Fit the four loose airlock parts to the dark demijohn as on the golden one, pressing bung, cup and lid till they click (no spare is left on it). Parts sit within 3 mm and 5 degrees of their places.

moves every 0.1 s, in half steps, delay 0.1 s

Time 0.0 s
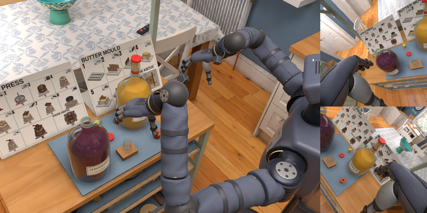C545 R554697494500600500413500549096t515488623i521606624m504606625r487607622l472604602e618679545 L501686415500600500587500451096t515512623i521394624m504394625r487393622l472396602e534698352

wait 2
Ri501500500r500489501l500498501
Ri502500500m501500500r500458494l502476507
Ri502500500m502500500r502437467l506446496
Rm502500500r503450448l507439468
Rl505462455
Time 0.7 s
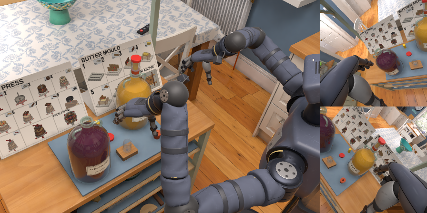C545 R554697494500600500413500549096t515488623i523605624m505606625r488562613l474576609e618679545 L501686415500600500587500451096t515512623i521394624m504394625r487393622l472396602e534698352

Rl501489465
Rl500500486
Rt500501500i500499500m500499500r500501495l500502494
R496506499500502500500
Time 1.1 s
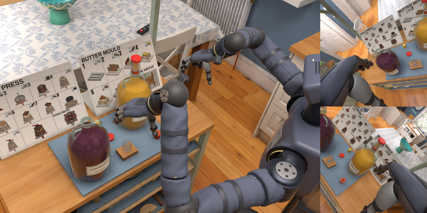C545 R554697494500600500413500549096t515488623i523606624m506606625r490539571l478538563e618679545 L501686415500600500587500451096t515512623i521394624m504394625r487393622l472396602e534698352

R490516497500506500500i501498501e497494495
R481526495500510500500t500503501i501498501m500497500e495486491
R477532494500512500500t500503501i500497501m500499500e493484489
R474536494500514500500t500505501i500496500m500495500e492484488
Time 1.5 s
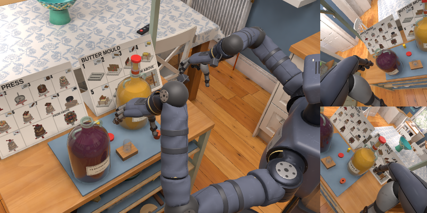C545 R552701494500600500415500553096t515489623i524604625m506605625r490540566l478539560e617678544 L501686415500600500587500451096t515512623i521394624m504394625r487393622l472396602e534698353

R472542496500516500500t500509502i500498501m500497501r500500499l500500499e490482484
R470548496500518500500t500521503i500492502m500491501r500500497l500500498e482494484
R468554495500518500500t500502500i500497500m500499500r499500500l500499500
R465560495500518500500t500508501i499495501m500495500r500500499l501500499
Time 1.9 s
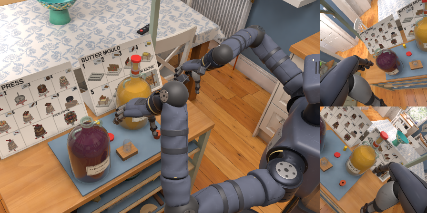C545 R546710493500600500422500562084t515501626i524599626m506599626r490540565l478540559e615675540 L501686415500600500587500451096t515512623i521394624m504394625r487393622l472396602e534698352

R465564495502518501500t500493498i500502498m500498499r500500501l501500501 L500500500
R466568498500518503500t500497499i500500499m500496500r500500501
R467570500499518502500i500499499m500496500l500500501
R472572500500516500500t500501499i500496500m500495500
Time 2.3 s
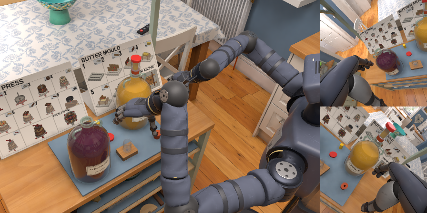C545 R539723492500600500431500572079t515501625i523596626m506595625r490540565l479539559e608681536 L501686415500600500587500451096t515512623i521394624m504394625r487393622l472396602e534698352

R473572502500514500500i500496500m500495500
R473572502500514500500t500503500i500496500
R475572503502512501500t500506500m500497499
R478572503502510501500t501519500i500491501m500491499r500500498l500500498
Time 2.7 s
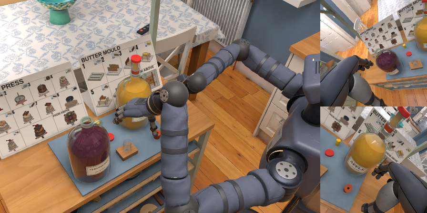C545 R532739492501600500440501580073t515502624i523591626m506589626r490540566l479539560e602689532 L501686415500600500587500451096t515512623i521394624m504394625r487393622l472396602e534698352

R480570502499508502500t500502500i500497500m500499500r501500500l501500500
R482568504499508502500t500505500i500496500m500498500r500500499l500500499
R483564505500508500500t499492499i500502499m500504500r500500501l500500501
R485558506500506500500
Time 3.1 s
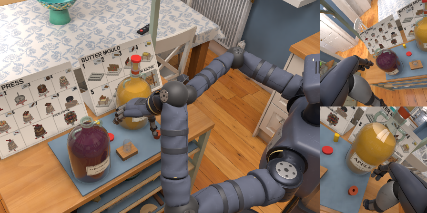C545 R528754493500600500445500584060t515511625i523586626m506585625r490540565l479539559e599697529 L501686415500600500587500451096t515512623i521394624m504394625r487393622l472396602e534698352

R488554503500504500500t500497500i500501500m500501501
R490544503502504501500t500498500i500501500m500501500
R495538503
R498524503
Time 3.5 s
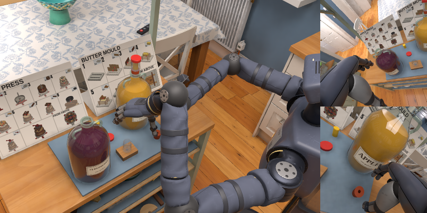C545 R525766494501600500448500586065t515507624i523587625m506587626r490540566l478539560e597703526 L501686415500600500587500451096t515512623i521394624m504394625r487393622l472396602e534698352

hold
R500500500
hold
Ri500499500m500499500
R500504500
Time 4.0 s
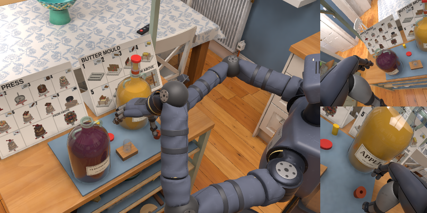C545 R524769494500600500449500586067t515506624i523587625m506588625r490540566l478539560e597705525 L501686415500600500587500451096t515512623i521394624m504394625r487393622l472396602e534698352

R500512500t500501500
R500520500i500499500m500499500
R500524500
R502528501t500505500i500498500m500498500
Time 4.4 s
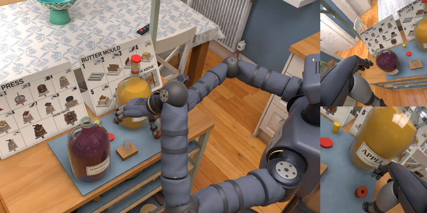C545 R524772494500600500449500586065t515507624i523586625m506587625r490540566l478539560e596706525 L501686415500600500587500451096t515512623i521394624m504394625r487393622l472396602e534698352

R502532501t501513500i500494500m500494500r500500498l501500498
R500534500t500506500i500497500m500497500r500500499l501500500
R501534498t500499500r500500501
R501532498l500500501
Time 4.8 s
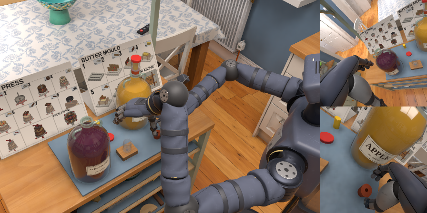C545 R524779494500600500449500586052t515515624i523582625m506583625r490540565l479539559e596710524 L501686415500600500587500451096t515512623i521394624m504394625r487393622l472396602e534698352

R500530500r500500501
R500526500t500499500m500499500
R500520500
R500512500
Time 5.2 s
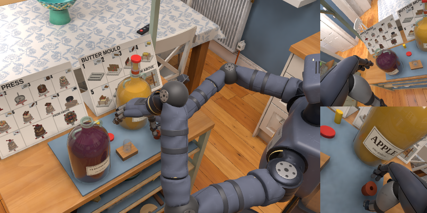C545 R524785494500600500449500586056t515511624i523583625m506583625r490540566l479539560e596713523 L501686415500600500587500451096t515512623i521394624m504394625r487393622l472396602e534698352

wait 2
Rt500502500i500499500
Rt500501500
Rt500505500i500495500m500495500
Rt500505500
Ri500495500m500495500
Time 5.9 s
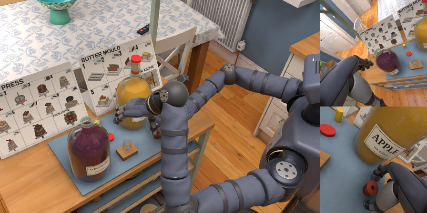C545 R524786494500600500449500586053t515513624i523581625m506581625r490540566l479539560e596714523 L501686415500600500587500451096t515512623i521394624m504394625r487393622l472396602e534698352

Rt500504500i500495500m500496500
Rt500504500i500498500m500498500r500500499
Rt501516497i500493499m500493498r500500497l500500498
Rt500505499i500497499m500497499r500500499l500500499
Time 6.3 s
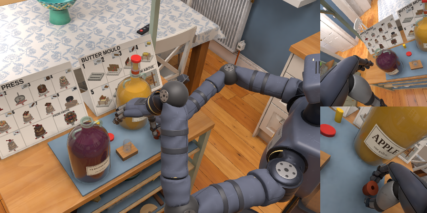C545 R524786494500600500449500586042t515519624i523575625m506575625r490540566l479539560e596714523 L501686415500600500587500451096t515512623i521394624m504394625r487393622l472396602e534698352

Rt501514497i499491499m500492498r500500498l500500498
Rt500502500i500498500m500499500r500500501l500500501
Rt501516497i499493499m500493499r500501499l500500499
Rt503528491i499487497m500488497r500500497l501501498
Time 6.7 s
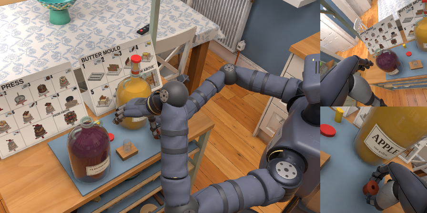C545 R524786494500600500449500586030t516526623i523571625m506571624r490540564l478539558e596714523 L501686415500600500587500451096t515512623i521394624m504394625r487393622l472396602e534698352

Rt503531488i499485496m500486495
Rt503531488i498482495m500483494r500500497l501501498
Rm500482494r500500497l500500498
Rl500500498
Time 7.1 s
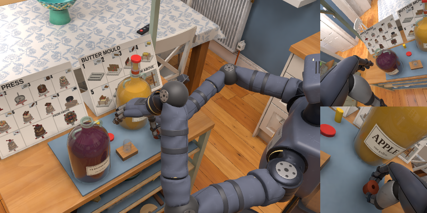C545 R524786494500600500449500586027t516529623i524570625m506571625r490540561l479540556e596714523 L501686415500600500587500451096t515512623i521394624m504394625r487393622l472396602e534698352

Rt503531487m499483494r500501497l500500498
hold
R500496500t503532487l500501498
R500486500r499501498
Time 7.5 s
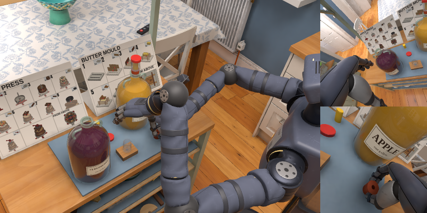C545 R524786494500600500449500586027t516528624i523570625m506570625r490541558l479540553e596714523 L501686415500600500587500451096t515512623i521394624m504394625r487393622l472396602e534698352

R500472500
R502460501
R502450501r500502499l500501499
R502442501e503476510
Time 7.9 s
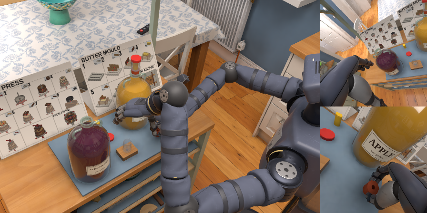C545 R524781494500600500449500586027t516528624i523570625m506570625r490542556l478541552e596711524 L501686415500600500587500451096t515512623i521394624m504394625r487393622l472396602e534698352

R500436500
R503434500
R506430499
R506428499
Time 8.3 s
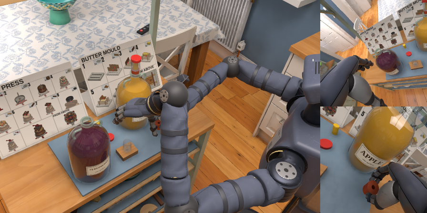C545 R525768494500600500449500586027t516528624i523570625m506570625r490543556l478542551e597705526 L501686415500600500587500451096t515512623i521394624m504394625r487393622l472396602e534698353

R506426502500498500500
R505426504498496499500
R505428504
R506432502500498500500
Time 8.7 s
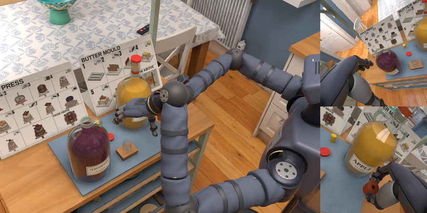C545 R526752494500600500447500585027t516528624i523570625m506570625r490543556l478542551e598696528 L501686415500600500587500451096t515512623i521394624m504394625r487393622l472396602e534698353

R506436502500496500500
R508442503
R506448505500498500500
R505458504500498500500
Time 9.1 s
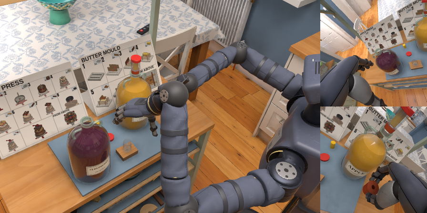C545 R527738495500600500446500584027t516528624i523570625m506570625r490543556l478542551e600689529 L501686415500600500587500451096t515512623i521394624m504394625r487393622l472396602e534698353

R503468502
R503482500
hold
R500500500
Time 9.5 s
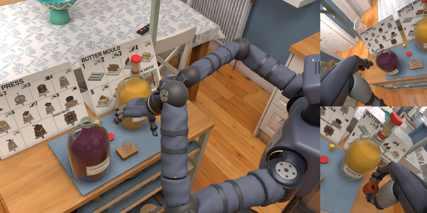C545 R528731495500600500445500584027t516528624i523570625m506570625r490543556l478542551e601685530 L501686415500600500587500451096t515512623i521394624m504394625r487393622l472396602e534698353

hold
hold
R500492500e499498502 L500492500e500492500
R500478500e499484502 L500478500e500478500
R500464500e500466500 L502464501e501464498
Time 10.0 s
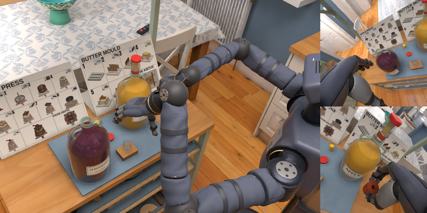C545 R528730495500600500445500583027t516528624i523570625m506570625r490543556l478542551e601685530 L501684415500600500587500451096t515512623i521394624m504394625r487393622l472396602e534697353

R503454500e500456500 L503454500e499456502
R503444500e501450498 L503444500e498450506
R500452500e500456500 L502452501e499456504
R500458500e500458500 L500458500e500458500
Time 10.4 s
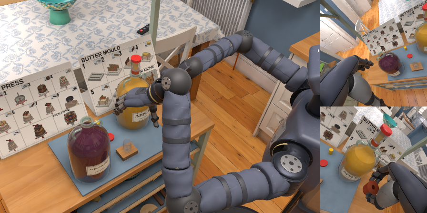C545 R528720495500600500445500583027t516528624i523570625m506570625r490543556l478542551e601676530 L501674415500600500587500451096t515512623i521394624m504394625r487393622l472396602e534688353

R500460500e500458500 L500460500e501458498
R500458500e500458500 L500458500e500458500
R502456501e500458500 L500456500e500458500
R502458501e500458500 L500458500e500458500
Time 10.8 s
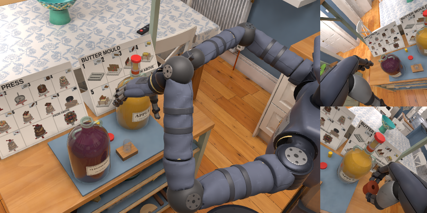C545 R528711495500600500445500583027t516528624i523570625m506570625r490543556l478542551e601667530 L501665415500600500587500451096t515512623i521394624m504394625r487393622l472396602e533679353

R500460500e500460500 L502460501e500460500
R500460500e500460500 L500460500e500460500
R500460500e500460500 L500460500e500460500
R500464500e500462500 L501464498e500464497
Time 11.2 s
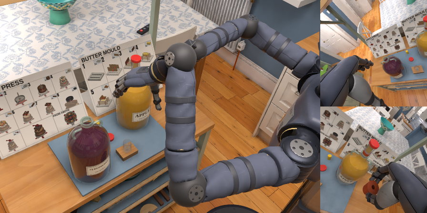C545 R528702496500600500445500583027t516528624i523570625m506570625r490543556l478542551e601658530 L501656415500600500587500451096t515512623i521394624m504394625r487393622l472396602e533670353

R501474498i499484496e499468502 L503474500e503470492
hold
R500498500500498500500 L500498500
hold
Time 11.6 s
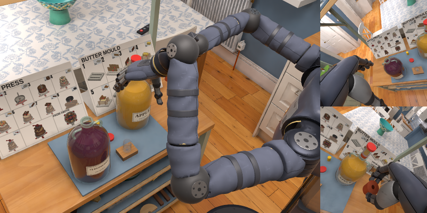C545 R528698495500600500445500583027t516528624i524569625m506571625r490543556l478542551e601652530 L501652415500600500587500451096t515512623i521394624m504394625r487393622l472396602e534664352

hold
hold
hold
B503500507
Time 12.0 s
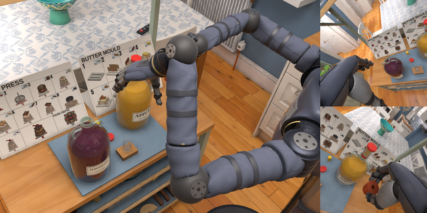C545 R528698495500600500444500583027t516528624i524569625m506571625r490543556l478542551e601652530 L501652415500600500587500451096t515512623i521394624m504394625r487393622l472396602e534664352

B508500519
B515500534
R494502498 L492502497 B520501547
R492502497 B525501559
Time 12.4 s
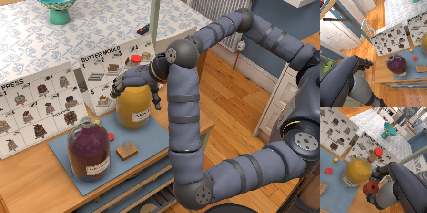C545 R520697489500600500439500579027t516528624i524569625m506571625r490543556l478542551e593652529 L499652407500600500590500457096t515512623i521394624m504394625r487393622l472396602e535664348

L497502495 B529502567
R499500494 L501500496 B531502572
B531502574
B531502572
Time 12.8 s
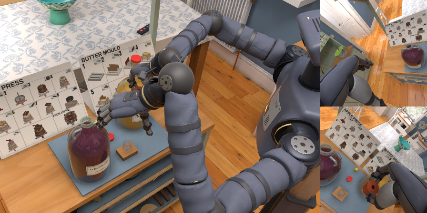C545 R497698465500600500424500565027t516528624i524569625m506571625r490543556l478542551e563652519 L493652380500600500597500476096t515512623i521394624m504394625r487393622l472396602e541664331

B530502568
B527502561
R502498501 B522501551
Rt504532486m500483493 B517501538
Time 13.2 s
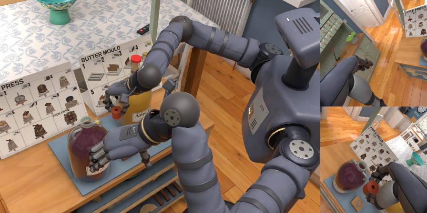C545 R481698438500600500413500549027t516528624i524569625m506571625r490543556l478542551e533652504 L493652354500600500600500496096t515512623i521394624m504394625r487393622l472396602e550664315

R505496504 L505496504 B511501524
R505496507 L505496507 B504500511
R504498508 L504498508
hold
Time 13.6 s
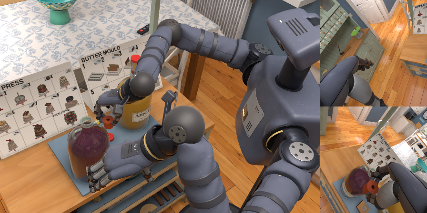C545 R477698429500600500410500543027t516528624i525570625m507571625r490543556l478542551e523652496 L494652346500600500600500502096t515512623i521394624m504394625r487393622l472396602e555664309

hold
L498500499
hold
hold
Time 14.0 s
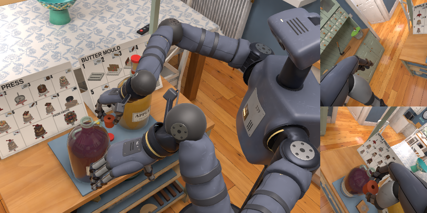C545 R477698430500600500410500543027t516528624i525570625m507571625r490543556l478542551e523652497 L495652347500600500600500502096t515512623i521394624m504394625r487393622l472396602e555664310

hold
hold
R492500507
R482502514500502500500
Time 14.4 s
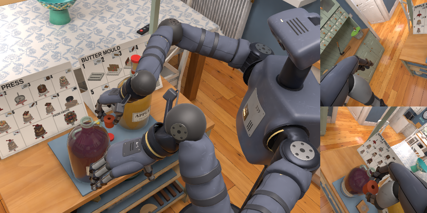C545 R477698430500600500410500543027t516528624i525570625m507571625r490543556l478542551e523652497 L495652347500600500600500502096t515512623i521394624m504394625r487393622l472396602e555664310

R474504520t504532487i497484495
R470506525500504500500
R466508527
R463512527500502500500
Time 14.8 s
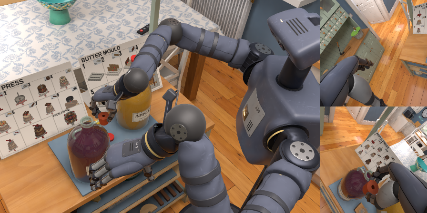C545 R471699434500600500411500545027t517528624i524570625m507570625r490543556l478542551e523653498 L495652347500600500600500502096t515512623i521394624m504394625r487393622l472396602e555664310

R462516529500504500500
R462520529
R463520527
R466520524500502503500
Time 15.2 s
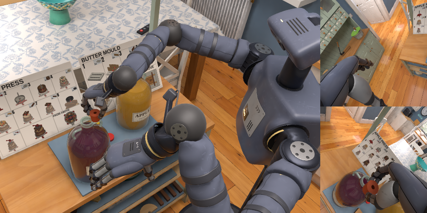C545 R463703440501600500412501547027t517528624i524570625m507570625r490543556l478542551e523655500 L495652347500600500600500502096t515512623i521394624m504394625r487393622l472396602e555664310

R471522520
R477524520500502500500
R480524515
R485520509
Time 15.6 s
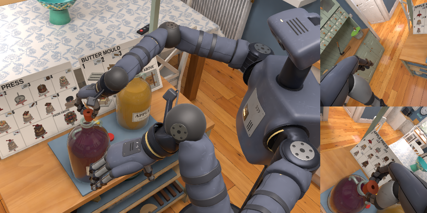C545 R457708445500600500412500548027t517528624i524570625m507570625r490543556l478542551e523658501 L495652347500600500600500502096t515512623i521394624m504394625r487393622l472396602e555664310

R492510504
R499502502
hold
hold
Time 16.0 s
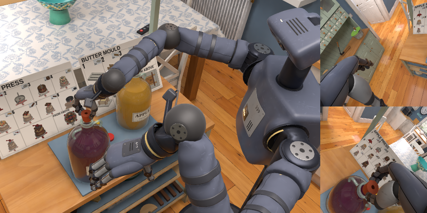C545 R455710445500600500412500548027t517528624i524570625m507570625r490543556l478542551e523659501 L495652347500600500600500502096t515512623i521394624m504394625r487393622l472396602e555664310

R500502500
R500504500
R500506500
R500508500
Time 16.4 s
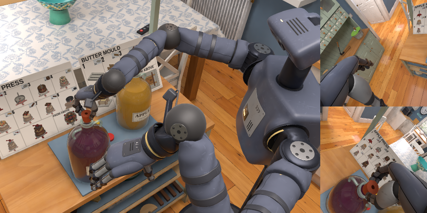C545 R455710445500600500412500548027t517528624i524570625m507570625r490543556l478542551e523659501 L495652347500600500600500502096t515512623i521394624m504394625r487393622l472396602e555664310

R502510501
R502512501
R500512500
R500510500
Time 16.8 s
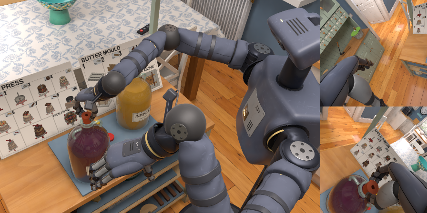C545 R455713446500600500412500548027t517528624i524570625m507570625r490543556l478542551e523660501 L495652347500600500600500502096t515512623i521394624m504394625r487393622l472396602e555664310

R500510500
R500508500
R500508500
R500506500
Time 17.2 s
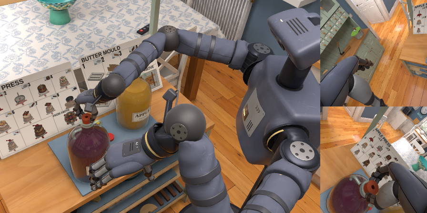C545 R455715445500600500412500548027t517528624i524570625m507570625r490543556l478542551e522661501 L495652347500600500600500502096t515512623i521394624m504394625r487393622l472396602e555664310

hold
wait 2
Rt504539482i497480494m499479491
R502502501t505540480i497479493m499478490
R502506501
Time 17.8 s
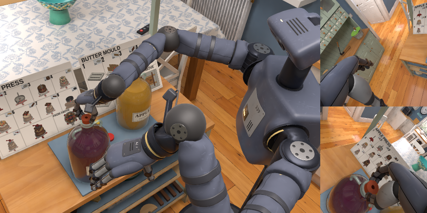C545 R455715446500600500412500548027t517528624i524570625m507570625r490543556l478542551e522662501 L495652347500600500600500502096t515512623i521394624m504394625r487393622l472396602e555664310

R500506500
R500508500t504541480
R500510500
R500512500
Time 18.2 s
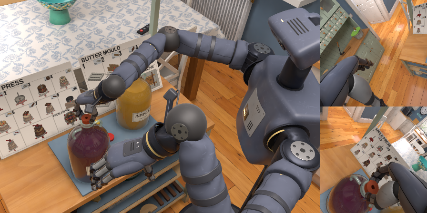C545 R455716446499600500412500548027t517528624i524569625m507570624r490543556l478542551e522662501 L495652347500600500600500502096t515512623i521394624m504394625r487393622l472396602e555664310

hold
Rt504540480i498480494m498479491
hold
hold
hold
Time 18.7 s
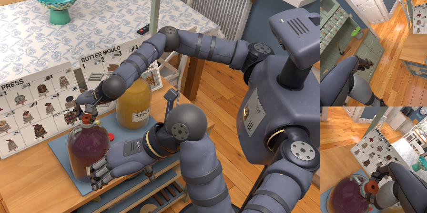C545 R455716446499600500413499548027t517528624i524569625m506570624r490543556l478542551e522662501 L495652347500600500600500502096t515512623i521394624m504394625r487393622l472396602e555664310

R500508500t503539481m499480492
R500506500
R500502500
R500500500
R500496500
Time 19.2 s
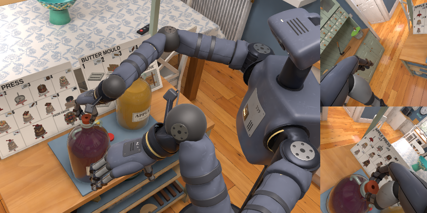C545 R455716446500600500412500548027t517528624i524569625m506570624r490543556l478542551e522662501 L495652347500600500600500502096t515512623i521394624m504394625r487393622l472396602e555664310

R500494500
R500494500
hold
hold
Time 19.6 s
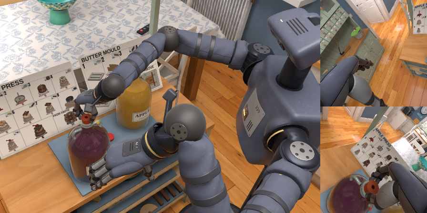C545 R455715445500600500412500548027t517528624i524570625m506570624r490543556l478542551e522662501 L495652347500600500600500502096t515512623i521394624m504394625r487393622l472396602e555664310

Rt503538482i497481494
hold
R500498500t502537483m500480492
R500494500t502535484i498482495m500481493
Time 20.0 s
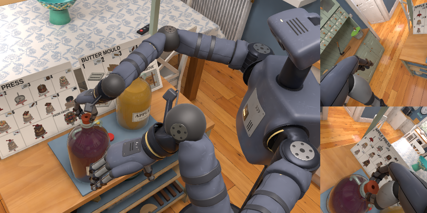C545 R455715445500600500412500548027t517528624i523570625m506570624r490543556l478542551e522662501 L495652347500600500600500502096t515512623i521394624m504394625r487393622l472396602e555664310

R502490501t502534485m500482493
R502486501i498483496
R502484501t503533486i498483495
R500486500
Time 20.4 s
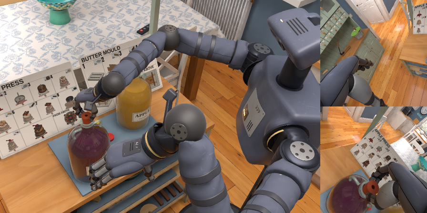C545 R455712446500600500412500548027t516528624i524570626m507571625r490543556l478542551e523661501 L495652347500600500600500502096t515512623i521394624m504394625r487393622l472396602e555664310

R501490498
Rt503532486i498484495m499482493
R500502500
R500506500t503532487
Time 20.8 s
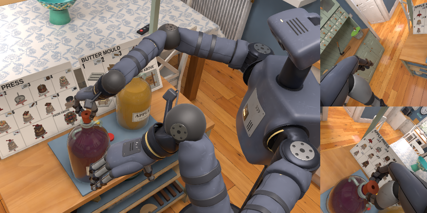C545 R455711445500600500412500548027t516528624i524569625m507570625r490543556l478542551e523659501 L495652347500600500600500502096t515512623i521394624m504394625r487393622l472396602e555664310

R502508501
R502508501
R499510502
R500510500
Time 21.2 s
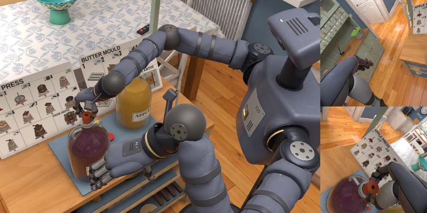C545 R455712446500600500412500548027t516528624i524569625m506570625r490543556l478542551e523660501 L495652347500600500600500502096t515512623i521394624m504394625r487393622l472396602e555664310

R500510500
R500508500
R500506500
R502506501
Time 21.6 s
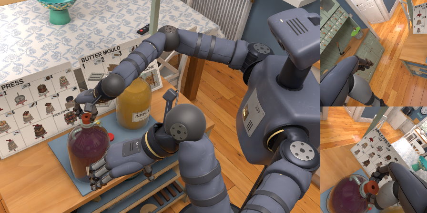C545 R455715445500600500412500548027t516528624i524569625m506570625r490543556l478542551e522661501 L495652347500600500600500502096t515512623i521394624m504394625r487393622l472396602e555664310

hold
R500502500
hold
hold
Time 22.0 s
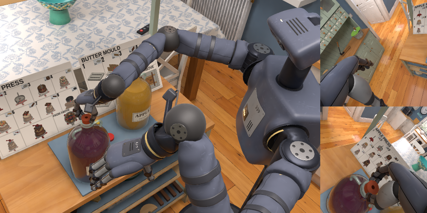C545 R455715445500600500412500548027t516528624i524569625m506570625r490543556l478542551e522662501 L495652347500600500600500502096t515512623i521394624m504394625r487393622l472396602e555664310

R502500501
Rt502525491i498489497m499487495
Rt501509498i499496499m500495499
Rt500499500i500501500m500501500
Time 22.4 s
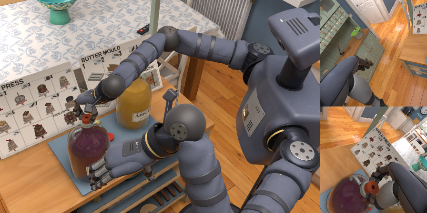C545 R455715446500600500412500548028t516528624i524570625m506571625r490543556l478542551e522662501 L495652347500600500600500502096t515512623i521394624m504394625r487393622l472396602e555664310

Rt500498500i500502500m500502500
Rt500497500i500503500m500503500
Rt500497500i500504500m500504500
Rt500490500i500507500m500508500r500498504l501498503
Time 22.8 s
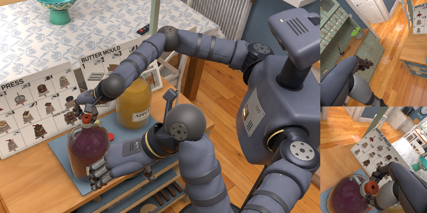C545 R455715446500600500412500548034t516524624i524573625m506573625r490543556l478542551e522662501 L495652347500600500600500502096t515512623i521394624m504394625r487393622l472396602e555664310

R500500500t499492500i500504500m500504500r500499503l501497504
Rm500501500r500498507l500499503
Rm500498500r500499504l500499502
R500498500r500500504l500500502
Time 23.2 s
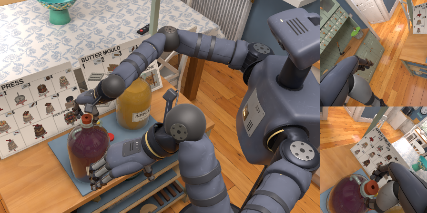C545 R455715446500600500412500548047t515516624i524578625m506578625r490541561l478540555e522662501 L495652347500600500600500502096t515512623i521394624m504394625r487393622l472396602e555664310

R500492500r500500502
R499482502t500501500r500499503l501499504
R500478503t500508500i500496500m500497500r500499502l501499503
R499478504t500503500i500497500r500499502
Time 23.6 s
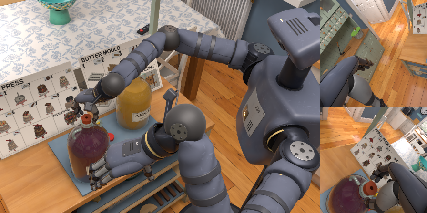C545 R455713446500600500412500548046t515516624i524578625m506577625r490540565l479539558e522661501 L495652347500600500600500502096t515512623i521394624m504394625r487393622l472396602e555664310

R500482503t500504500i500495500m500496500r500500501l500500501
R500488500t500503500i500495500m500496500
R500494500m500496500
Rt500506499i499497499r500500499
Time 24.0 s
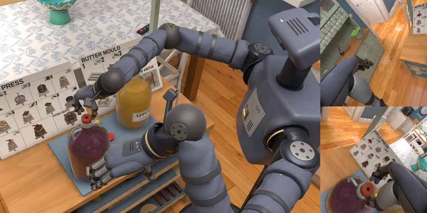C545 R455710446500600500412500548035t515522624i524571625m506572625r490540566l479539560e523659501 L495652347500600500600500502096t515512623i521394624m504394625r487393622l472396602e555664310

Rt501518496i499491498m500492498r500500497l500501498
Rt500503500i500496500m500496500r499500500l500501500
Rt500499502m500497501r500500501l500500501
Rt499497502i501499501m500498501
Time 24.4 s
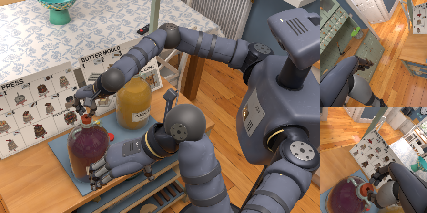C545 R455710446500600500412500548019t515532623i523565625m506566624r490540565l478539559e523659501 L495652347500600500600500502096t515512623i521394624m504394625r487393622l472396602e555664310

Rt500501501i500497501m500496501
Rt500505500i500496500m500495500
Rt500505500i500495500m500495500
Rt500505500i500494500m500494500
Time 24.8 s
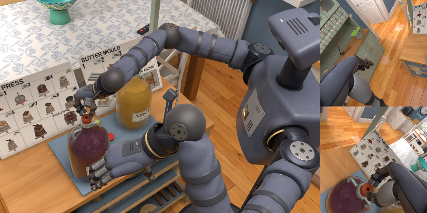C545 R455710446500600500412500548015t515532624i524562625m506562625r490540566l478539560e523659501 L495652347500600500600500502096t515512623i521394624m504394625r487393622l472396602e555664310

Rt500504500i500495500m500495500
Rt500504500i500494500m500495500
Rt500505500i500494500m500494500
Rt500505500i500494500m500495500
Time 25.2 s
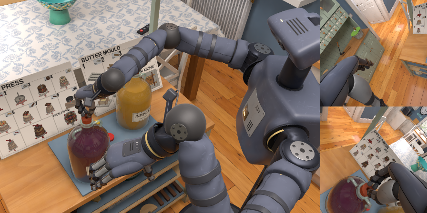C545 R455710446500600500412500548003t515537624i524555626m506555626r490540566l478539560e523659501 L495652347500600500600500502096t515512623i521394624m504394625r487393622l472396602e555664310

Rt500505500
Rt500507498i499495498m500496498r500500499l501500499
Rt501517493i497491496m499491495r500500497l501500497
Rt502520492i497490496m499490495
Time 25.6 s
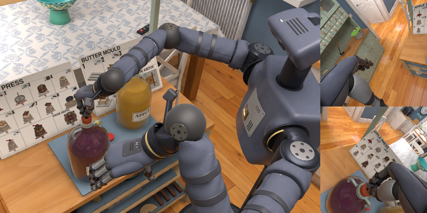C545 R455710446500600500412500548000t515542624i524550625m506551625r490540566l479539559e523659501 L495652347500600500600500502096t515512623i521394624m504394625r487393622l472396602e555664310

Rt501511496i498495498m500495498r500500497l501500497
Rt501502500i500498500m500499500r500500497l501501497
Rt500501499i500499499r500500497
Rt500501499m500500499r500501498l500501498
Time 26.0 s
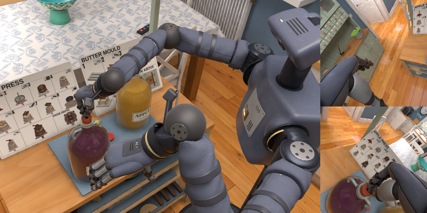C545 R455710446500600500412500548000t515542624i524551626m506550625r490540561l479540555e523659501 L495652347500600500600500502096t515512623i521394624m504394625r487393622l472396602e555664310

Ri500499499r500501500l499500500
Rt501504499m500499500
Ri500501500m500499500l500500501
R500502500
R502508501t500504499
R502512501
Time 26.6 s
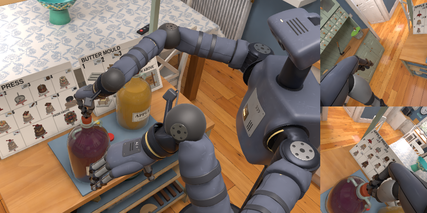C545 R455710446500600500412500548000t515541624i523548625m506550625r490541561l479540555e523659501 L495652347500600500600500502096t515512623i521394624m504394625r487393622l472396602e555664310

R500510500r500500501l500500501
R500510500t501503498
R500510500i501502500
R502512501t501509496i500499499m500496498
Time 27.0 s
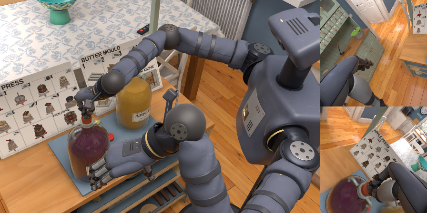C545 R455712446500600500412500548000t514540624i523548625m506550625r490541562l478540556e523660501 L495652347500600500600500502096t515512623i521394624m504394625r487393622l472396602e555664310

R500514500t503522491i498493496m499490495r499500499l501500499
R500516500t505533483i496487493m498485491r499501498l500500498
R499518502t505533483i496487493r500500497
R498520503r500501497l500501498
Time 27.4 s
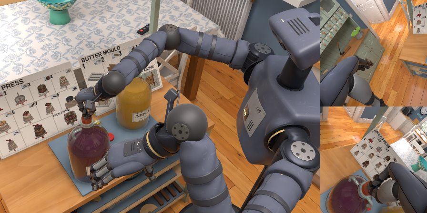C545 R455712446500600499412500548000t514543623i523547624m506548624r490541561l479540555e523660501 L495652347500600500600500502096t515512623i521394624m504394625r487393622l472396602e555664310

R496522505t506532483i497486492l501501498
R496524505r500501497l501501498
Rl500501498
Ri496486493r500501498
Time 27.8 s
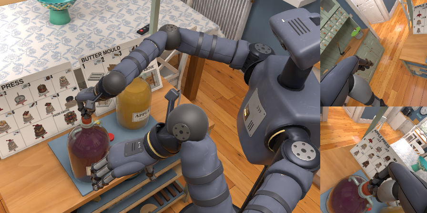C545 R455712446499600499412500548000t515545623i523548624m506548624r490542558l479541553e523661501 L496652347500600500600500502096t515512623i521394624m504394625r487393622l472396602e555664310

hold
hold
R496514502t504527486i496488494m498488493
R496504502t504524488i497489495m499489494
R497494500t503522489i496491495m498490494
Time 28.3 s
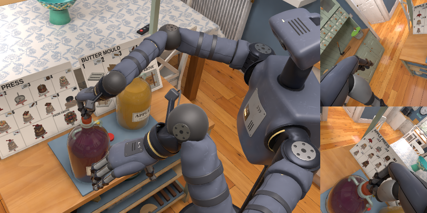C545 R455712446500600500412500548000t516546623i525547624m507548624r490543556l478542551e523660502 L495652347500600500600500502096t515512623i521394624m504394625r487393622l472396602e555664310

R498486499t502520491i495493497m499491495
R501486498t501507496i497500499m500500498r500499502l501499501
R503492500t499485502i500514501m499515501r500499504l501499502
Rt498469502i499525500m501524501r500497507l501498507
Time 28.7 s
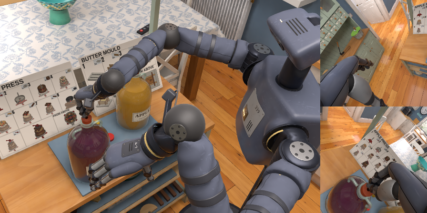C545 R455710446500600500412500548000t516548622i525552625m507549624r490542557l478541552e523659501 L495652347500600500600500502096t515512623i521394624m504394625r487393622l472396602e555664310

Rt499468503i500523500m500522501r500498507
Ri499515500m499517501r500499505
Rr500500502l500500502
Rr500500502
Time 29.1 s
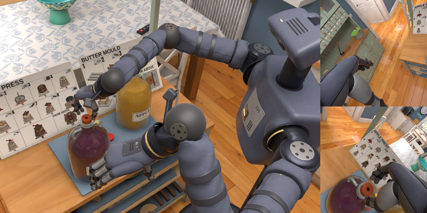C545 R455710446500600500412500548044t515517624i524576626m506575625r490540565l479540558e523659501 L495652347500600500600500502096t515512623i521394624m504394625r487393622l472396602e555664310

Rm500501500r500500501l500499501
hold
hold
R500506500
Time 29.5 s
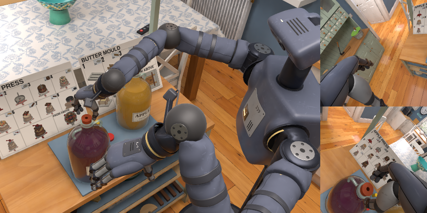C545 R455710446500600500412500548047t515516624i524577626m506578626r490540566l479539559e523659501 L495652347500600500600500502096t515512623i521394624m504394625r487393622l472396602e555664310

R501512498
R502516497
R502516497
R501516498
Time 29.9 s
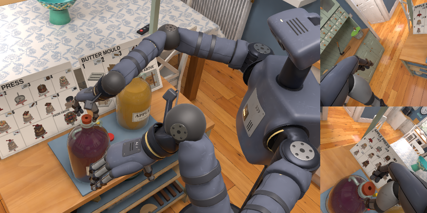C545 R455713446500600500412500548047t515516624i524577626m506578626r490540566l479539560e523660501 L495652347500600500600500502096t515512623i521394624m504394625r487393622l472396602e555664310

R500512500
R500506500
hold
Rt500504500i500494499m500495499
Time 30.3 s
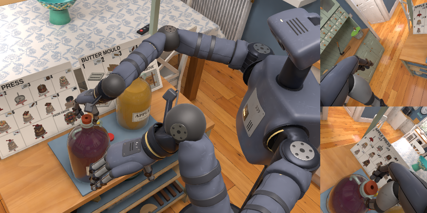C545 R455715446500600500412500548047t515516624i524577626m506578626r490540566l479539560e522661501 L495652347500600500600500502096t515512623i521394624m504394625r487393622l472396602e555664310

Rt500512500i500487499m500487499
Rt500512500i500489500m500488500
Rt500501500i499500500m500501500
Rt501505498i499499499m500499498r500501498l500501498
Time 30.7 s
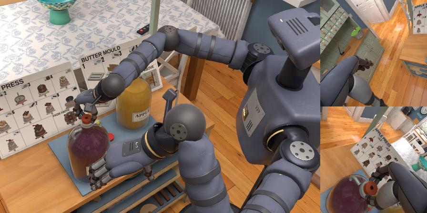C545 R455715446500600500412500548031t515524625i524569626m506570626r490540566l479539560e522661501 L494652347500600500600500502096t515512623i521394624m504394625r487393622l472396602e555664310

Rt501514496i499495498m500496497r500500497l501500497
Rt501517495i499491498m500492497r500500497l501500497
Rr500500497l501501497
Rt501517496i499488497m499489497r500500497l501500498
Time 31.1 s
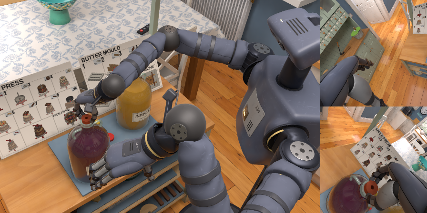C545 R455715446500600500412500548030t515526623i523571625m506571625r490540563l479539556e522661501 L495652347500600500600500502096t515512623i521394624m504394625r487393622l472396602e555664310

Rr500500497l500500498
Rr500500497l500500498
Rm500490497l500500498
Rr500501497l500501498
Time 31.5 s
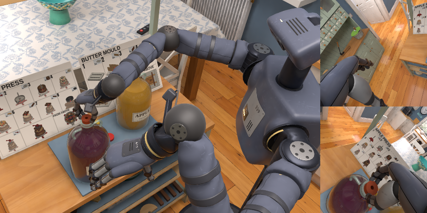C545 R455715446500600500412500548029t515526624i524570625m506570625r490540559l479540554e522661501 L495652347500600500600500502096t515512623i521394624m504394625r487393622l472396602e555664310

R503496500
hold
Rr499501499l500501499
R503494500
hold
Rr500502499
hold
Rt501513497i499492499m500492498r500501500
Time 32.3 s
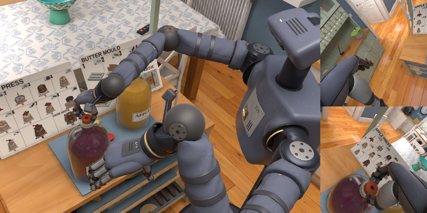C545 R455715446500600500412500548029t515526624i524570625m506570625r490543556l478541551e522661501 L494652347500600500600500502096t515512623i521394624m504394625r487393622l472396602e555664310

Rt500505499i500497499m500497499r500499500
Rt500499500i500501500m500501500
Rt500498500i500502500m500502500r500499500
Rt500497500i500503500m500503500
Rt500496500i500504500m500504500
Rt500490500i500508500m500508500r500499504l500500503
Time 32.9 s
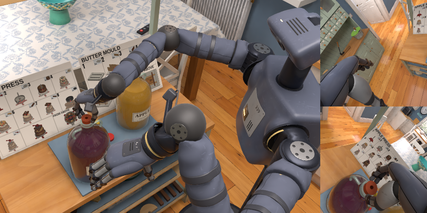C545 R455714445500600500412500548036t515523624i524573625m506574625r490542556l478541551e522661501 L495652347500600500600500502096t515512623i521394624m504394625r487393622l472396602e555664310

R499502502i500506500m500506500r500499503l500499503
Rr500499507l500498506
hold
R500498500t500498500i500501500m500501500l500500503
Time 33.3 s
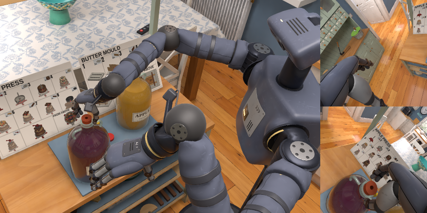C545 R455714446500600500412500548051t515514624i524580625m506580625r490540562l478540556e522661501 L495652347500600500600500502096t515512623i521394624m504394625r487393622l472396602e555664310

R501486498r500500502l501500502
R501470498t500497500i500503500m500502500r500500502
R502464501
R502466501m500502500l500500501
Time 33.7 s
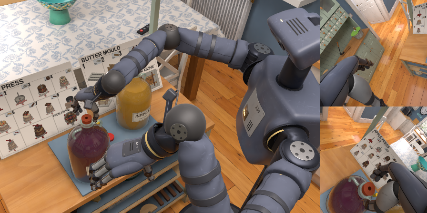C545 R455710445500600500412500548055t515512624i524582625m506582625r490540565l479539559e523660501 L495652347500600500600500502096t515512623i521394624m504394625r487393622l472396602e555664310

R505476504
R511490509t500499500i499501500
R526500518m500501500
R542500528t500499500i500501500m500501500
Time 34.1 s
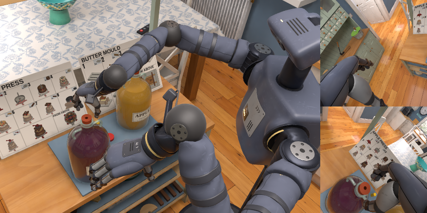C545 R457706447500600500412500548058t515511624i524583625m506583625r490540566l479539560e523657502 L495652347500600500600500502096t515512623i521394624m504394625r487393622l472396602e555664310

R557500538
R566500542
R566500542e521504560
R561502538
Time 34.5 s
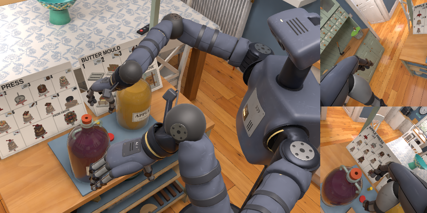C545 R469707455500600500412500548059t515510624i524584625m506584625r490540566l479539560e526656514 L495652347500600500600500502096t515512623i521394624m504394625r487393622l472396602e555664310

R557512535
R554526532
R552544531
R550558530
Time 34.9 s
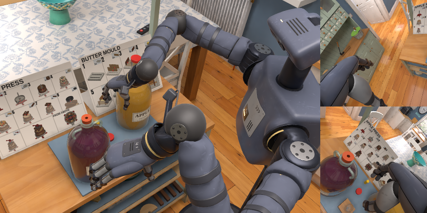C545 R481710462499600500412500548059t515510624i524584625m506584625r490540566l479539560e531658525 L495652347500600500600500502096t515512623i521394624m504394625r487393622l472396602e555664310

R546566526
R537570521
R524568514
R513566506
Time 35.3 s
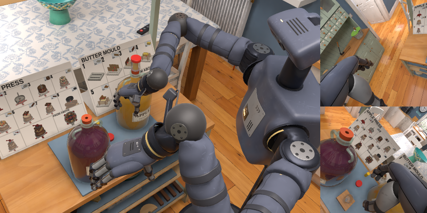C545 R490725467500600500412500548059t515510624i524584625m506584625r490540566l479539560e534664532 L495652347500600500600500502096t515512623i521394624m504394625r487393622l472396602e555664310

R506564502
R502562501
R502562501
R500560503
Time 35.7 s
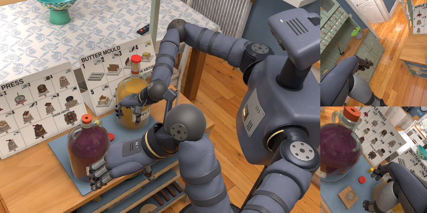C545 R491738468500600500412500548059t515510624i524584625m506584625r490540566l479539560e535671532 L495652347500600500600500502096t515512623i521394624m504394625r487393622l472396602e555664310

R500558503
R502556501
R502554501
R500550500
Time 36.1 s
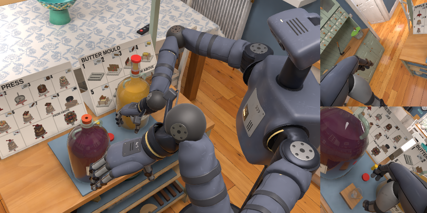C545 R491751468500600500412500548059t515510624i524584625m506584625r490540566l479539560e534678531 L495652347500600500600500502096t515512623i521394624m504394625r487393622l472396602e555664310

R500546500
R500542500
R500536500
R503528500
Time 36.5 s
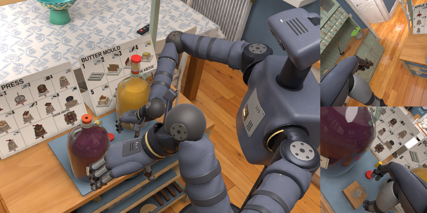C545 R491761468500600500412500548059t515510624i524584625m506584625r490540566l479539560e534683529 L495652347500600500600500502096t515512623i521394624m504394625r487393622l472396602e555664310

R503516500
hold
R500500500
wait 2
R500506500
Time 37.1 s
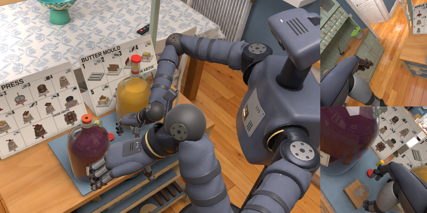C545 R492764468500600500412500548059t515510624i524584625m506584625r490540566l479539560e535685528 L495652347500600500600500502096t515512623i521394624m504394625r487393622l472396602e555664310

R500514500
R500522500
R500526500t500501500i500499500m500499500
R500530500
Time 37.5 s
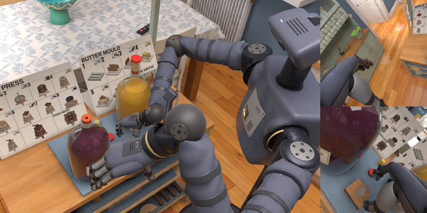C545 R491767468500600500412500548059t515510624i524584625m506584625r490540566l479539560e535687528 L495652347500600500600500502096t515512623i521394624m504394625r487393622l472396602e555664310

R500530500t500502500
R500530500t500501500i500499500m500499500
R500528500t500501500
R500524500i500499500m500499500
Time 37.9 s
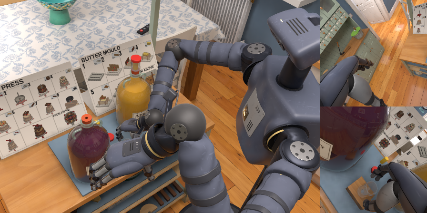C545 R491774468500600500412500548057t515511624i524583625m506583625r490540566l479539560e535690526 L495652347500600500600500502096t515512623i521394624m504394625r487393622l472396602e555664310

R500518500
R500510500
hold
hold
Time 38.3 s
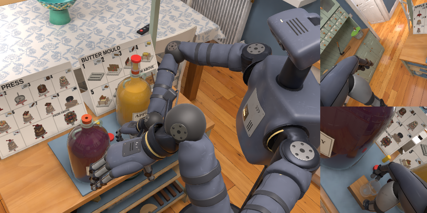C545 R491777468500600500412500548056t515511624i524582625m506582625r490540566l479539560e535692525 L495652347500600500600500502096t515512623i521394624m504394625r487393622l472396602e555664310

Rt500501500
Rt500508500i500496500m500496499r500500499l500500499
Rt500503500i500497500m500496500r500500501l501500500
Rt500505500i500495500m500495500
Rt499503500i500495500m500496500r500500501l500500501
Rt500503500i500498500m500499500
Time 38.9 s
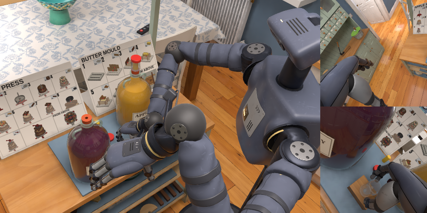C545 R491777468500600500412500548047t516516624i524579625m506578625r490540566l479539559e535692525 L495652347500600500600500502096t515512623i521394624m504394625r487393622l472396602e555664310

Rt500512498i499494499m500495499r500500498l500500498
Rt500502500i500498500m500498500r500500499l500500499
Rt501510498i499493499m500493499r500500498l500500498
Rt500495501i500501500m500500501r500500501l500500501
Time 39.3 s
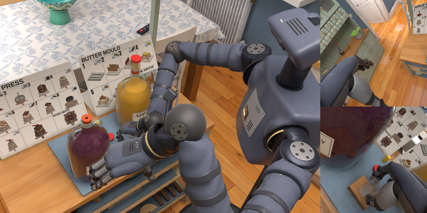C545 R491777468500600500412500548035t515524623i523573625m506574625r490540565l479539559e535692525 L495652347500600500600500502096t515512623i521394624m504394625r487393622l472396602e555664310

Rt500496501i500501500
Rt500506499i500497499m500497499r499500500
Rt501518496i499491498m500492497r500500497l500500497
Rt502525493i499487498m500488496l501500497
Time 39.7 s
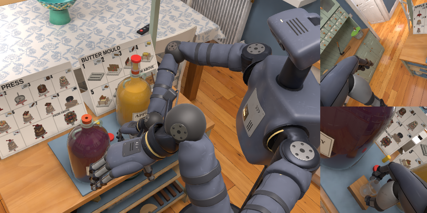C545 R491777468500600500412500548036t515522624i523572625m506573625r490540566l479539559e535692525 L495652347500600500600500502096t515512623i521394624m504394625r487393622l472396602e555664310

Rr500500497
Ri499488498m500488497r500500497l501501498
Rt502522493i499488497l501501498
Rr500500497l500500498
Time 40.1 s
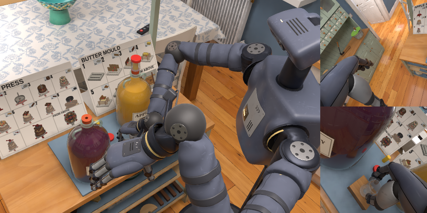C545 R491777468500600500412500548030t515526624i524570625m507571625r490540562l479540556e535692525 L495652347500600500600500502096t515512623i521394624m504394625r487393622l472396602e555664310

Rr500500497l500500498
R502498501
R502496501m499488496r500501498l500501498
R500492500
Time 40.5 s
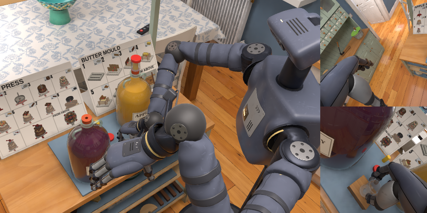C545 R491777468500600500412500548030t516526624i524570625m507571625r490540558l479540553e535692525 L495652347500600500600500502096t515512623i521394624m504394625r487393622l472396602e555664310

R500488500
R500484500r499501499l500501499
R500480500
R500476500
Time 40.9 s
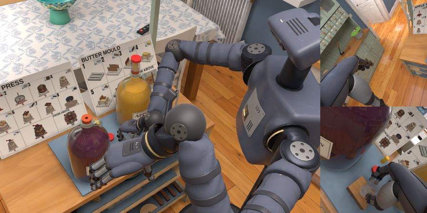C545 R491774468500600500412500548030t516526624i524570625m506571625r490541557l478541552e535691526 L495652347500600500600500502096t515512623i521394624m504394625r487393622l472396602e555664310

R500474500r500501499
R500470500
R502466501
R502462501
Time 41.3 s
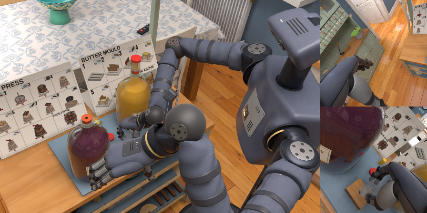C545 R491768468500600500412500548030t516526624i524570625m506571625r490542556l478542551e535688527 L495652347500600500600500502096t515512623i521394624m504394625r487393622l472396602e555664310

R500462500
R500466500
R501464498
R500458500
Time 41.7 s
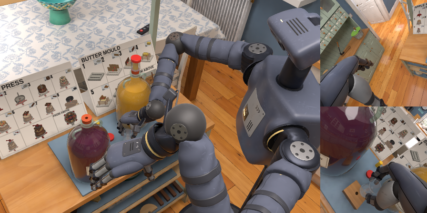C545 R491760468500600500412500548030t516526624i524570625m506571625r490542556l478542551e535684529 L495652347500600500600500502096t515512623i521394624m504394625r487393622l472396602e555664310

R500450500
R500444500
R501440498
R501438498
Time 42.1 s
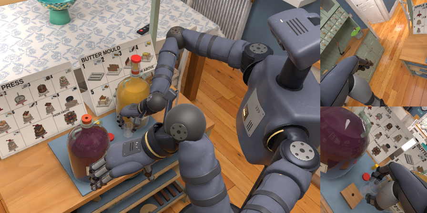C545 R491749468500600500412500548030t516526624i524570625m506571625r490542556l478542551e535679531 L495652347500600500600500502096t515512623i521394624m504394625r487393622l472396602e555664310

R500434500
R498430499
R498428499
R498428499
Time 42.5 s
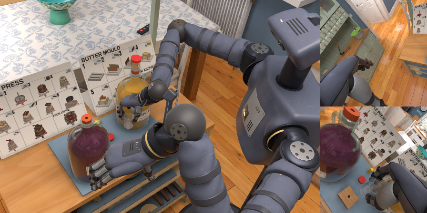C545 R491735468500600500412500548030t516526624i524570625m506571625r490542556l478542551e535672532 L495652347500600500600500502096t515512623i521394624m504394625r487393622l472396602e555664310

R495424496
R489418494
R483416489
R476416486
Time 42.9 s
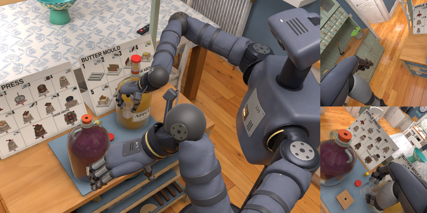C545 R490718467500600500412500548030t516526624i524570625m506571625r490542556l478542551e535664533 L495652347500600500600500502096t515512623i521394624m504394625r487393622l472396602e555664310

R468420482
R465428480
R462444477
R459458475
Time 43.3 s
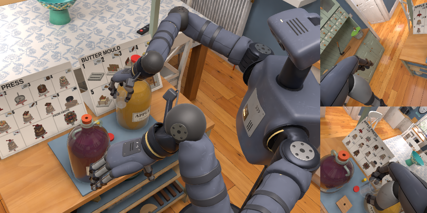C545 R483702463500600500412500548030t516526624i524570625m506571625r490542556l478542551e533656528 L495652347500600500600500502096t515512623i521394624m504394625r487393622l472396602e555664310

R452470470
R446476468
R441482466
R441484466
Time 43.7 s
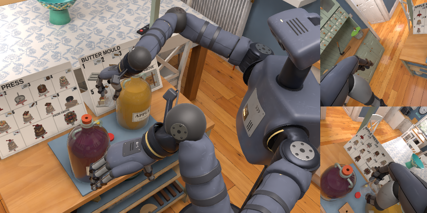C545 R472695457501600500412501548030t516526624i524570625m506571625r490542556l478542551e529652519 L495652347500600500600500502096t515512623i521394624m504394625r487393622l472396602e555664310

R445490466t503522493i498487496r500501499
R452496470
R460502473
R466508478
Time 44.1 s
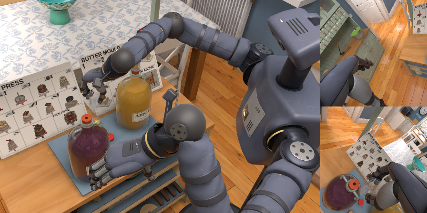C545 R461694449501600500412501548030t516525624i524569625m506570625r490543556l478542551e525652508 L495652347500600500600500502096t515512623i521394624m504394625r487393622l472396602e555664310

R471512482
R476512486
R486508492
hold
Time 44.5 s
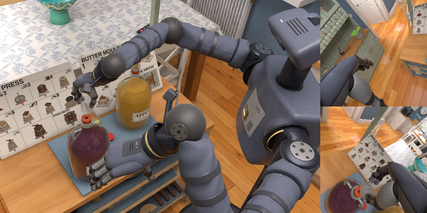C545 R455696446501600500412501548030t516525624i524569625m506570625r490543556l478542551e523653501 L495652347500600500600500502096t515512623i521394624m504394625r487393622l472396602e555664310

hold
hold
hold
R500502503
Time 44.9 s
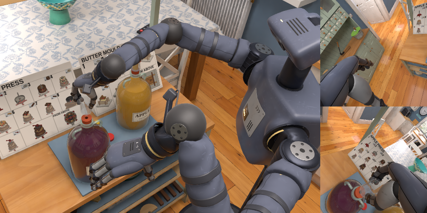C545 R455696446500600500412500548030t516525624i524569625m506570625r490543556l478542551e523653500 L495652347500600500600500502096t515512623i521394624m504394625r487393622l472396602e555664310

R500506503t501523493i498488497m500490496
R500508503
R500508500
R500508500
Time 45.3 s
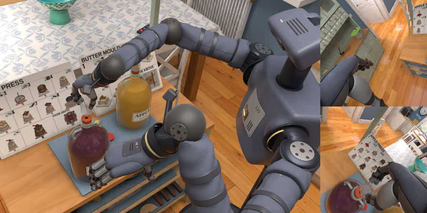C545 R455697446500600500412500548030t516525624i523570625m506571625r490543556l478542551e523654501 L495652347500600500600500502096t515512623i521394624m504394625r487393622l472396602e555664310

R501508498
R501508498
R500506500
R500506500
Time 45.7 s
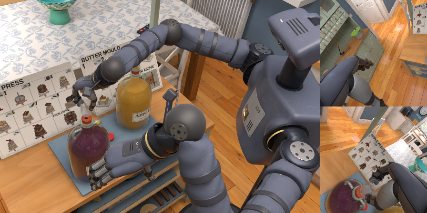C545 R455699446500600500412500548030t516525624i523570625m506571625r490543556l478542551e523654501 L495652347500600500600500502096t515512623i521394624m504394625r487393622l472396602e555664310

R502506501
R502506501
R500504500
R500506500
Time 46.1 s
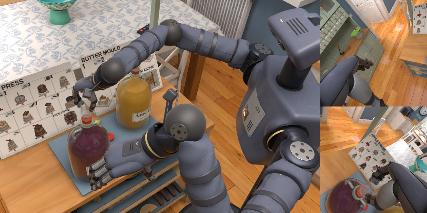C545 R455701446500600500412500548030t516525624i523570625m506571625r490543556l478542551e523655501 L495652347500600500600500502096t515512623i521394624m504394625r487393622l472396602e555664310

hold
R500502500
hold
hold
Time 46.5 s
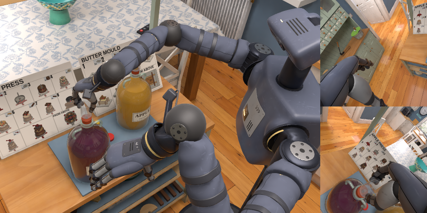C545 R455701446500600500412500548030t516525624i523570625m506571625r490543556l478542551e523656501 L495652347500600500600500502096t515512623i521394624m504394625r487393622l472396602e555664310

R502504501t502528491i499485496m500487496
R502508501t503539483i498479493m499481493
R502510501t504541481i498478492m499480492
R500510500t505542481i497476492m499478491
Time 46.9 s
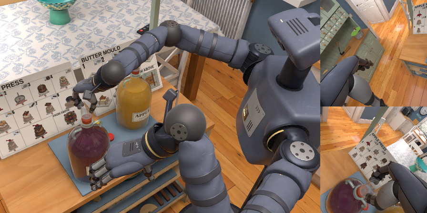C545 R455702446500600500412500548029t515526624i524569625m506571625r490543556l478542551e523656501 L495652347500600500600500502096t515512623i521394624m504394625r487393622l472396602e555664310

R500510500
R500508500
R500508500
R502510501
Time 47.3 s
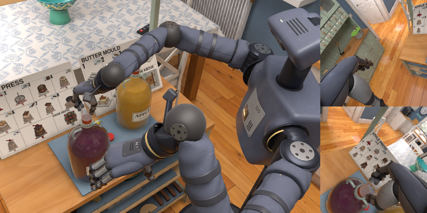C545 R455704446500600500412500548029t515525624i524568625m506570625r490543556l478542551e523657501 L495652347500600500600500502096t515512623i521394624m504394625r487393622l472396602e555664310

R502512501
R502514501
R502516501
R502518501t506541481i496478492m499480492
R502520501
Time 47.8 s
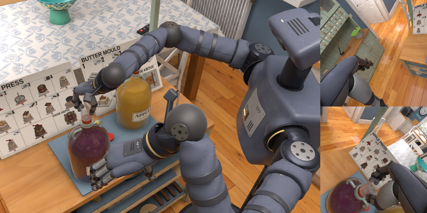C545 R455705446499600500412499548029t515526624i524569625m506570625r490543556l478542551e523657501 L495652347500600500600500502096t515512623i521394624m504394625r487393622l472396602e555664310

R502522501
R500522503t506542481i497477492m500479492
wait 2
R500518503t506538484i497479493m500481493
R500514503t505534487i497481494m500483494
R500508503t505531489i497482495m499484495
R502504501t505530489i498483495m499485495
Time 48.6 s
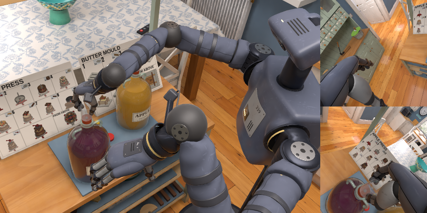C545 R455705446499600500412500548029t515526624i523569625m507570625r490543556l478542551e523657501 L495652347500600500600500502096t515512623i521394624m504394625r487393622l472396602e555664310

R502502501t505529490i498484495m499486495
R502500501t504527491
R502498501i498485496m500487496
R502496501t504526492
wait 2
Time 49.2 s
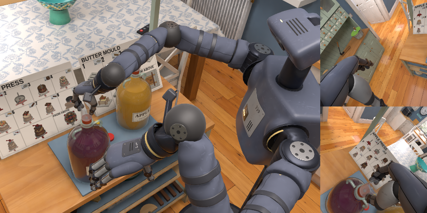C545 R455704446500600500412500548030t515525624i524569625m507570625r490543556l478542551e523657501 L494652347500600500600500502096t515512623i521394624m504394625r487393622l472396602e555664310

R502496501
Rt504526492
R502494501
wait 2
Rt503520494i498489497m499491497
Rt501507498i499497499m500497499
Rt500499500i500501500m500501500
Rt500498500i500502500m500502500
Rt500497500i500503500m500503500
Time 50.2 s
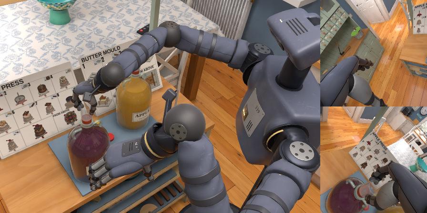C545 R455704446500600500412500548032t516523624i524570625m507571626r490543556l478542551e523657501 L494652347500600500600500502096t515512623i521394624m504394625r487393622l472396602e555664310

Rt500497500i500504500m500504500
Rt500490500i500510500m500509500r500498504l501498502
Rt500492500i500507500m500506500r500499503l501497503
R500502500r500498507l500498506
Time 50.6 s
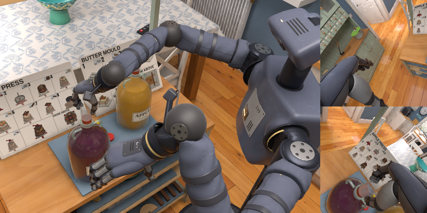C545 R455703446500600500412500548043t516519625i524576625m507577626r490542556l478541552e523656501 L495652347500600500600500502096t515512623i521394624m504394625r487393622l472396602e555664310

Rr500499504
R500498500l500500503
R500484500r500500502l501500502
R500470500r500500502
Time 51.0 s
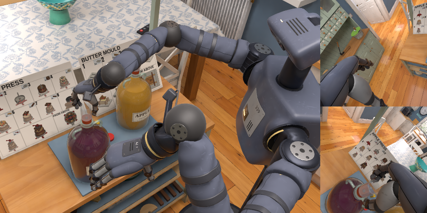C545 R455703446500600500412500548052t516513624i524580625m507580626r490540562l478539557e523656501 L495652347500600500600500502096t515512623i521394624m504394625r487393622l472396602e555664310

R503460500r500500502l500500502
R503458500r500500502l500500501
R500466503
R499478507500502500500
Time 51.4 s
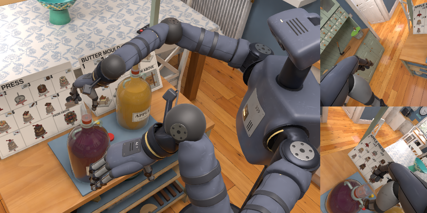C545 R455696446500600500412500548052t516513624i524580625m507580626r490540565l478539559e523653501 L495652347500600500600500502096t515512623i521394624m504394625r487393622l472396602e555664310

R501486521500508500500
R501490537500514500500
R502492552500518500500
R501494562500522500500
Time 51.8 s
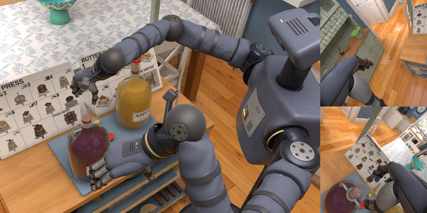C545 R455692450500600500415500553052t516513624i524580625m507580626r490540566l479539559e524651502 L495652347500600500600500502096t515512623i521394624m504394625r487393622l472396602e555664310

R500496564500524500500t499500500
R501500562500524500500
R502506558500522500500
R502514555501524498500
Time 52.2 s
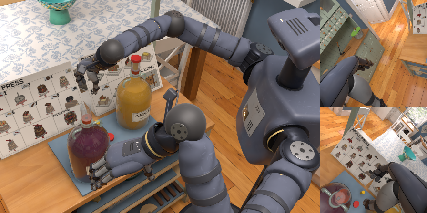C545 R455692463500600499425500567052t515513624i524580625m507580626r490540566l479539559e526650509 L495652347500600500600500502096t515512623i521394624m504394625r487393622l472396602e555664310

R501524557501526498500t500501500
R500532558500526500500
R500538558500526500500
R501544557500526500500
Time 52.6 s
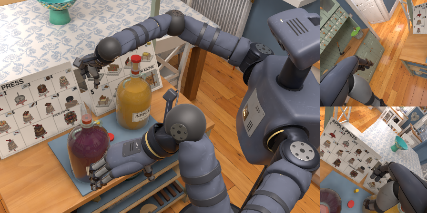C545 R455696475500600500439500579052t515513624i524580625m507580626r490540566l479539559e527653514 L495652347500600500600500502096t515512623i521394624m504394625r487393622l472396602e555664310

R501550554500526500500
R499552550500522500500t500501500i500499500m500499499
R497554546500518500500
R498556542502516501500t500501500
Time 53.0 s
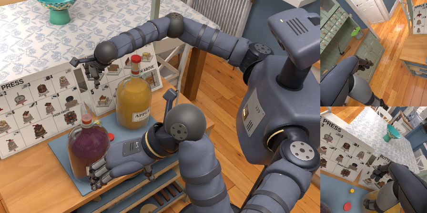C545 R455706487500600499454501589051t515514624i524580625m507580626r490540566l479539559e528658518 L495652347500600500600500502096t515512623i521394624m504394625r487393622l472396602e555664310

R499560537503512500500
R500562533500508500500t500501500
R498570532500508500500
R498578529500508500500
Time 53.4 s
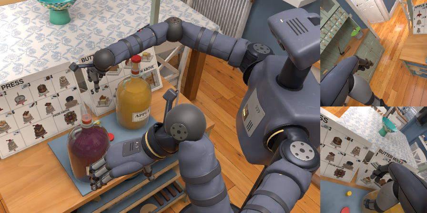C545 R455719495500600500463500593050t515515624i524579625m507579625r490540566l479539559e528664521 L495652347500600500600500502096t515512623i521394624m504394625r487393622l472396602e555664310

R497582523i500499500m500499500
R498580519500504500500
R497576513
R498572506
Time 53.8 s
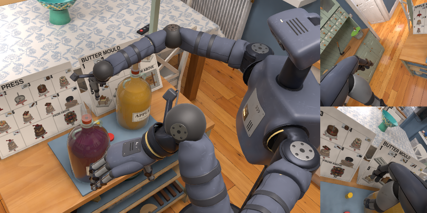C545 R454736501501600500467500594049t515515624i524579625m507578625r490540566l479539559e528672521 L495652347500600500600500502096t515512623i521394624m504394625r487393622l472396602e555664310

R499568502
R499564502
R500562500
R500558500
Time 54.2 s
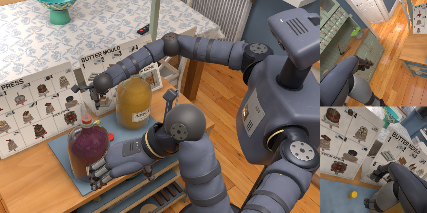C545 R453751502501600500467500595048t515515624i524578625m506578625r490540566l479539559e528680518 L495652347500600500600500502096t515512623i521394624m504394625r487393622l472396602e555664310

R500554500
R502550501
R502546501
R501542498
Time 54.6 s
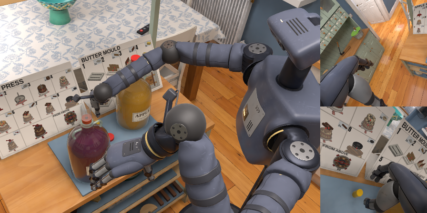C545 R453764502501600500467500595048t515515624i524578625m506578625r490540566l479539559e528686514 L495652347500600500600500502096t515512623i521394624m504394625r487393622l472396602e555664310

R501536498
R502530501
R502518501
hold
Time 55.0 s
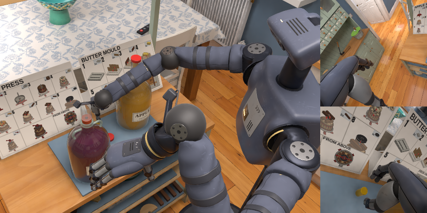C545 R454772502501600500467500595048t515515624i524578625m506578625r490540566l479539559e528691511 L495652347500600500600500502096t515512623i521394624m504394625r487393622l472396602e555664310

hold
R500498500
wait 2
R500504500t500501500
R500512500
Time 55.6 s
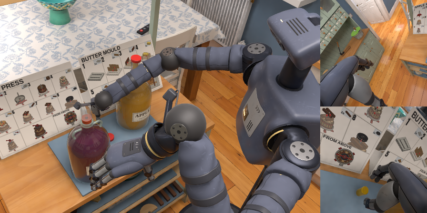C545 R454772502500600500467500595048t515515624i524578625m506578625r490540566l479539559e528691511 L495652347500600500600500502096t515512623i521394624m504394625r487393622l472396602e555664310

R500518500t500505500i499497500m500498500
R500522500t500502500i500498500
R500526500t500504500i500498500
R500526500t499500500
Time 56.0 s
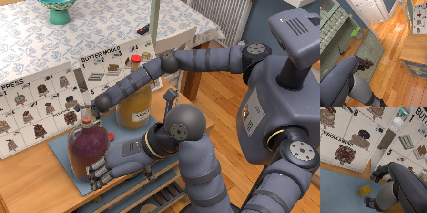C545 R454776502500600500467500595043t515518624i524576625m506576625r490540566l479539559e528693509 L495652347500600500600500502096t515512623i521394624m504394625r487393622l472396602e555664310

R500524500t500499500
R500522500t500499500m500501500
R501518498i500499500m500499501
R500514500
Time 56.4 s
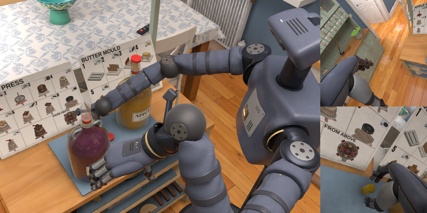C545 R453782502501600500467500595043t515518624i524576625m506577625r490540566l479539559e529696505 L495652347500600500600500502096t515512623i521394624m504394625r487393622l472396602e555664310

hold
Rm500499500
hold
Rt500503500i500499500m500498499
Rt501507499i500497500m500496499r500500499l500500499
Rt500502500i500499500m500498500r500500501l501500500
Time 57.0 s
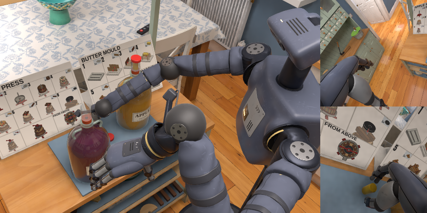C545 R453783502500600500467500595041t515519624i524575625m506575625r490540566l479539559e529698504 L495652347500600500600500502096t515512623i521394624m504394625r487393622l472396602e555664310

Rt500505499i500497499m500497499r500500499l500500499
Rt500505500i500493500m500494500r500500501l500500501
Rt500510500i500489500m500489500
Rt500509501i500490501m500489501
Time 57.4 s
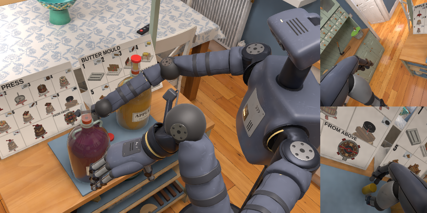C545 R453783502500600500467500595031t515525624i524570625m506570625r490540565l479539559e529698504 L495652347500600500600500502096t515512623i521394624m504394625r487393622l472396602e555664310

Rt500509500i500490500m500493500
Rt500502499i500499499m500500499r500500499l501500499
Rt500506497i499499498m500499498r500500497l501500497
hold
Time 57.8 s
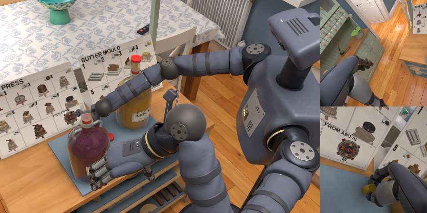C545 R453783502500600500467500595017t515530625i524562626m507562626r490540566l479539560e529698504 L495652347500600500600500502096t515512623i521394624m504394625r487393622l472396602e555664310

Rt501507498i499496499m500496499r500500497l501500497
Rr500500497l501500497
Rr500500497
Rr500500497l500500498
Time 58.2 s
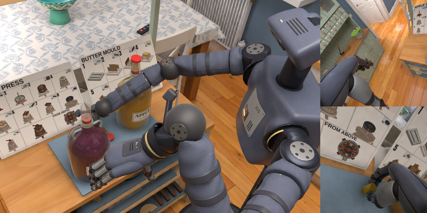C545 R453783502500600500467500595017t516531624i524563625m507563625r490540562l479539556e529698504 L495652347500600500600500502096t515512623i521394624m504394625r487393622l472396602e555664310

hold
Rr500501497l500501498
hold
hold
R500488500
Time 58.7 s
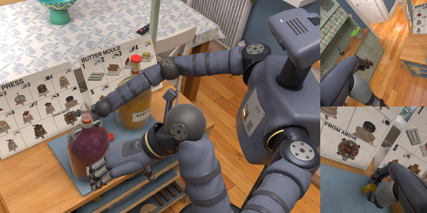C545 R453783502500600500467500595017t516531624i524563625m507562625r491541558l479540553e529698504 L495652347500600500600500502096t515512623i521394624m504394625r487393622l472396602e555664310

R500476500t500507499r499501499l500501499
R499468502
R500464503
R502460501
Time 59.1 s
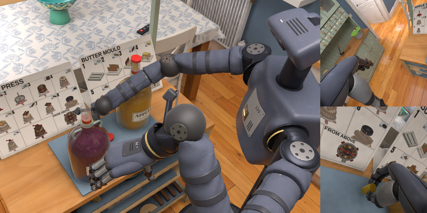C545 R453779502500600500467500595017t515531624i524563625m507562625r490541557l479541552e528695507 L495652347500600500600500502096t515512623i521394624m504394625r487393622l472396602e555664310

R502456501
R500450500
R500448500
R500444500
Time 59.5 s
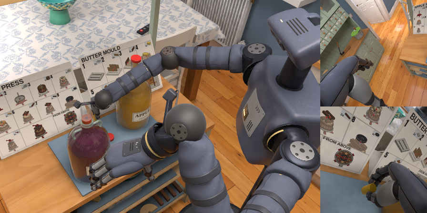C545 R453769502500600500467500595017t515531624i524563625m507562625r490542557l479541552e528689512 L495652347500600500600500502096t515512623i521394624m504394625r487393622l472396602e555664310

R500440500
R500438500
R499436502
R500432500
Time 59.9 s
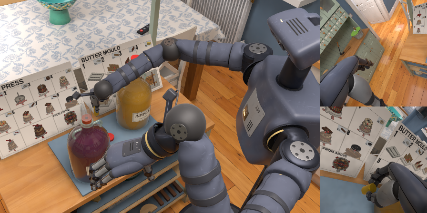C545 R453757502500600500467500595017t515531624i524563625m507562625r490542557l479541552e528682516 L495652347500600500600500502096t515512623i521394624m504394625r487393622l472396602e555664310

R500430500
R501426498
R502424494
R503422490500498500500
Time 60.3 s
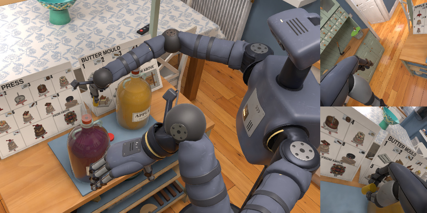C545 R453742502500600500467500595017t515531624i524563625m507562625r490542557l479541552e528675520 L495652347500600500600500502096t515512623i521394624m504394625r487393622l472396602e555664310

R504420485500496500500
R502418481500494500500
R502420478500494500500
R504426475500494500500
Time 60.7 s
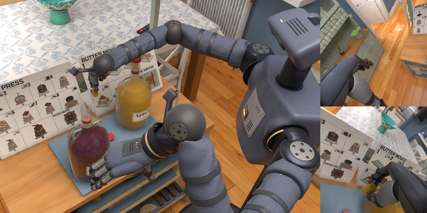C545 R454725499500600500465500594017t515531624i524563625m507562625r490542557l479541552e529666522 L495652347500600500600500502096t515512623i521394624m504394625r487393622l472396602e555664310

R504432472500492500500
R504440470498490499500
R503444467500488497500
R501446463500486500500
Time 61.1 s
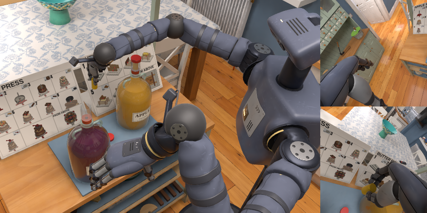C545 R455710493500600500459500591017t515531624i524563625m507562625r490542557l479541552e529659520 L495652347500600500600500502096t515512623i521394624m504394625r487393622l472396602e555664310

R501448460500482500500
R500452454500478500500
R500456452500478500500
R499458450500476500500
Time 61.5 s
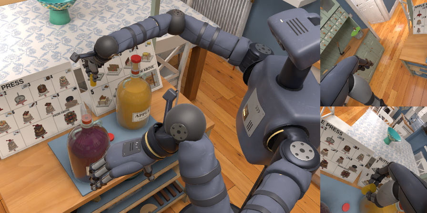C545 R455699484500600500448500585017t515531624i524563625m507562625r490542557l479541552e528653517 L495652347500600500600500502096t515512623i521394624m504394625r487393622l472396602e555664310

R500462449500476500500
R500468449500476500500
R500476449500478500500
R499482450499480502500
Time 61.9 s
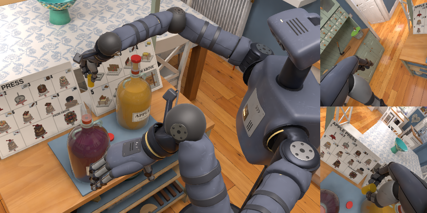C545 R455691473500600500434500575017t515531624i524563625m507562625r490542557l479541552e527649513 L495652347500600500600500502096t515512623i521394624m504394625r487393622l472396602e555664310

R499486453499480502500
R499490453500480500500
R498490455500482500500
R499492456500484500500
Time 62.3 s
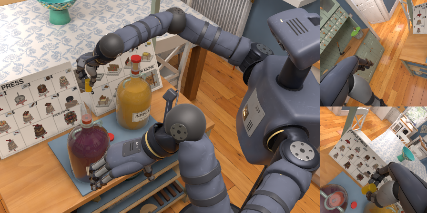C545 R455687463500600500423500564017t515531624i524563625m507562625r490542557l479541552e526648509 L495652347500600500600500502096t515512623i521394624m504394625r487393622l472396602e555664310

R501494457500486500500
R501496460499486502500
R500498464499488502500
R501502470500490500500
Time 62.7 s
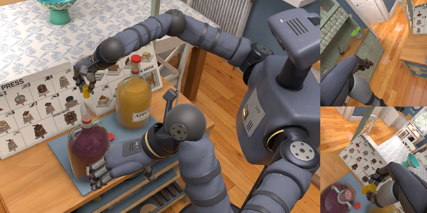C545 R455686454500600500416500555017t515531624i524563625m507562625r490542557l479541552e525647504 L495652347500600500600500502096t515512623i521394624m504394625r487393622l472396602e555664310

R501508473500492500500
R502514478500494500500
R502516481500496500500
R502512488
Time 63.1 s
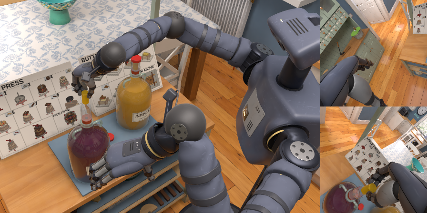C545 R455688448500600500413500549017t515531624i524563625m507562625r490542557l479541552e525647501 L495652347500600500600500502096t515512623i521394624m504394625r487393622l472396602e555664310

hold
hold
hold
hold
R500500500t500507498i500497500r500501499l500501500
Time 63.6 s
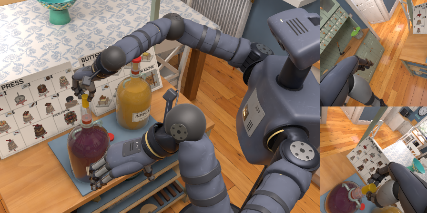C545 R455689446500600500413500549017t515531624i524563625m507562625r490542557l479541552e524648500 L495652347500600500600500502096t515512623i521394624m504394625r487393622l472396602e555664310

R500504500
R500508500
R500510500
R502512501
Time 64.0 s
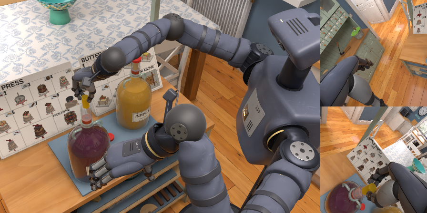C545 R455690446500600500413500549017t515531624i524563626m507563625r490542556l478542551e524649500 L495652347500600500600500502096t515512623i521394624m504394625r487393622l472396602e555664310

R502512501
R502514501
R500514500
R500514500t500509497i499495498m499494498r500501499l500500499e497512500
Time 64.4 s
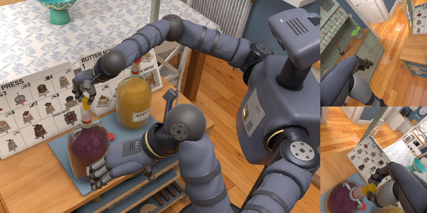C545 R455693446500600500413500549017t515531624i524563626m507562625r490542556l478542551e524650500 L495652347500600500600500502096t515512623i521394624m504394625r487393622l472396602e555664310

R500512500t500510497e499514504
R500510503
R502510501
R500508500
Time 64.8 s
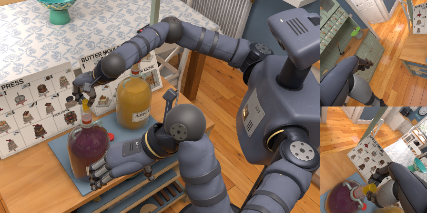C545 R455696446500600500413500549016t515531624i524562625m506562625r490543555l478542551e524652501 L495652347500600500600500502096t515512623i521394624m504394625r487393622l472396602e555664310

R500506500
hold
hold
R500500500
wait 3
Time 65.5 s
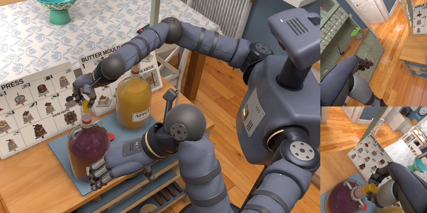C545 R455697446500600500413500549016t515531624i524562625m506562625r490543555l478542550e523653501 L495652347500600500600500502096t515512623i521394624m504394625r487393622l472396602e555664310

R501500498t500507498i499496499m500496498
Rt500502500i500499500m500499500
Rt500499500i500501500m500501500
Rt500499500i500502500m500502500
hold
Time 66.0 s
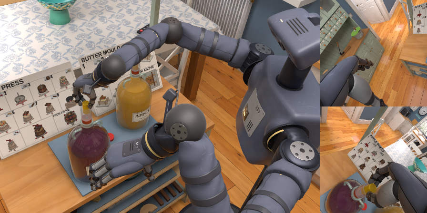C545 R455697446500600500413500549019t515530624i524563625m506563625r490543555l478542550e523653501 L495652347500600500600500502096t515512623i521394624m504394625r487393622l472396602e555664310

hold
Rt500498500i500502500m500502500
hold
Rm500502500
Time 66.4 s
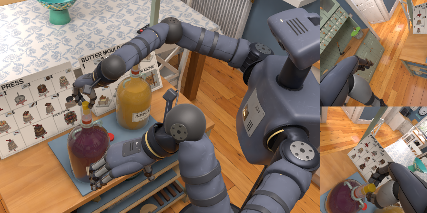C545 R455697446500600500413500549022t515529624i524565625m506565625r490543555l478542550e523653501 L495652347500600500600500502096t515512623i521394624m504394625r487393622l472396602e555664310

Rr500498504l501498504
Rt500497500i500503500m500503500l500499503
Rr500498507l501498505
Rr500500504
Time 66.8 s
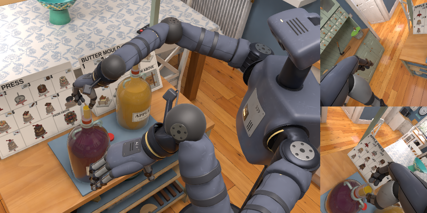C545 R455697446500600500413500549026t515526624i524568625m506568625r490541559l478540554e523653501 L495652347500600500600500502096t515512623i521394624m504394625r487393622l472396602e555664310

Rr500500502l500500502
Rt500496500i500503500m500504500r500500502l500500502
hold
Rt500497500r500500502
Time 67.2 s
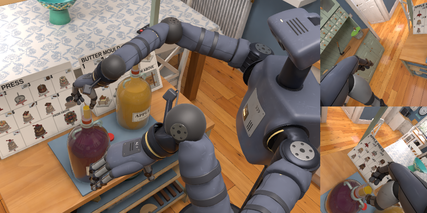C545 R455697446500600500413500549032t515523624i524570625m506571625r490541563l478540557e523653501 L495652347500600500600500502096t515512623i521394624m504394625r487393622l472396602e555664310

Rr500500502l500500502
Rt500497500i500503500m500503500
R500494500
R500486500t500496500i500504500m500503500l501500501
R500480500t500496500i500504500m500503500
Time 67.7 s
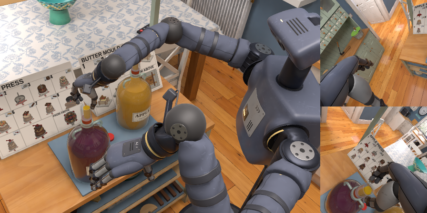C545 R455696446500600500413500549040t515519624i524574625m506575625r490541566l478539559e523653501 L495652347500600500600500502096t515512623i521394624m504394625r487393622l472396602e555664310

R500478500
R500486500
R500494500
hold
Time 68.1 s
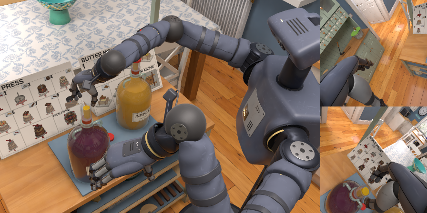C545 R455693446500600500413500549047t515516624i524578625m506577625r490541566l479539560e524651500 L495652347500600500600500502096t515512623i521394624m504394625r487393622l472396602e555664310

hold
Rt501500500
Rt516508501i500511500m500505501r500499501
Rt541527494i501533495m500520502r500497515l500499506
Rt551548478i502553481m500544497r496523547l496507528
Rt536563461i502547476m499559484r493575548l487541543
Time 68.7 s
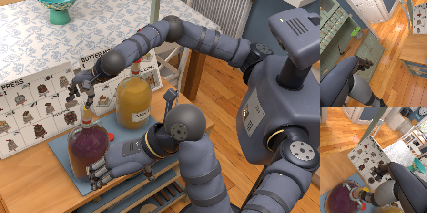C545 R455693446500600500413500549050t545531623i525601624m506591628r490538576l479538564e524651500 L495652347500600500600500502096t515512623i521394624m504394625r487393622l472396602e555664310

Rt501564455i501526483m498548480r493604511l477574523
Rt485543468i500510492m499526484r496579484l484570499
Rt488516489i500506494m499510491r500526487l493535489
Rt496499502i497494506m499498501r500502499l499510493
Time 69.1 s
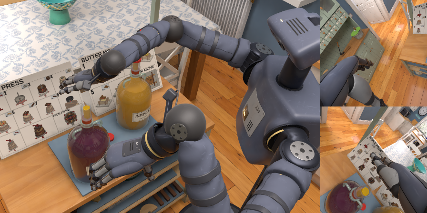C545 R455693446500600500413500549026t560602574i526638602m505648608r483640602l458612595e524651500 L495652347500600500600500502096t515512623i521394624m504394625r487393622l472396602e555664310

Rt498485511i491465523m499457519r501478513l500496503
Rt489472513i491430527m500411504r504429510l507466511
Rt477460508i495423515m502407466r507407475l517431494
Rt469458496i499449502m503443453r506431450l518435468
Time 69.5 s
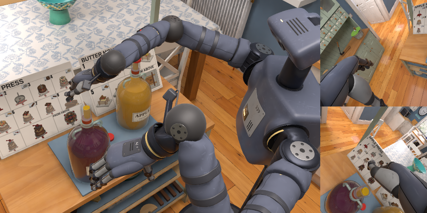C545 R455693446500600500413500549000t551582588i517589628m504578621r485587619l464592603e524651500 L495652347500600500600500502096t515512623i521394624m504394625r487393622l472396602e555664310

Rt476470493i500478497m502483469r503474455l505461460
Rt486483497i500493498m501497491l505491473
Rt495495499m500499494r500500494l503500490
Rt497498498i500495499m500500495l501501496
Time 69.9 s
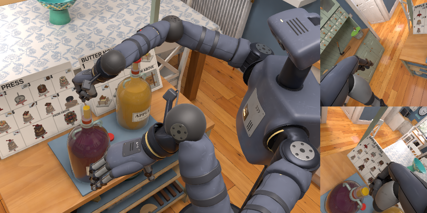C545 R455693446500600500413500549000t523546583i517552626m506543579r490540568l477538563e524651500 L495652347500600500600500502096t515512623i521394624m504394625r487393622l472396602e555664310

R505504504500508500500i500497499l501500498
R509510505500520500500i501496499
R512514502500528500500i500498500
R510516500500530500500
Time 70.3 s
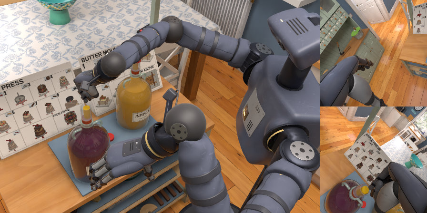C545 R456694447500600500418500557000t521545580i517548625m506543574r490540566l478539560e524651499 L495652347500600500600500502096t515512623i521394624m504394625r487393622l472396602e555664310

R508516499501530498500
R506516499501528498500
R503514500500520500500
R502510501500512500500
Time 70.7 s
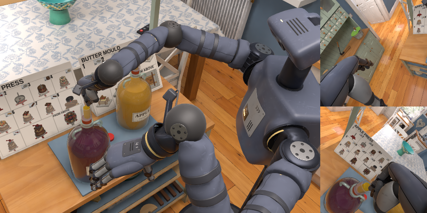C545 R457697446500600500432500573000t521544580i517546624m506543574r490540566l478539560e523652494 L495652347500600500600500502096t515512623i521394624m504394625r487393622l472396602e555664310

R502508501500506500500
R502506501
R500506500
R500504500
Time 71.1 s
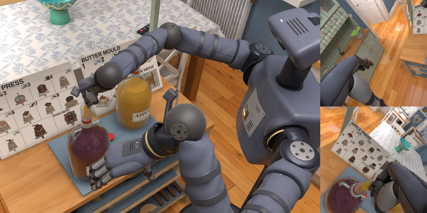C545 R458699446500600500435500576000t521544580i517546624m506543574r490540566l478539560e522653493 L495652347500600500600500502096t515512623i521394624m504394625r487393622l472396602e555664310

Ri500502501
hold
Ri500502501
hold
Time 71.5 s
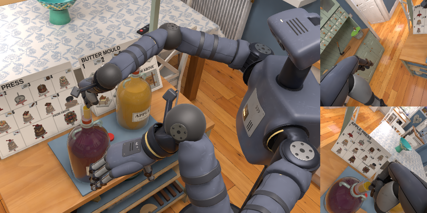C545 R458700446500600500434500576000t521544580i517549625m506543574r490540566l478539560e522654493 L495652347500600500600500502096t515512623i521394624m504394625r487393622l472396602e555664310

Ri500499500
R499500502
R498498503
R496498505
R493500505
R495504503
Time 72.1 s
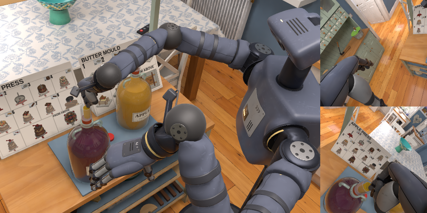C545 R457699447500600500434500576000t521544580i517548624m506543574r490540566l478539560e522654493 L495652347500600500600500502096t515512623i521394624m504394625r487393622l472396602e555664310

R499506502
hold
R503506500
hold
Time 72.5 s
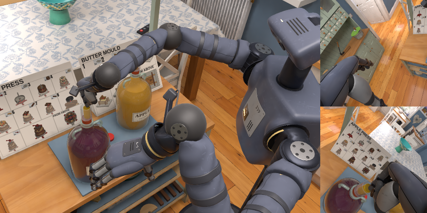C545 R456700447500600500434500576000t521544580i518547624m506543574r490540566l478539560e522654493 L495652347500600500600500502096t515512623i521394624m504394625r487393622l472396602e555664310

hold
R500506500500494500500
R500506500500486500500
R500504500500484497500i499501500
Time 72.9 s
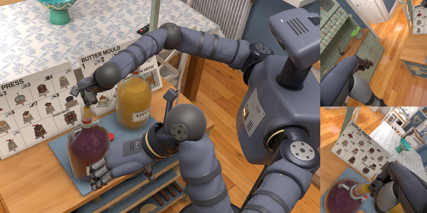C545 R456700447499600500433500575000t521544580i518547624m506543574r490540566l478539560e522654493 L495652347500600500600500502096t515512623i521394624m504394625r487393622l472396602e555664310

R501504498500484497500
R501504498500484500500
R500504497500484500500i499502501
R498504499500484500500i499503501
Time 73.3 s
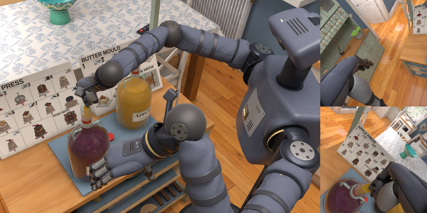C545 R456700447499600500425500566000t521544580i517547624m506543574r490540566l478539560e523654497 L495652347500600500600500502096t515512623i521394624m504394625r487393622l472396602e555664310

R500504500498484499500i499502501
R500504500498484499500i500499500
R497504500500484500500
R497504500501484498500i499500500
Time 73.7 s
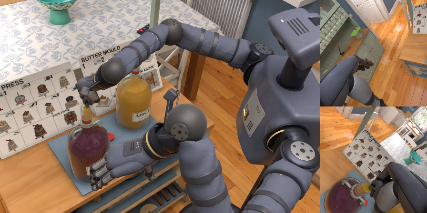C545 R456700447500600499418500557000t521544580i517548625m506543574r490540566l478539560e523654500 L495652347500600500600500502096t515512623i521394624m504394625r487393622l472396602e555664310

R498504499501484498500i499501500
R501504498500490500500i499502501
hold
hold
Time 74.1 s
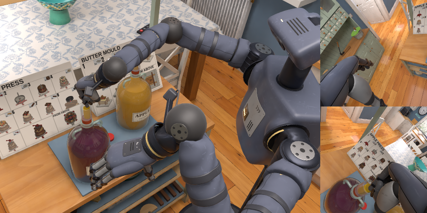C545 R456700447500600500413500549000t521544580i517547624m506543574r490540566l478539560e524654502 L495652347500600500600500502096t515512623i521394624m504394625r487393622l472396602e555664310

Ri499502500
hold
R498504499500494500500i499503501
R498504499500490500500
R498504499500488500500i499504501
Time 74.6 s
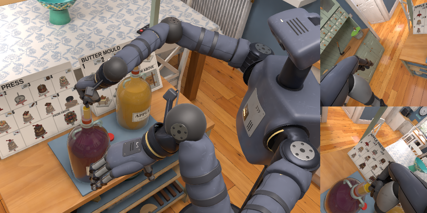C545 R456700447499600500412499547000t521544580i517546624m506543574r490540566l478539560e524654503 L495652347500600500600500502096t515512623i521394624m504394625r487393622l472396602e555664310

R497504500498488499500
R497504500500486497500
R498504499501486498500i499505501
R498504499500488500500i499505501
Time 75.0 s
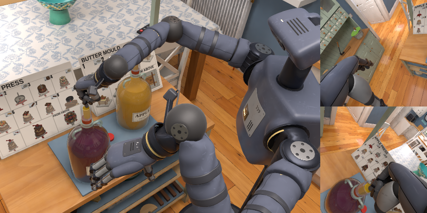C545 R456700447500600500408500539000t521544580i517546624m506543574r490540566l478539560e524654505 L495652347500600500600500502096t515512623i521394624m504394625r487393622l472396602e555664310

R500504500500488500500
R498504499500486500500i499505502
R498504499500486500500i499506502
R497504500500488500500
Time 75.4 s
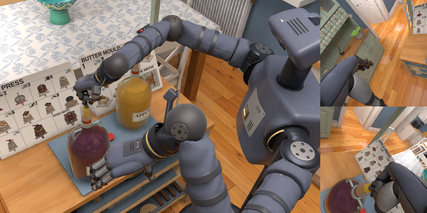C545 R455700447500600500405500530000t521544580i517547624m506543574r490540566l478539560e525654507 L495652347500600500600500502096t515512623i521394624m504394625r487393622l472396602e555664310

R499506502498488499500i499504501
hold
R500506500
Ri499502501
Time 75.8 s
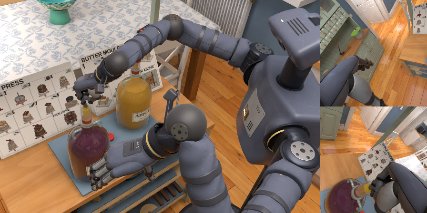C545 R455700447499600499403500523000t521544580i517549625m506543574r490540566l478539560e525655509 L495652347500600500600500502096t515512623i521394624m504394625r487393622l472396602e555664310

R498506499501500498500i500501500
Ri499502501
hold
Ri499505501
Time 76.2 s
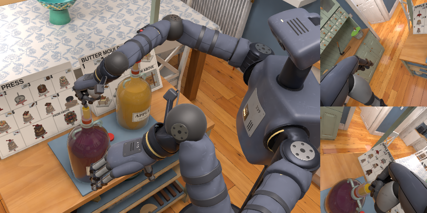C545 R455700447500600500403500523000t521544580i517547624m506543574r490540566l478539560e525655509 L495652347500600500600500502096t515512623i521394624m504394625r487393622l472396602e555664310

Ri499504501
Ri499504501
R500504500500504500500i499505501
R500504500500510500500
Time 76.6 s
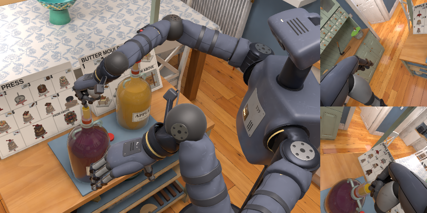C545 R455700447500600500403500523000t521544580i517547624m506543574r490540566l478539560e525655509 L495652347500600500600500502096t515512623i521394624m504394625r487393622l472396602e555664310

R500504500500512500500i499506502
R500504500500510500500
R500504500501510498500
R500506500501512498500i499504501
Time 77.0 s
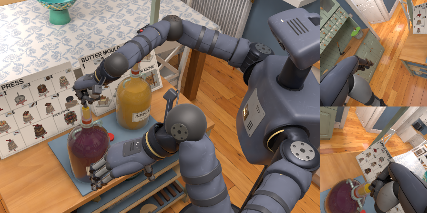C545 R455700447499600500404499529000t521544580i517549625m506543574r490540566l478539560e525654507 L495652347500600500600500502096t515512623i521394624m504394625r487393622l472396602e555664310

R499506502500512500500i499502501
R499506502500512500500
R500508500501512498500
R500506500500512497500i499501500
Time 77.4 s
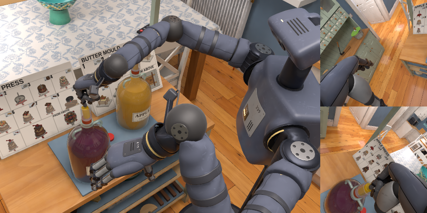C545 R455699447499600500407499537000t521544580i517550625m506543574r490540566l478539560e524654505 L495652347500600500600500502096t515512623i521394624m504394625r487393622l472396602e555664310

R500504500
R500502500i499503501
R500498500
R503496500
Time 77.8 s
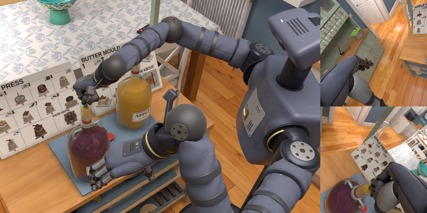C545 R455700447500600500409500542000t521544580i517547624m506543574r490540566l478539560e524654504 L495652347500600500600500502096t515512623i521394624m504394625r487393622l472396602e555664310

R503490500500498500500
R500484500500496500500
R500476500500496500500i500498499
R500474500500496500500i500497499
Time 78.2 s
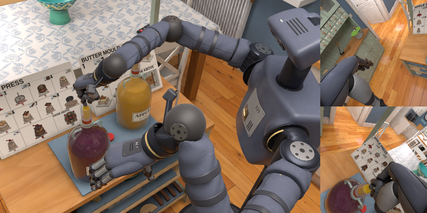C545 R455698447500600500409500541000t521544580i517551626m506543574r490540566l478539560e524653504 L495652347500600500600500502096t515512623i521394624m504394625r487393622l472396602e555664310

R502472501500496500500
R502474501500496500500i500499500
R500482500
hold
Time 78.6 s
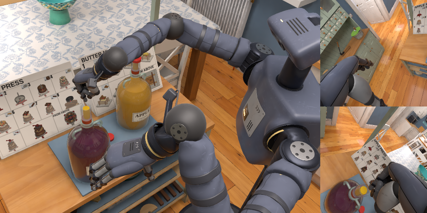C545 R455692447500600500408500538000t521544580i517548625m506543574r490540566l478539560e525650504 L495652347500600500600500502096t515512623i521394624m504394625r487393622l472396602e555664310

hold
hold
Rt500500502i500503501m500500501
Rt499498518i499517504m499501512
Rt497481538i501535504m499510531
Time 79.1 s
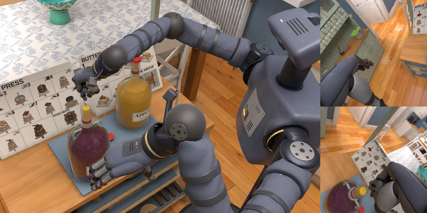C545 R455691447500600500407500538000t521544581i517549625m506543575r490540566l478539560e525650504 L495652347500600500600500502096t515512623i521394624m504394625r487393622l472396602e555664310

Rt495458540i504546500m499538546l501500500
Rt496448523i506538496m501559536
Rt498463506i505524496m501544517
Rt499482499i504513497m501527502
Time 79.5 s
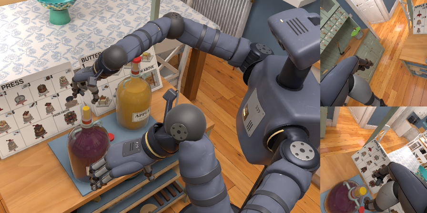C545 R455691447500600500407500538064t516507625i520593628m505578623r490540566l478539560e525650504 L495652347500600500600500502096t515512623i521394624m504394625r487393622l472396602e555664310

Rt500493499m500511500
Rt500497499m500507500
hold
hold
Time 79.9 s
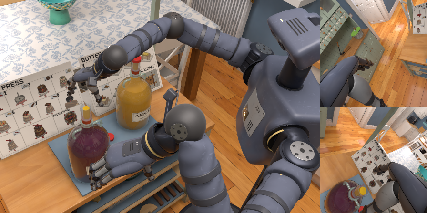C545 R455691447500600500407500538096t515489623i524605624m506606626r490540566l478539560e525650504 L495652347500600500600500502096t515512623i521394624m504394625r487393622l472396602e555664310

hold
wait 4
R506500512t500503501i500497501m500497500
R509500525t500507501i500493501m500496499
R511500534m500496500
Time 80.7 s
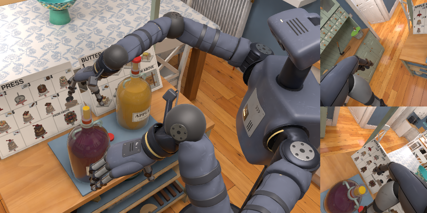C545 R456691448500600500407500538096t516489623i524604625m506605626r490540566l478539560e525650505 L495652347500600500600500502096t515512623i521394624m504394625r487393622l472396602e555664310

R511502537t499507501i500494500m500495500
R513502541500502500500t499505500i500496500m500494500
R515502542t500506500i500495500m500491500
R516504544t500505500i500495500m500495500
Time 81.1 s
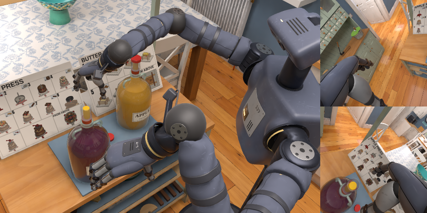C545 R458692457500600500408500539084t515498624i524596625m506598625r490540566l478539560e527650513 L495652347500600500600500502096t515512623i521394624m504394625r487393622l472396602e555664310

R517506546t500505500i500495500m500495500
R515508548500502500500t500503500i500499500m500499500
R514514550t500507500i500497500m500496500r500500499l501501499
R516526551t500501500i500499500m500499500r500501500l500501500
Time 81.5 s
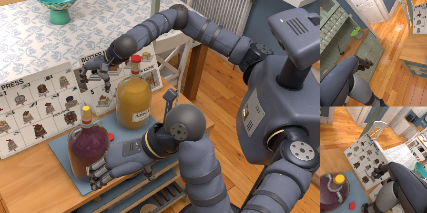C545 R462693466500600500408500539074t515503624i524591625m506592625r490540566l478539560e531651522 L495652347500600500600500502096t515512623i521394624m504394625r487393622l472396602e555664310

R517536552502500501500t500505500i500496500m500497500r500500499l500500499
R517548552t500501500m500497500r500500501l500500501
R519556551500500503500t500504500m500498500r500499500l501500500
R518564545t500508500i500496500m500496500r500500498l501500499
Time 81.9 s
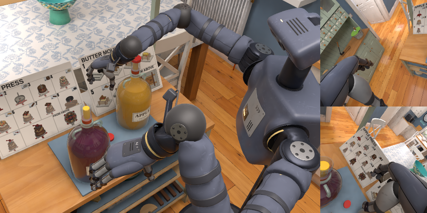C545 R465702478499600500408499539066t515507624i524587625m506589625r490540566l478539559e536655532 L495652347500600500600500502096t515512623i521394624m504394625r487393622l472396602e555664310

R514564537502500501500t500499500i500499500m500498500r500501500l501500500
R512566527t500497500r500500501l500500501
R508568519l500500501
R506570515
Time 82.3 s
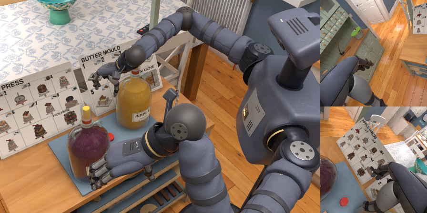C545 R468716485498600501408498539063t515508624i524586625m506587625r490540566l479539560e540661540 L495652347500600500600500502096t515512623i521394624m504394625r487393622l472396602e555664310

R507574513
R505576509
R504578508
R502576504
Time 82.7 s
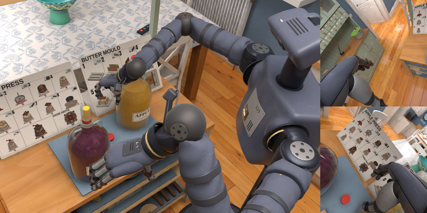C545 R469732488498600501408498539064t515507624i524586625m506587625r490540566l479539560e541668541 L495652347500600500600500502096t515512623i521394624m504394625r487393622l472396602e555664310

R502576501
R500574500
R500570500
R500568500
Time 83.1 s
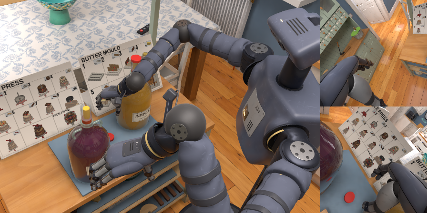C545 R469748488498600501408498539064t515507624i524586625m506587625r490540566l479539560e541676540 L495652347500600500600500502096t515512623i521394624m504394625r487393622l472396602e555664310

R503566500
R501562498
R500560500
R500558500
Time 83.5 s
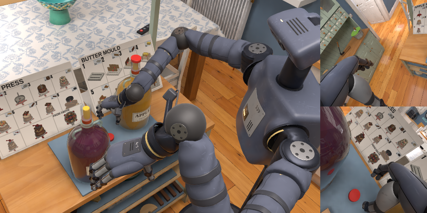C545 R469762488498600501408498539064t515507624i524586625m506587625r490540566l479539560e540683537 L495652347500600500600500502096t515512623i521394624m504394625r487393622l472396602e555664310

R500554500
R502548501
R503546500
R500540500
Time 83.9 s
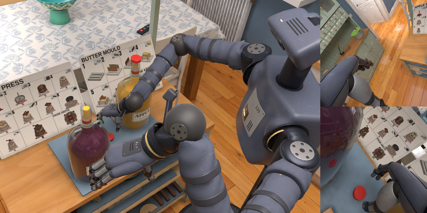C545 R469774488498600501408498539064t515507624i524586625m506587625r490540566l479539560e539689534 L495652347500600500600500502096t515512623i521394624m504394625r487393622l472396602e555664310

R500536500
R500530500
R501526498
R500514500
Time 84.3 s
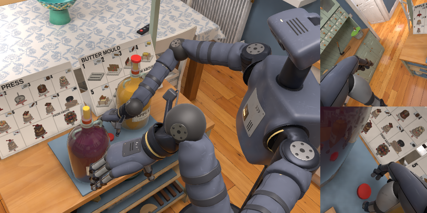C545 R469781488498600501408498539064t515507624i524586625m506587625r490540566l479539560e539693531 L495652347500600500600500502096t515512623i521394624m504394625r487393622l472396602e555664310

R502506501
hold
hold
R500502500
R500508500t500501500i500499500
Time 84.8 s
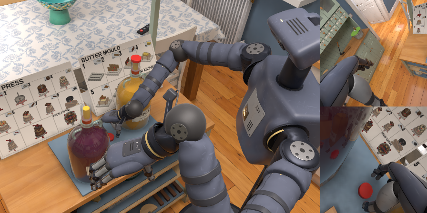C545 R469783488498600501408498539064t515507624i524586625m506587625r490540566l479539560e539694531 L495652347500600500600500502096t515512623i521394624m504394625r487393622l472396602e555664310

R500512500m500499500
R500514500m501500500
R500518500t500505500i500498500m500497500r500500499l500500499
R500520500t500502500m500497500r500501500l501500500
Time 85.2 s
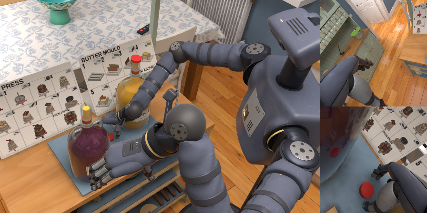C545 R469785488498600501408498539063t515508624i524585625m506586625r490540566l479539560e539695530 L495652347500600500600500502096t515512623i521394624m504394625r487393622l472396602e555664310

R500518500t500504500i500498500m500498500r500500499l500500499
R500516500t499500500r500500501l500500501
R500512500t499500500m500499500
R500510500t500499500
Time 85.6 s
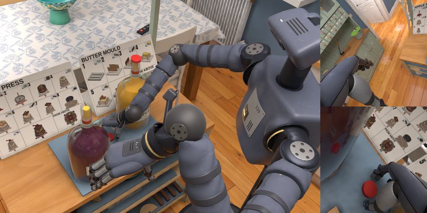C545 R469789488498600501408498539057t515511624i524583625m506584625r490540566l479539560e539698528 L495652347500600500600500502096t515512623i521394624m504394625r487393622l472396602e555664310

hold
Rr500500499l500500499
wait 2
Rt500505500i500495500m500495500
hold
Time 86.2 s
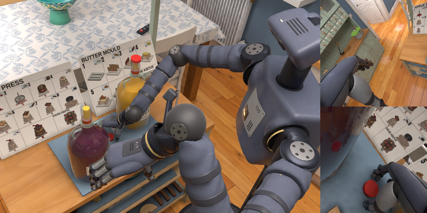C545 R469790488498600501408498539058t515511624i524583625m506583625r490540566l478539559e539698528 L495652347500600500600500502096t515512623i521394624m504394625r487393622l472396602e555664310

Rt500505500i500495500m500495500
Rt500503500i500498500m500498500
Rt501509499i499496500m500496499r500501498l501500499
Rt501515498i499493499m500493498r500500497l501500497
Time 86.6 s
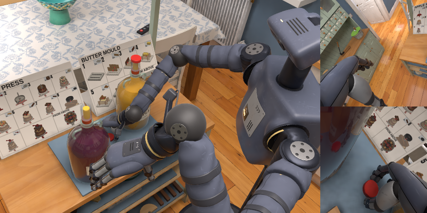C545 R469790488498600501408498539047t515516624i524577625m506577625r490540566l478539559e539698528 L495652347500600500600500502096t515512623i521394624m504394625r487393622l472396602e555664310

Rt501512498i499493499r500500497
Rt501514497i500492498m500492498r500500497l501500497
Ri500492499r500500497
Rt500514497i499491499m500491498r500500497l500500498
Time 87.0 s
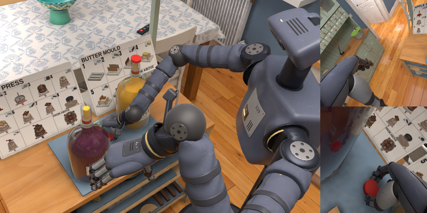C545 R469790488498600501408498539038t516522624i523574625m506575624r490540562l479539556e539698528 L495652347500600500600500502096t515512623i521394624m504394625r487393622l472396602e555664310

Ri499492499r500500497l500500498
Rl500500498
Rt501515497r500501498l500501498
hold
hold
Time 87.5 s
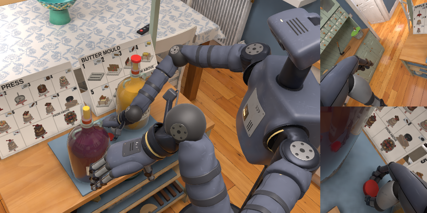C545 R469790488498600501408498539037t515522624i524573625m506574625r491541558l479540552e539698528 L495652347500600500600500502096t515512623i521394624m504394625r487393622l472396602e555664310

R501490498r499501499l500501499
R503478500
R502470501
R500466500r500501499l500501499
R500462500
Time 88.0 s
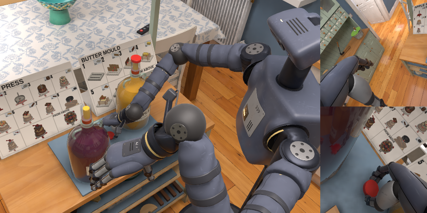C545 R470787488498600501408498539037t515521624i524573625m506574625r490541557l478541552e539696529 L495652347500600500600500502096t515512623i521394624m504394625r487393622l472396602e555664310

R500458500
R500454500
R500452500
R501448498
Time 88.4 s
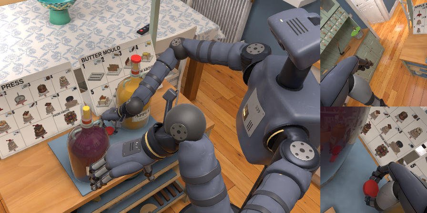C545 R470778488498600501408497539037t515521624i524573625m506574625r490542556l478542551e539692533 L495652347500600500600500502096t515512623i521394624m504394625r487393622l472396602e555664310

R500444500
R499440502
R498438499
R500436500
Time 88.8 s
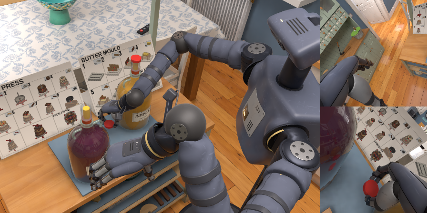C545 R469766488498600501408497539037t515521624i524573625m506574625r490542556l478542551e540686536 L495652347500600500600500502096t515512623i521394624m504394625r487393622l472396602e555664310

R500434500
R500432500e501462511
R500432500e503458512
R500430500e504466511
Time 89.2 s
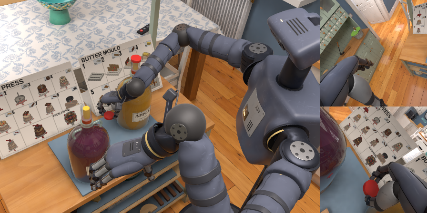C545 R469752488498600501408497539037t515521624i524573625m506574625r490542556l478542551e540679539 L495652347500600500600500502096t515512623i521394624m504394625r487393622l472396602e555664310

R500428500e504470508
R498426496e504468508
R498424493e499466502
R496424492e499466502
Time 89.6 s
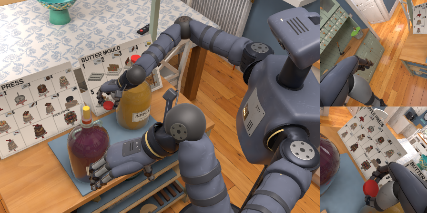C545 R469736487498600501408497539037t515521624i524573625m506574625r490542556l478542551e541671541 L495652347500600500600500502096t515512623i521394624m504394625r487393622l472396602e555664310

R495422491
R494428488
R491430485
R491434483
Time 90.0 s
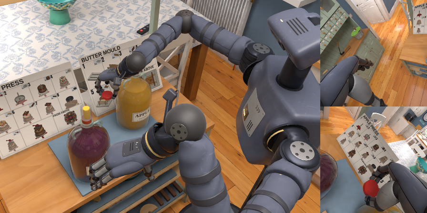C545 R468720485498600501408497539037t515521624i524573625m506574625r490542556l478542551e541664540 L495652347500600500600500502096t515512623i521394624m504394625r487393622l472396602e555664310

R489434478
R486436469500502500500
R487438459500504500500
R485444452500504500500
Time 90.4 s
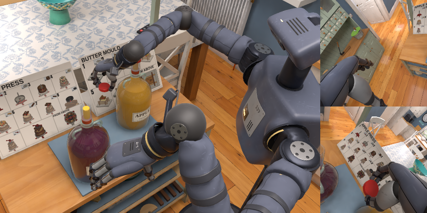C545 R466706481498600501408498540037t515521624i524573625m506574625r490542556l478542551e538658536 L495652347500600500600500502096t515512623i521394624m504394625r487393622l472396602e555664310

R484452449500504500500
R484466449500504500500
R486476450500506500500
R485486452500506500500
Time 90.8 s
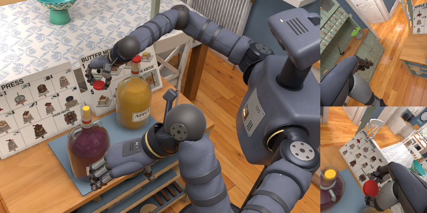C545 R463696470498600501410498543037t515521624i524573625m506574625r490542556l478542551e532653526 L495652347500600500600500502096t515512623i521394624m504394625r487393622l472396602e555664310

R483490451500506500500
R483494451502506501500
R486496450500504503500
R488498454499504502500
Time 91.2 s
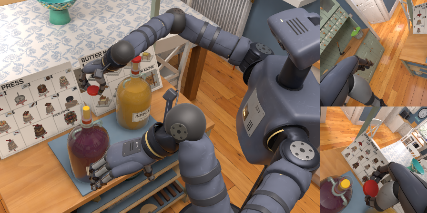C545 R459693459498600501412498547037t515521624i524573625m506574625r490542556l478542551e527652514 L495652347500600500600500502096t515512623i521394624m504394625r487393622l472396602e555664310

R488500460
R489504466
R490508471
R491512475
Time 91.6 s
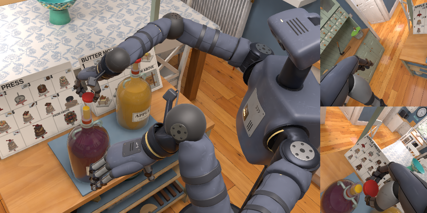C545 R457693450498600501413498548037t515521624i524573625m506574625r490542556l478542551e525651505 L495652347500600500600500502096t515512623i521394624m504394625r487393622l472396602e555664310

R493512479
R497508488
hold
hold
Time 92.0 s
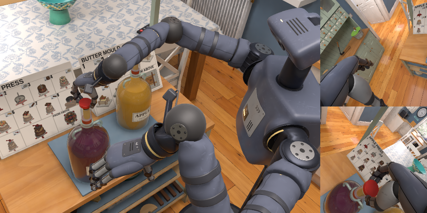C545 R455696446498600501413498548037t515521624i524573625m506574625r490542556l478542551e524652501 L495652347500600500600500502096t515512623i521394624m504394625r487393622l472396602e555664310

hold
Rt502515497m500493499r500501499
R500500500
R498502499
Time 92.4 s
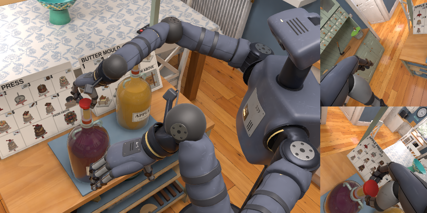C545 R455696446498600501413498548037t515522624i524573625m506574625r490542556l478542551e524653501 L495652347500600500600500502096t515512623i521394624m504394625r487393622l472396602e555664310

R497504500
R499506502
R500506500
R500506500
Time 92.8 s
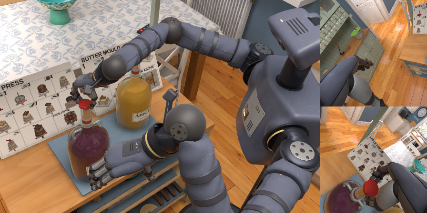C545 R455697446498600501413498548037t516521624i524573625m506574625r490543556l478542551e523653501 L495652347500600500600500502096t515512623i521394624m504394625r487393622l472396602e555664310

R500506500
R500506500
R500508500
R500506500
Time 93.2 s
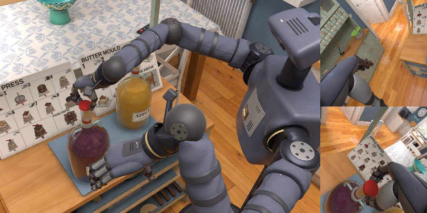C545 R455698446498600501413498548037t516521624i524573625m506574625r490543556l478542551e523654501 L495652347500600500600500502096t515512623i521394624m504394625r487393622l472396602e555664310

R500506500
R500504500
R502504501
hold
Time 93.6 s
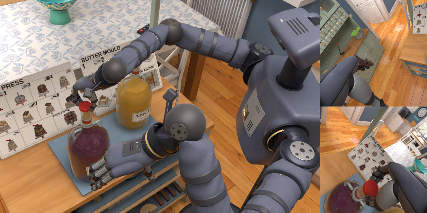C545 R455699446498600501413498548037t516521624i524573625m506574625r490543556l478542551e523654501 L495652347500600500600500502096t515512623i521394624m504394625r487393622l472396602e555664310

R500502500
hold
hold
Rt501520495i499490498m500490497r500500501
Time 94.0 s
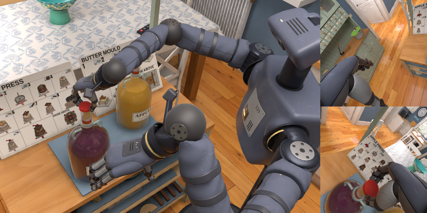C545 R455700446498600501413498548037t516521624i524573625m506574625r490543556l478542551e523654501 L495652347500600500600500502096t515512623i521394624m504394625r487393622l472396602e555664310

R500502500t502532489i498484496m499484495l501500501
R500504500t503539485i498480495m499481493
R500506500t504540484i498479494m499479492
R500506500i498478494
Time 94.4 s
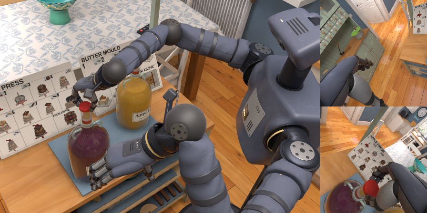C545 R455700446498600501413498548036t516523624i524573625m506573625r490543557l479542551e523655501 L495652347500600500600500502096t515512623i521394624m504394625r487393622l472396602e555664310

R500508500m500479493r499500499l500500499
R500510500t503539484
R499512502
hold
R500514500
hold
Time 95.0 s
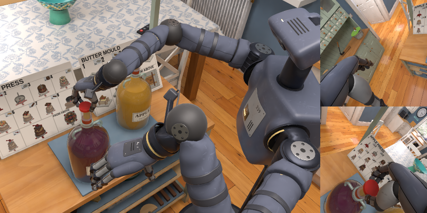C545 R455700446497600501413497548035t516523624i525572625m505573625r489543556l478542551e523655501 L495652347500600500600500502096t515512623i521394624m504394625r487393622l472396602e555664310

R499514502
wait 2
R499508502t503534487i497482495m501482494
R499506502t502530490i497484496m501484495
R497502500t502528492i497485497m501485496
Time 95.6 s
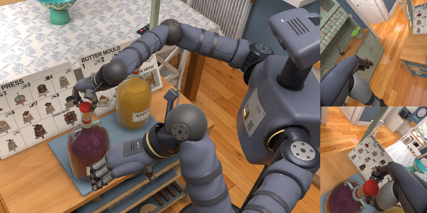C545 R455700446497600501413497548035t516523624i525572625m506573625r489543556l478542551e523655501 L495652347500600500600500502096t515512623i521394624m504394625r487393622l472396602e555664310

R500500500t502526492i497486497m500486496
R500498500t502525493i498487497m500487496
Rt502524493i498488497m500488496
R500496500t501523494m500488497
R500494500i499489498
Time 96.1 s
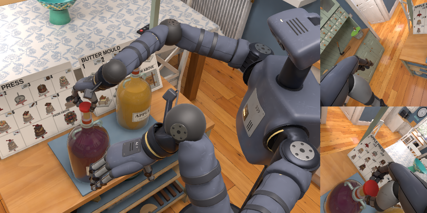C545 R455700446498600501413498548037t515521624i523572625m507573625r489543556l478542551e523655501 L495652347500600500600500502096t515512623i521394624m504394625r487393622l472396602e555664310

Rt501519495i499491498m500490497
Rt502521495i499490498
Rt502523494m499489497
hold
Rt501517496i499492498m500492497
R502496501t500506499i500497499m501497499
R502498501t500499500i500501500m501501500
Rt500498500i500502500m500502500
Rt500497500i500503500m500504500
Rt500496500i500504500m500504500
Rt500490500i500510500m500509500r500498504l500498504
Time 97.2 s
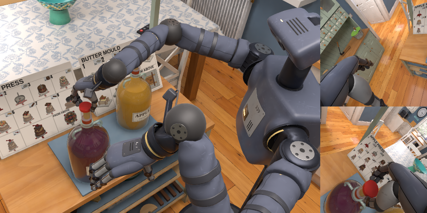C545 R455700446498600501413497548042t515518624i524575625m507576625r489543556l478542551e523654501 L495652347500600500600500502096t515512623i521394624m504394625r487393622l472396602e555664310

Rt500492500i500508500r500499504l500499503
Rr500498507l501498506
Rl501500503
R500498500t500497500i500503500m500503500r500500504l500500503
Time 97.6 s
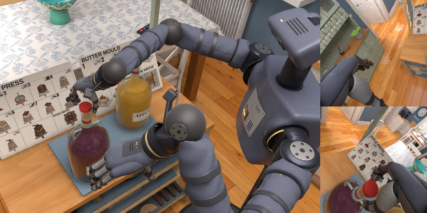C545 R455700446498600501413498548060t515509624i524584625m507584625r490541560l478540555e523654501 L495652347500600500600500502096t515512623i521394624m504394625r487393622l472396602e555664310

R500486500t500498500r500500502l500500502
R500472500t500497500i500503500m500503500r500500502
R503464500t500496500i500504500m500503500
R503460500m499503500l501500501
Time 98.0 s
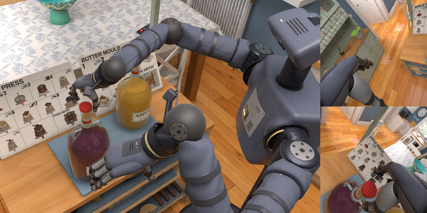C545 R455697446498600501412498548065t515507624i524587625m507587625r490540565l478540558e523653501 L495652347500600500600500502096t515512623i521394624m504394625r487393622l472396602e555664310

R507462501t500495500i500505500m499505500
R516468502m500504500r500500501
R537472504500500497500t500494500i500506500m500506500l500499501
R558476508t500496500i500503500m500503500
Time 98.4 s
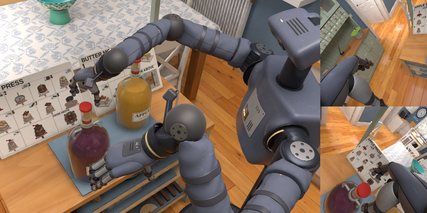C545 R456689446497600501413497548075t515502624i524592625m506592625r490540566l479540559e524649501 L495652347500600500600500502096t515512623i521394624m504394625r487393622l472396602e555664310

R569480509t500494500i500506500m500506500
R572486509m500504500
R569492509500500497500t500495500i500505500m500505500
R567496509t500496500i499503500m500504500e515482532
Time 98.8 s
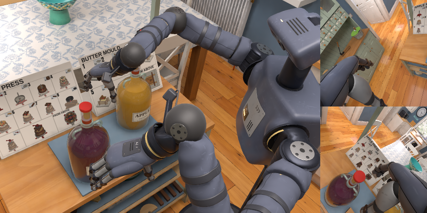C545 R470685447498600501412498548089t515495624i524599625m506598625r490540566l478539560e527646508 L495652347500600500600500502096t515512623i521394624m504394625r487393622l472396602e555664310

R565498511i499503500m500504500e522464530
R565498511t500497499i500503499m500504500e523462529
R564498513e526460526
R564498513t500497499i500502499m500503500e524464524
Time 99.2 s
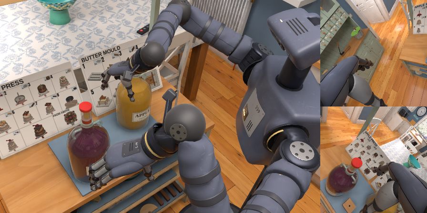C545 R484684450499600500412499548096t515491624i524604625m506603625r490540566l478539560e531640515 L495652347500600500600500502096t515512623i521394624m504394625r487393622l472396602e555664310

R558498513i500504499e524468521
R553500511500500497500e522470517
R547500512e519476515
R543500511e514486514
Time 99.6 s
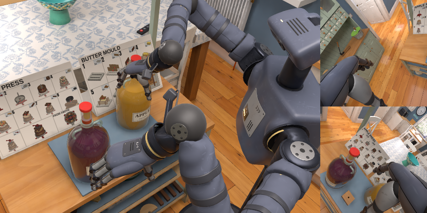C545 R497684452499600500412499548096t515488623i524604625m506606625r490540566l478539560e536633519 L495652347500600500600500502096t515512623i521394624m504394625r487393622l472396602e555664310

R537500509e513488510
R528500507e512486507
R516498505e509490505
R506500502e503496502
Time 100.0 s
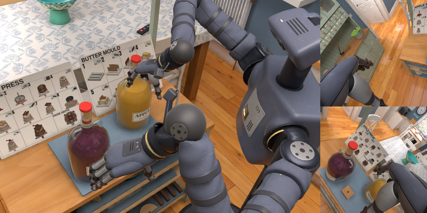C545 R505684454500600500412500548096t515488623i524605624m506606625r490540566l478539560e539630522 L495652347500600500600500502096t515512623i521394624m504394625r487393622l472396602e555664310

hold
hold
hold
hold
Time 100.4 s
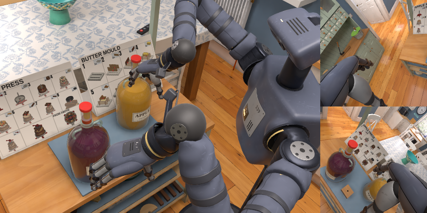C545 R505684455500600500412500548096t515488623i524605624m506606625r490540566l478539560e539629522 L495652347500600500600500502096t515512623i521394624m504394625r487393622l472396602e555664310

hold
hold
hold
hold
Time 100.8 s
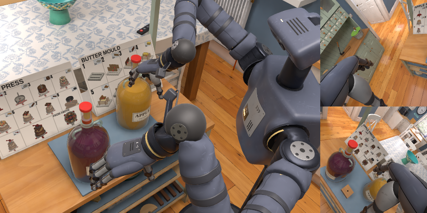C545 R505684455500600500412500548096t515488623i524605624m506606625r490540566l478539560e539629522 L495652347500600500600500502096t515512623i521394624m504394625r487393622l472396602e555664310

hold
hold
hold
hold
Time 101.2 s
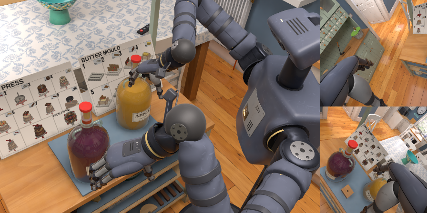C545 R505684455500600500412500548096t515488623i524605624m506606625r490540566l478539560e539629522 L495652347500600500600500502096t515512623i521394624m504394625r487393622l472396602e555664310

done
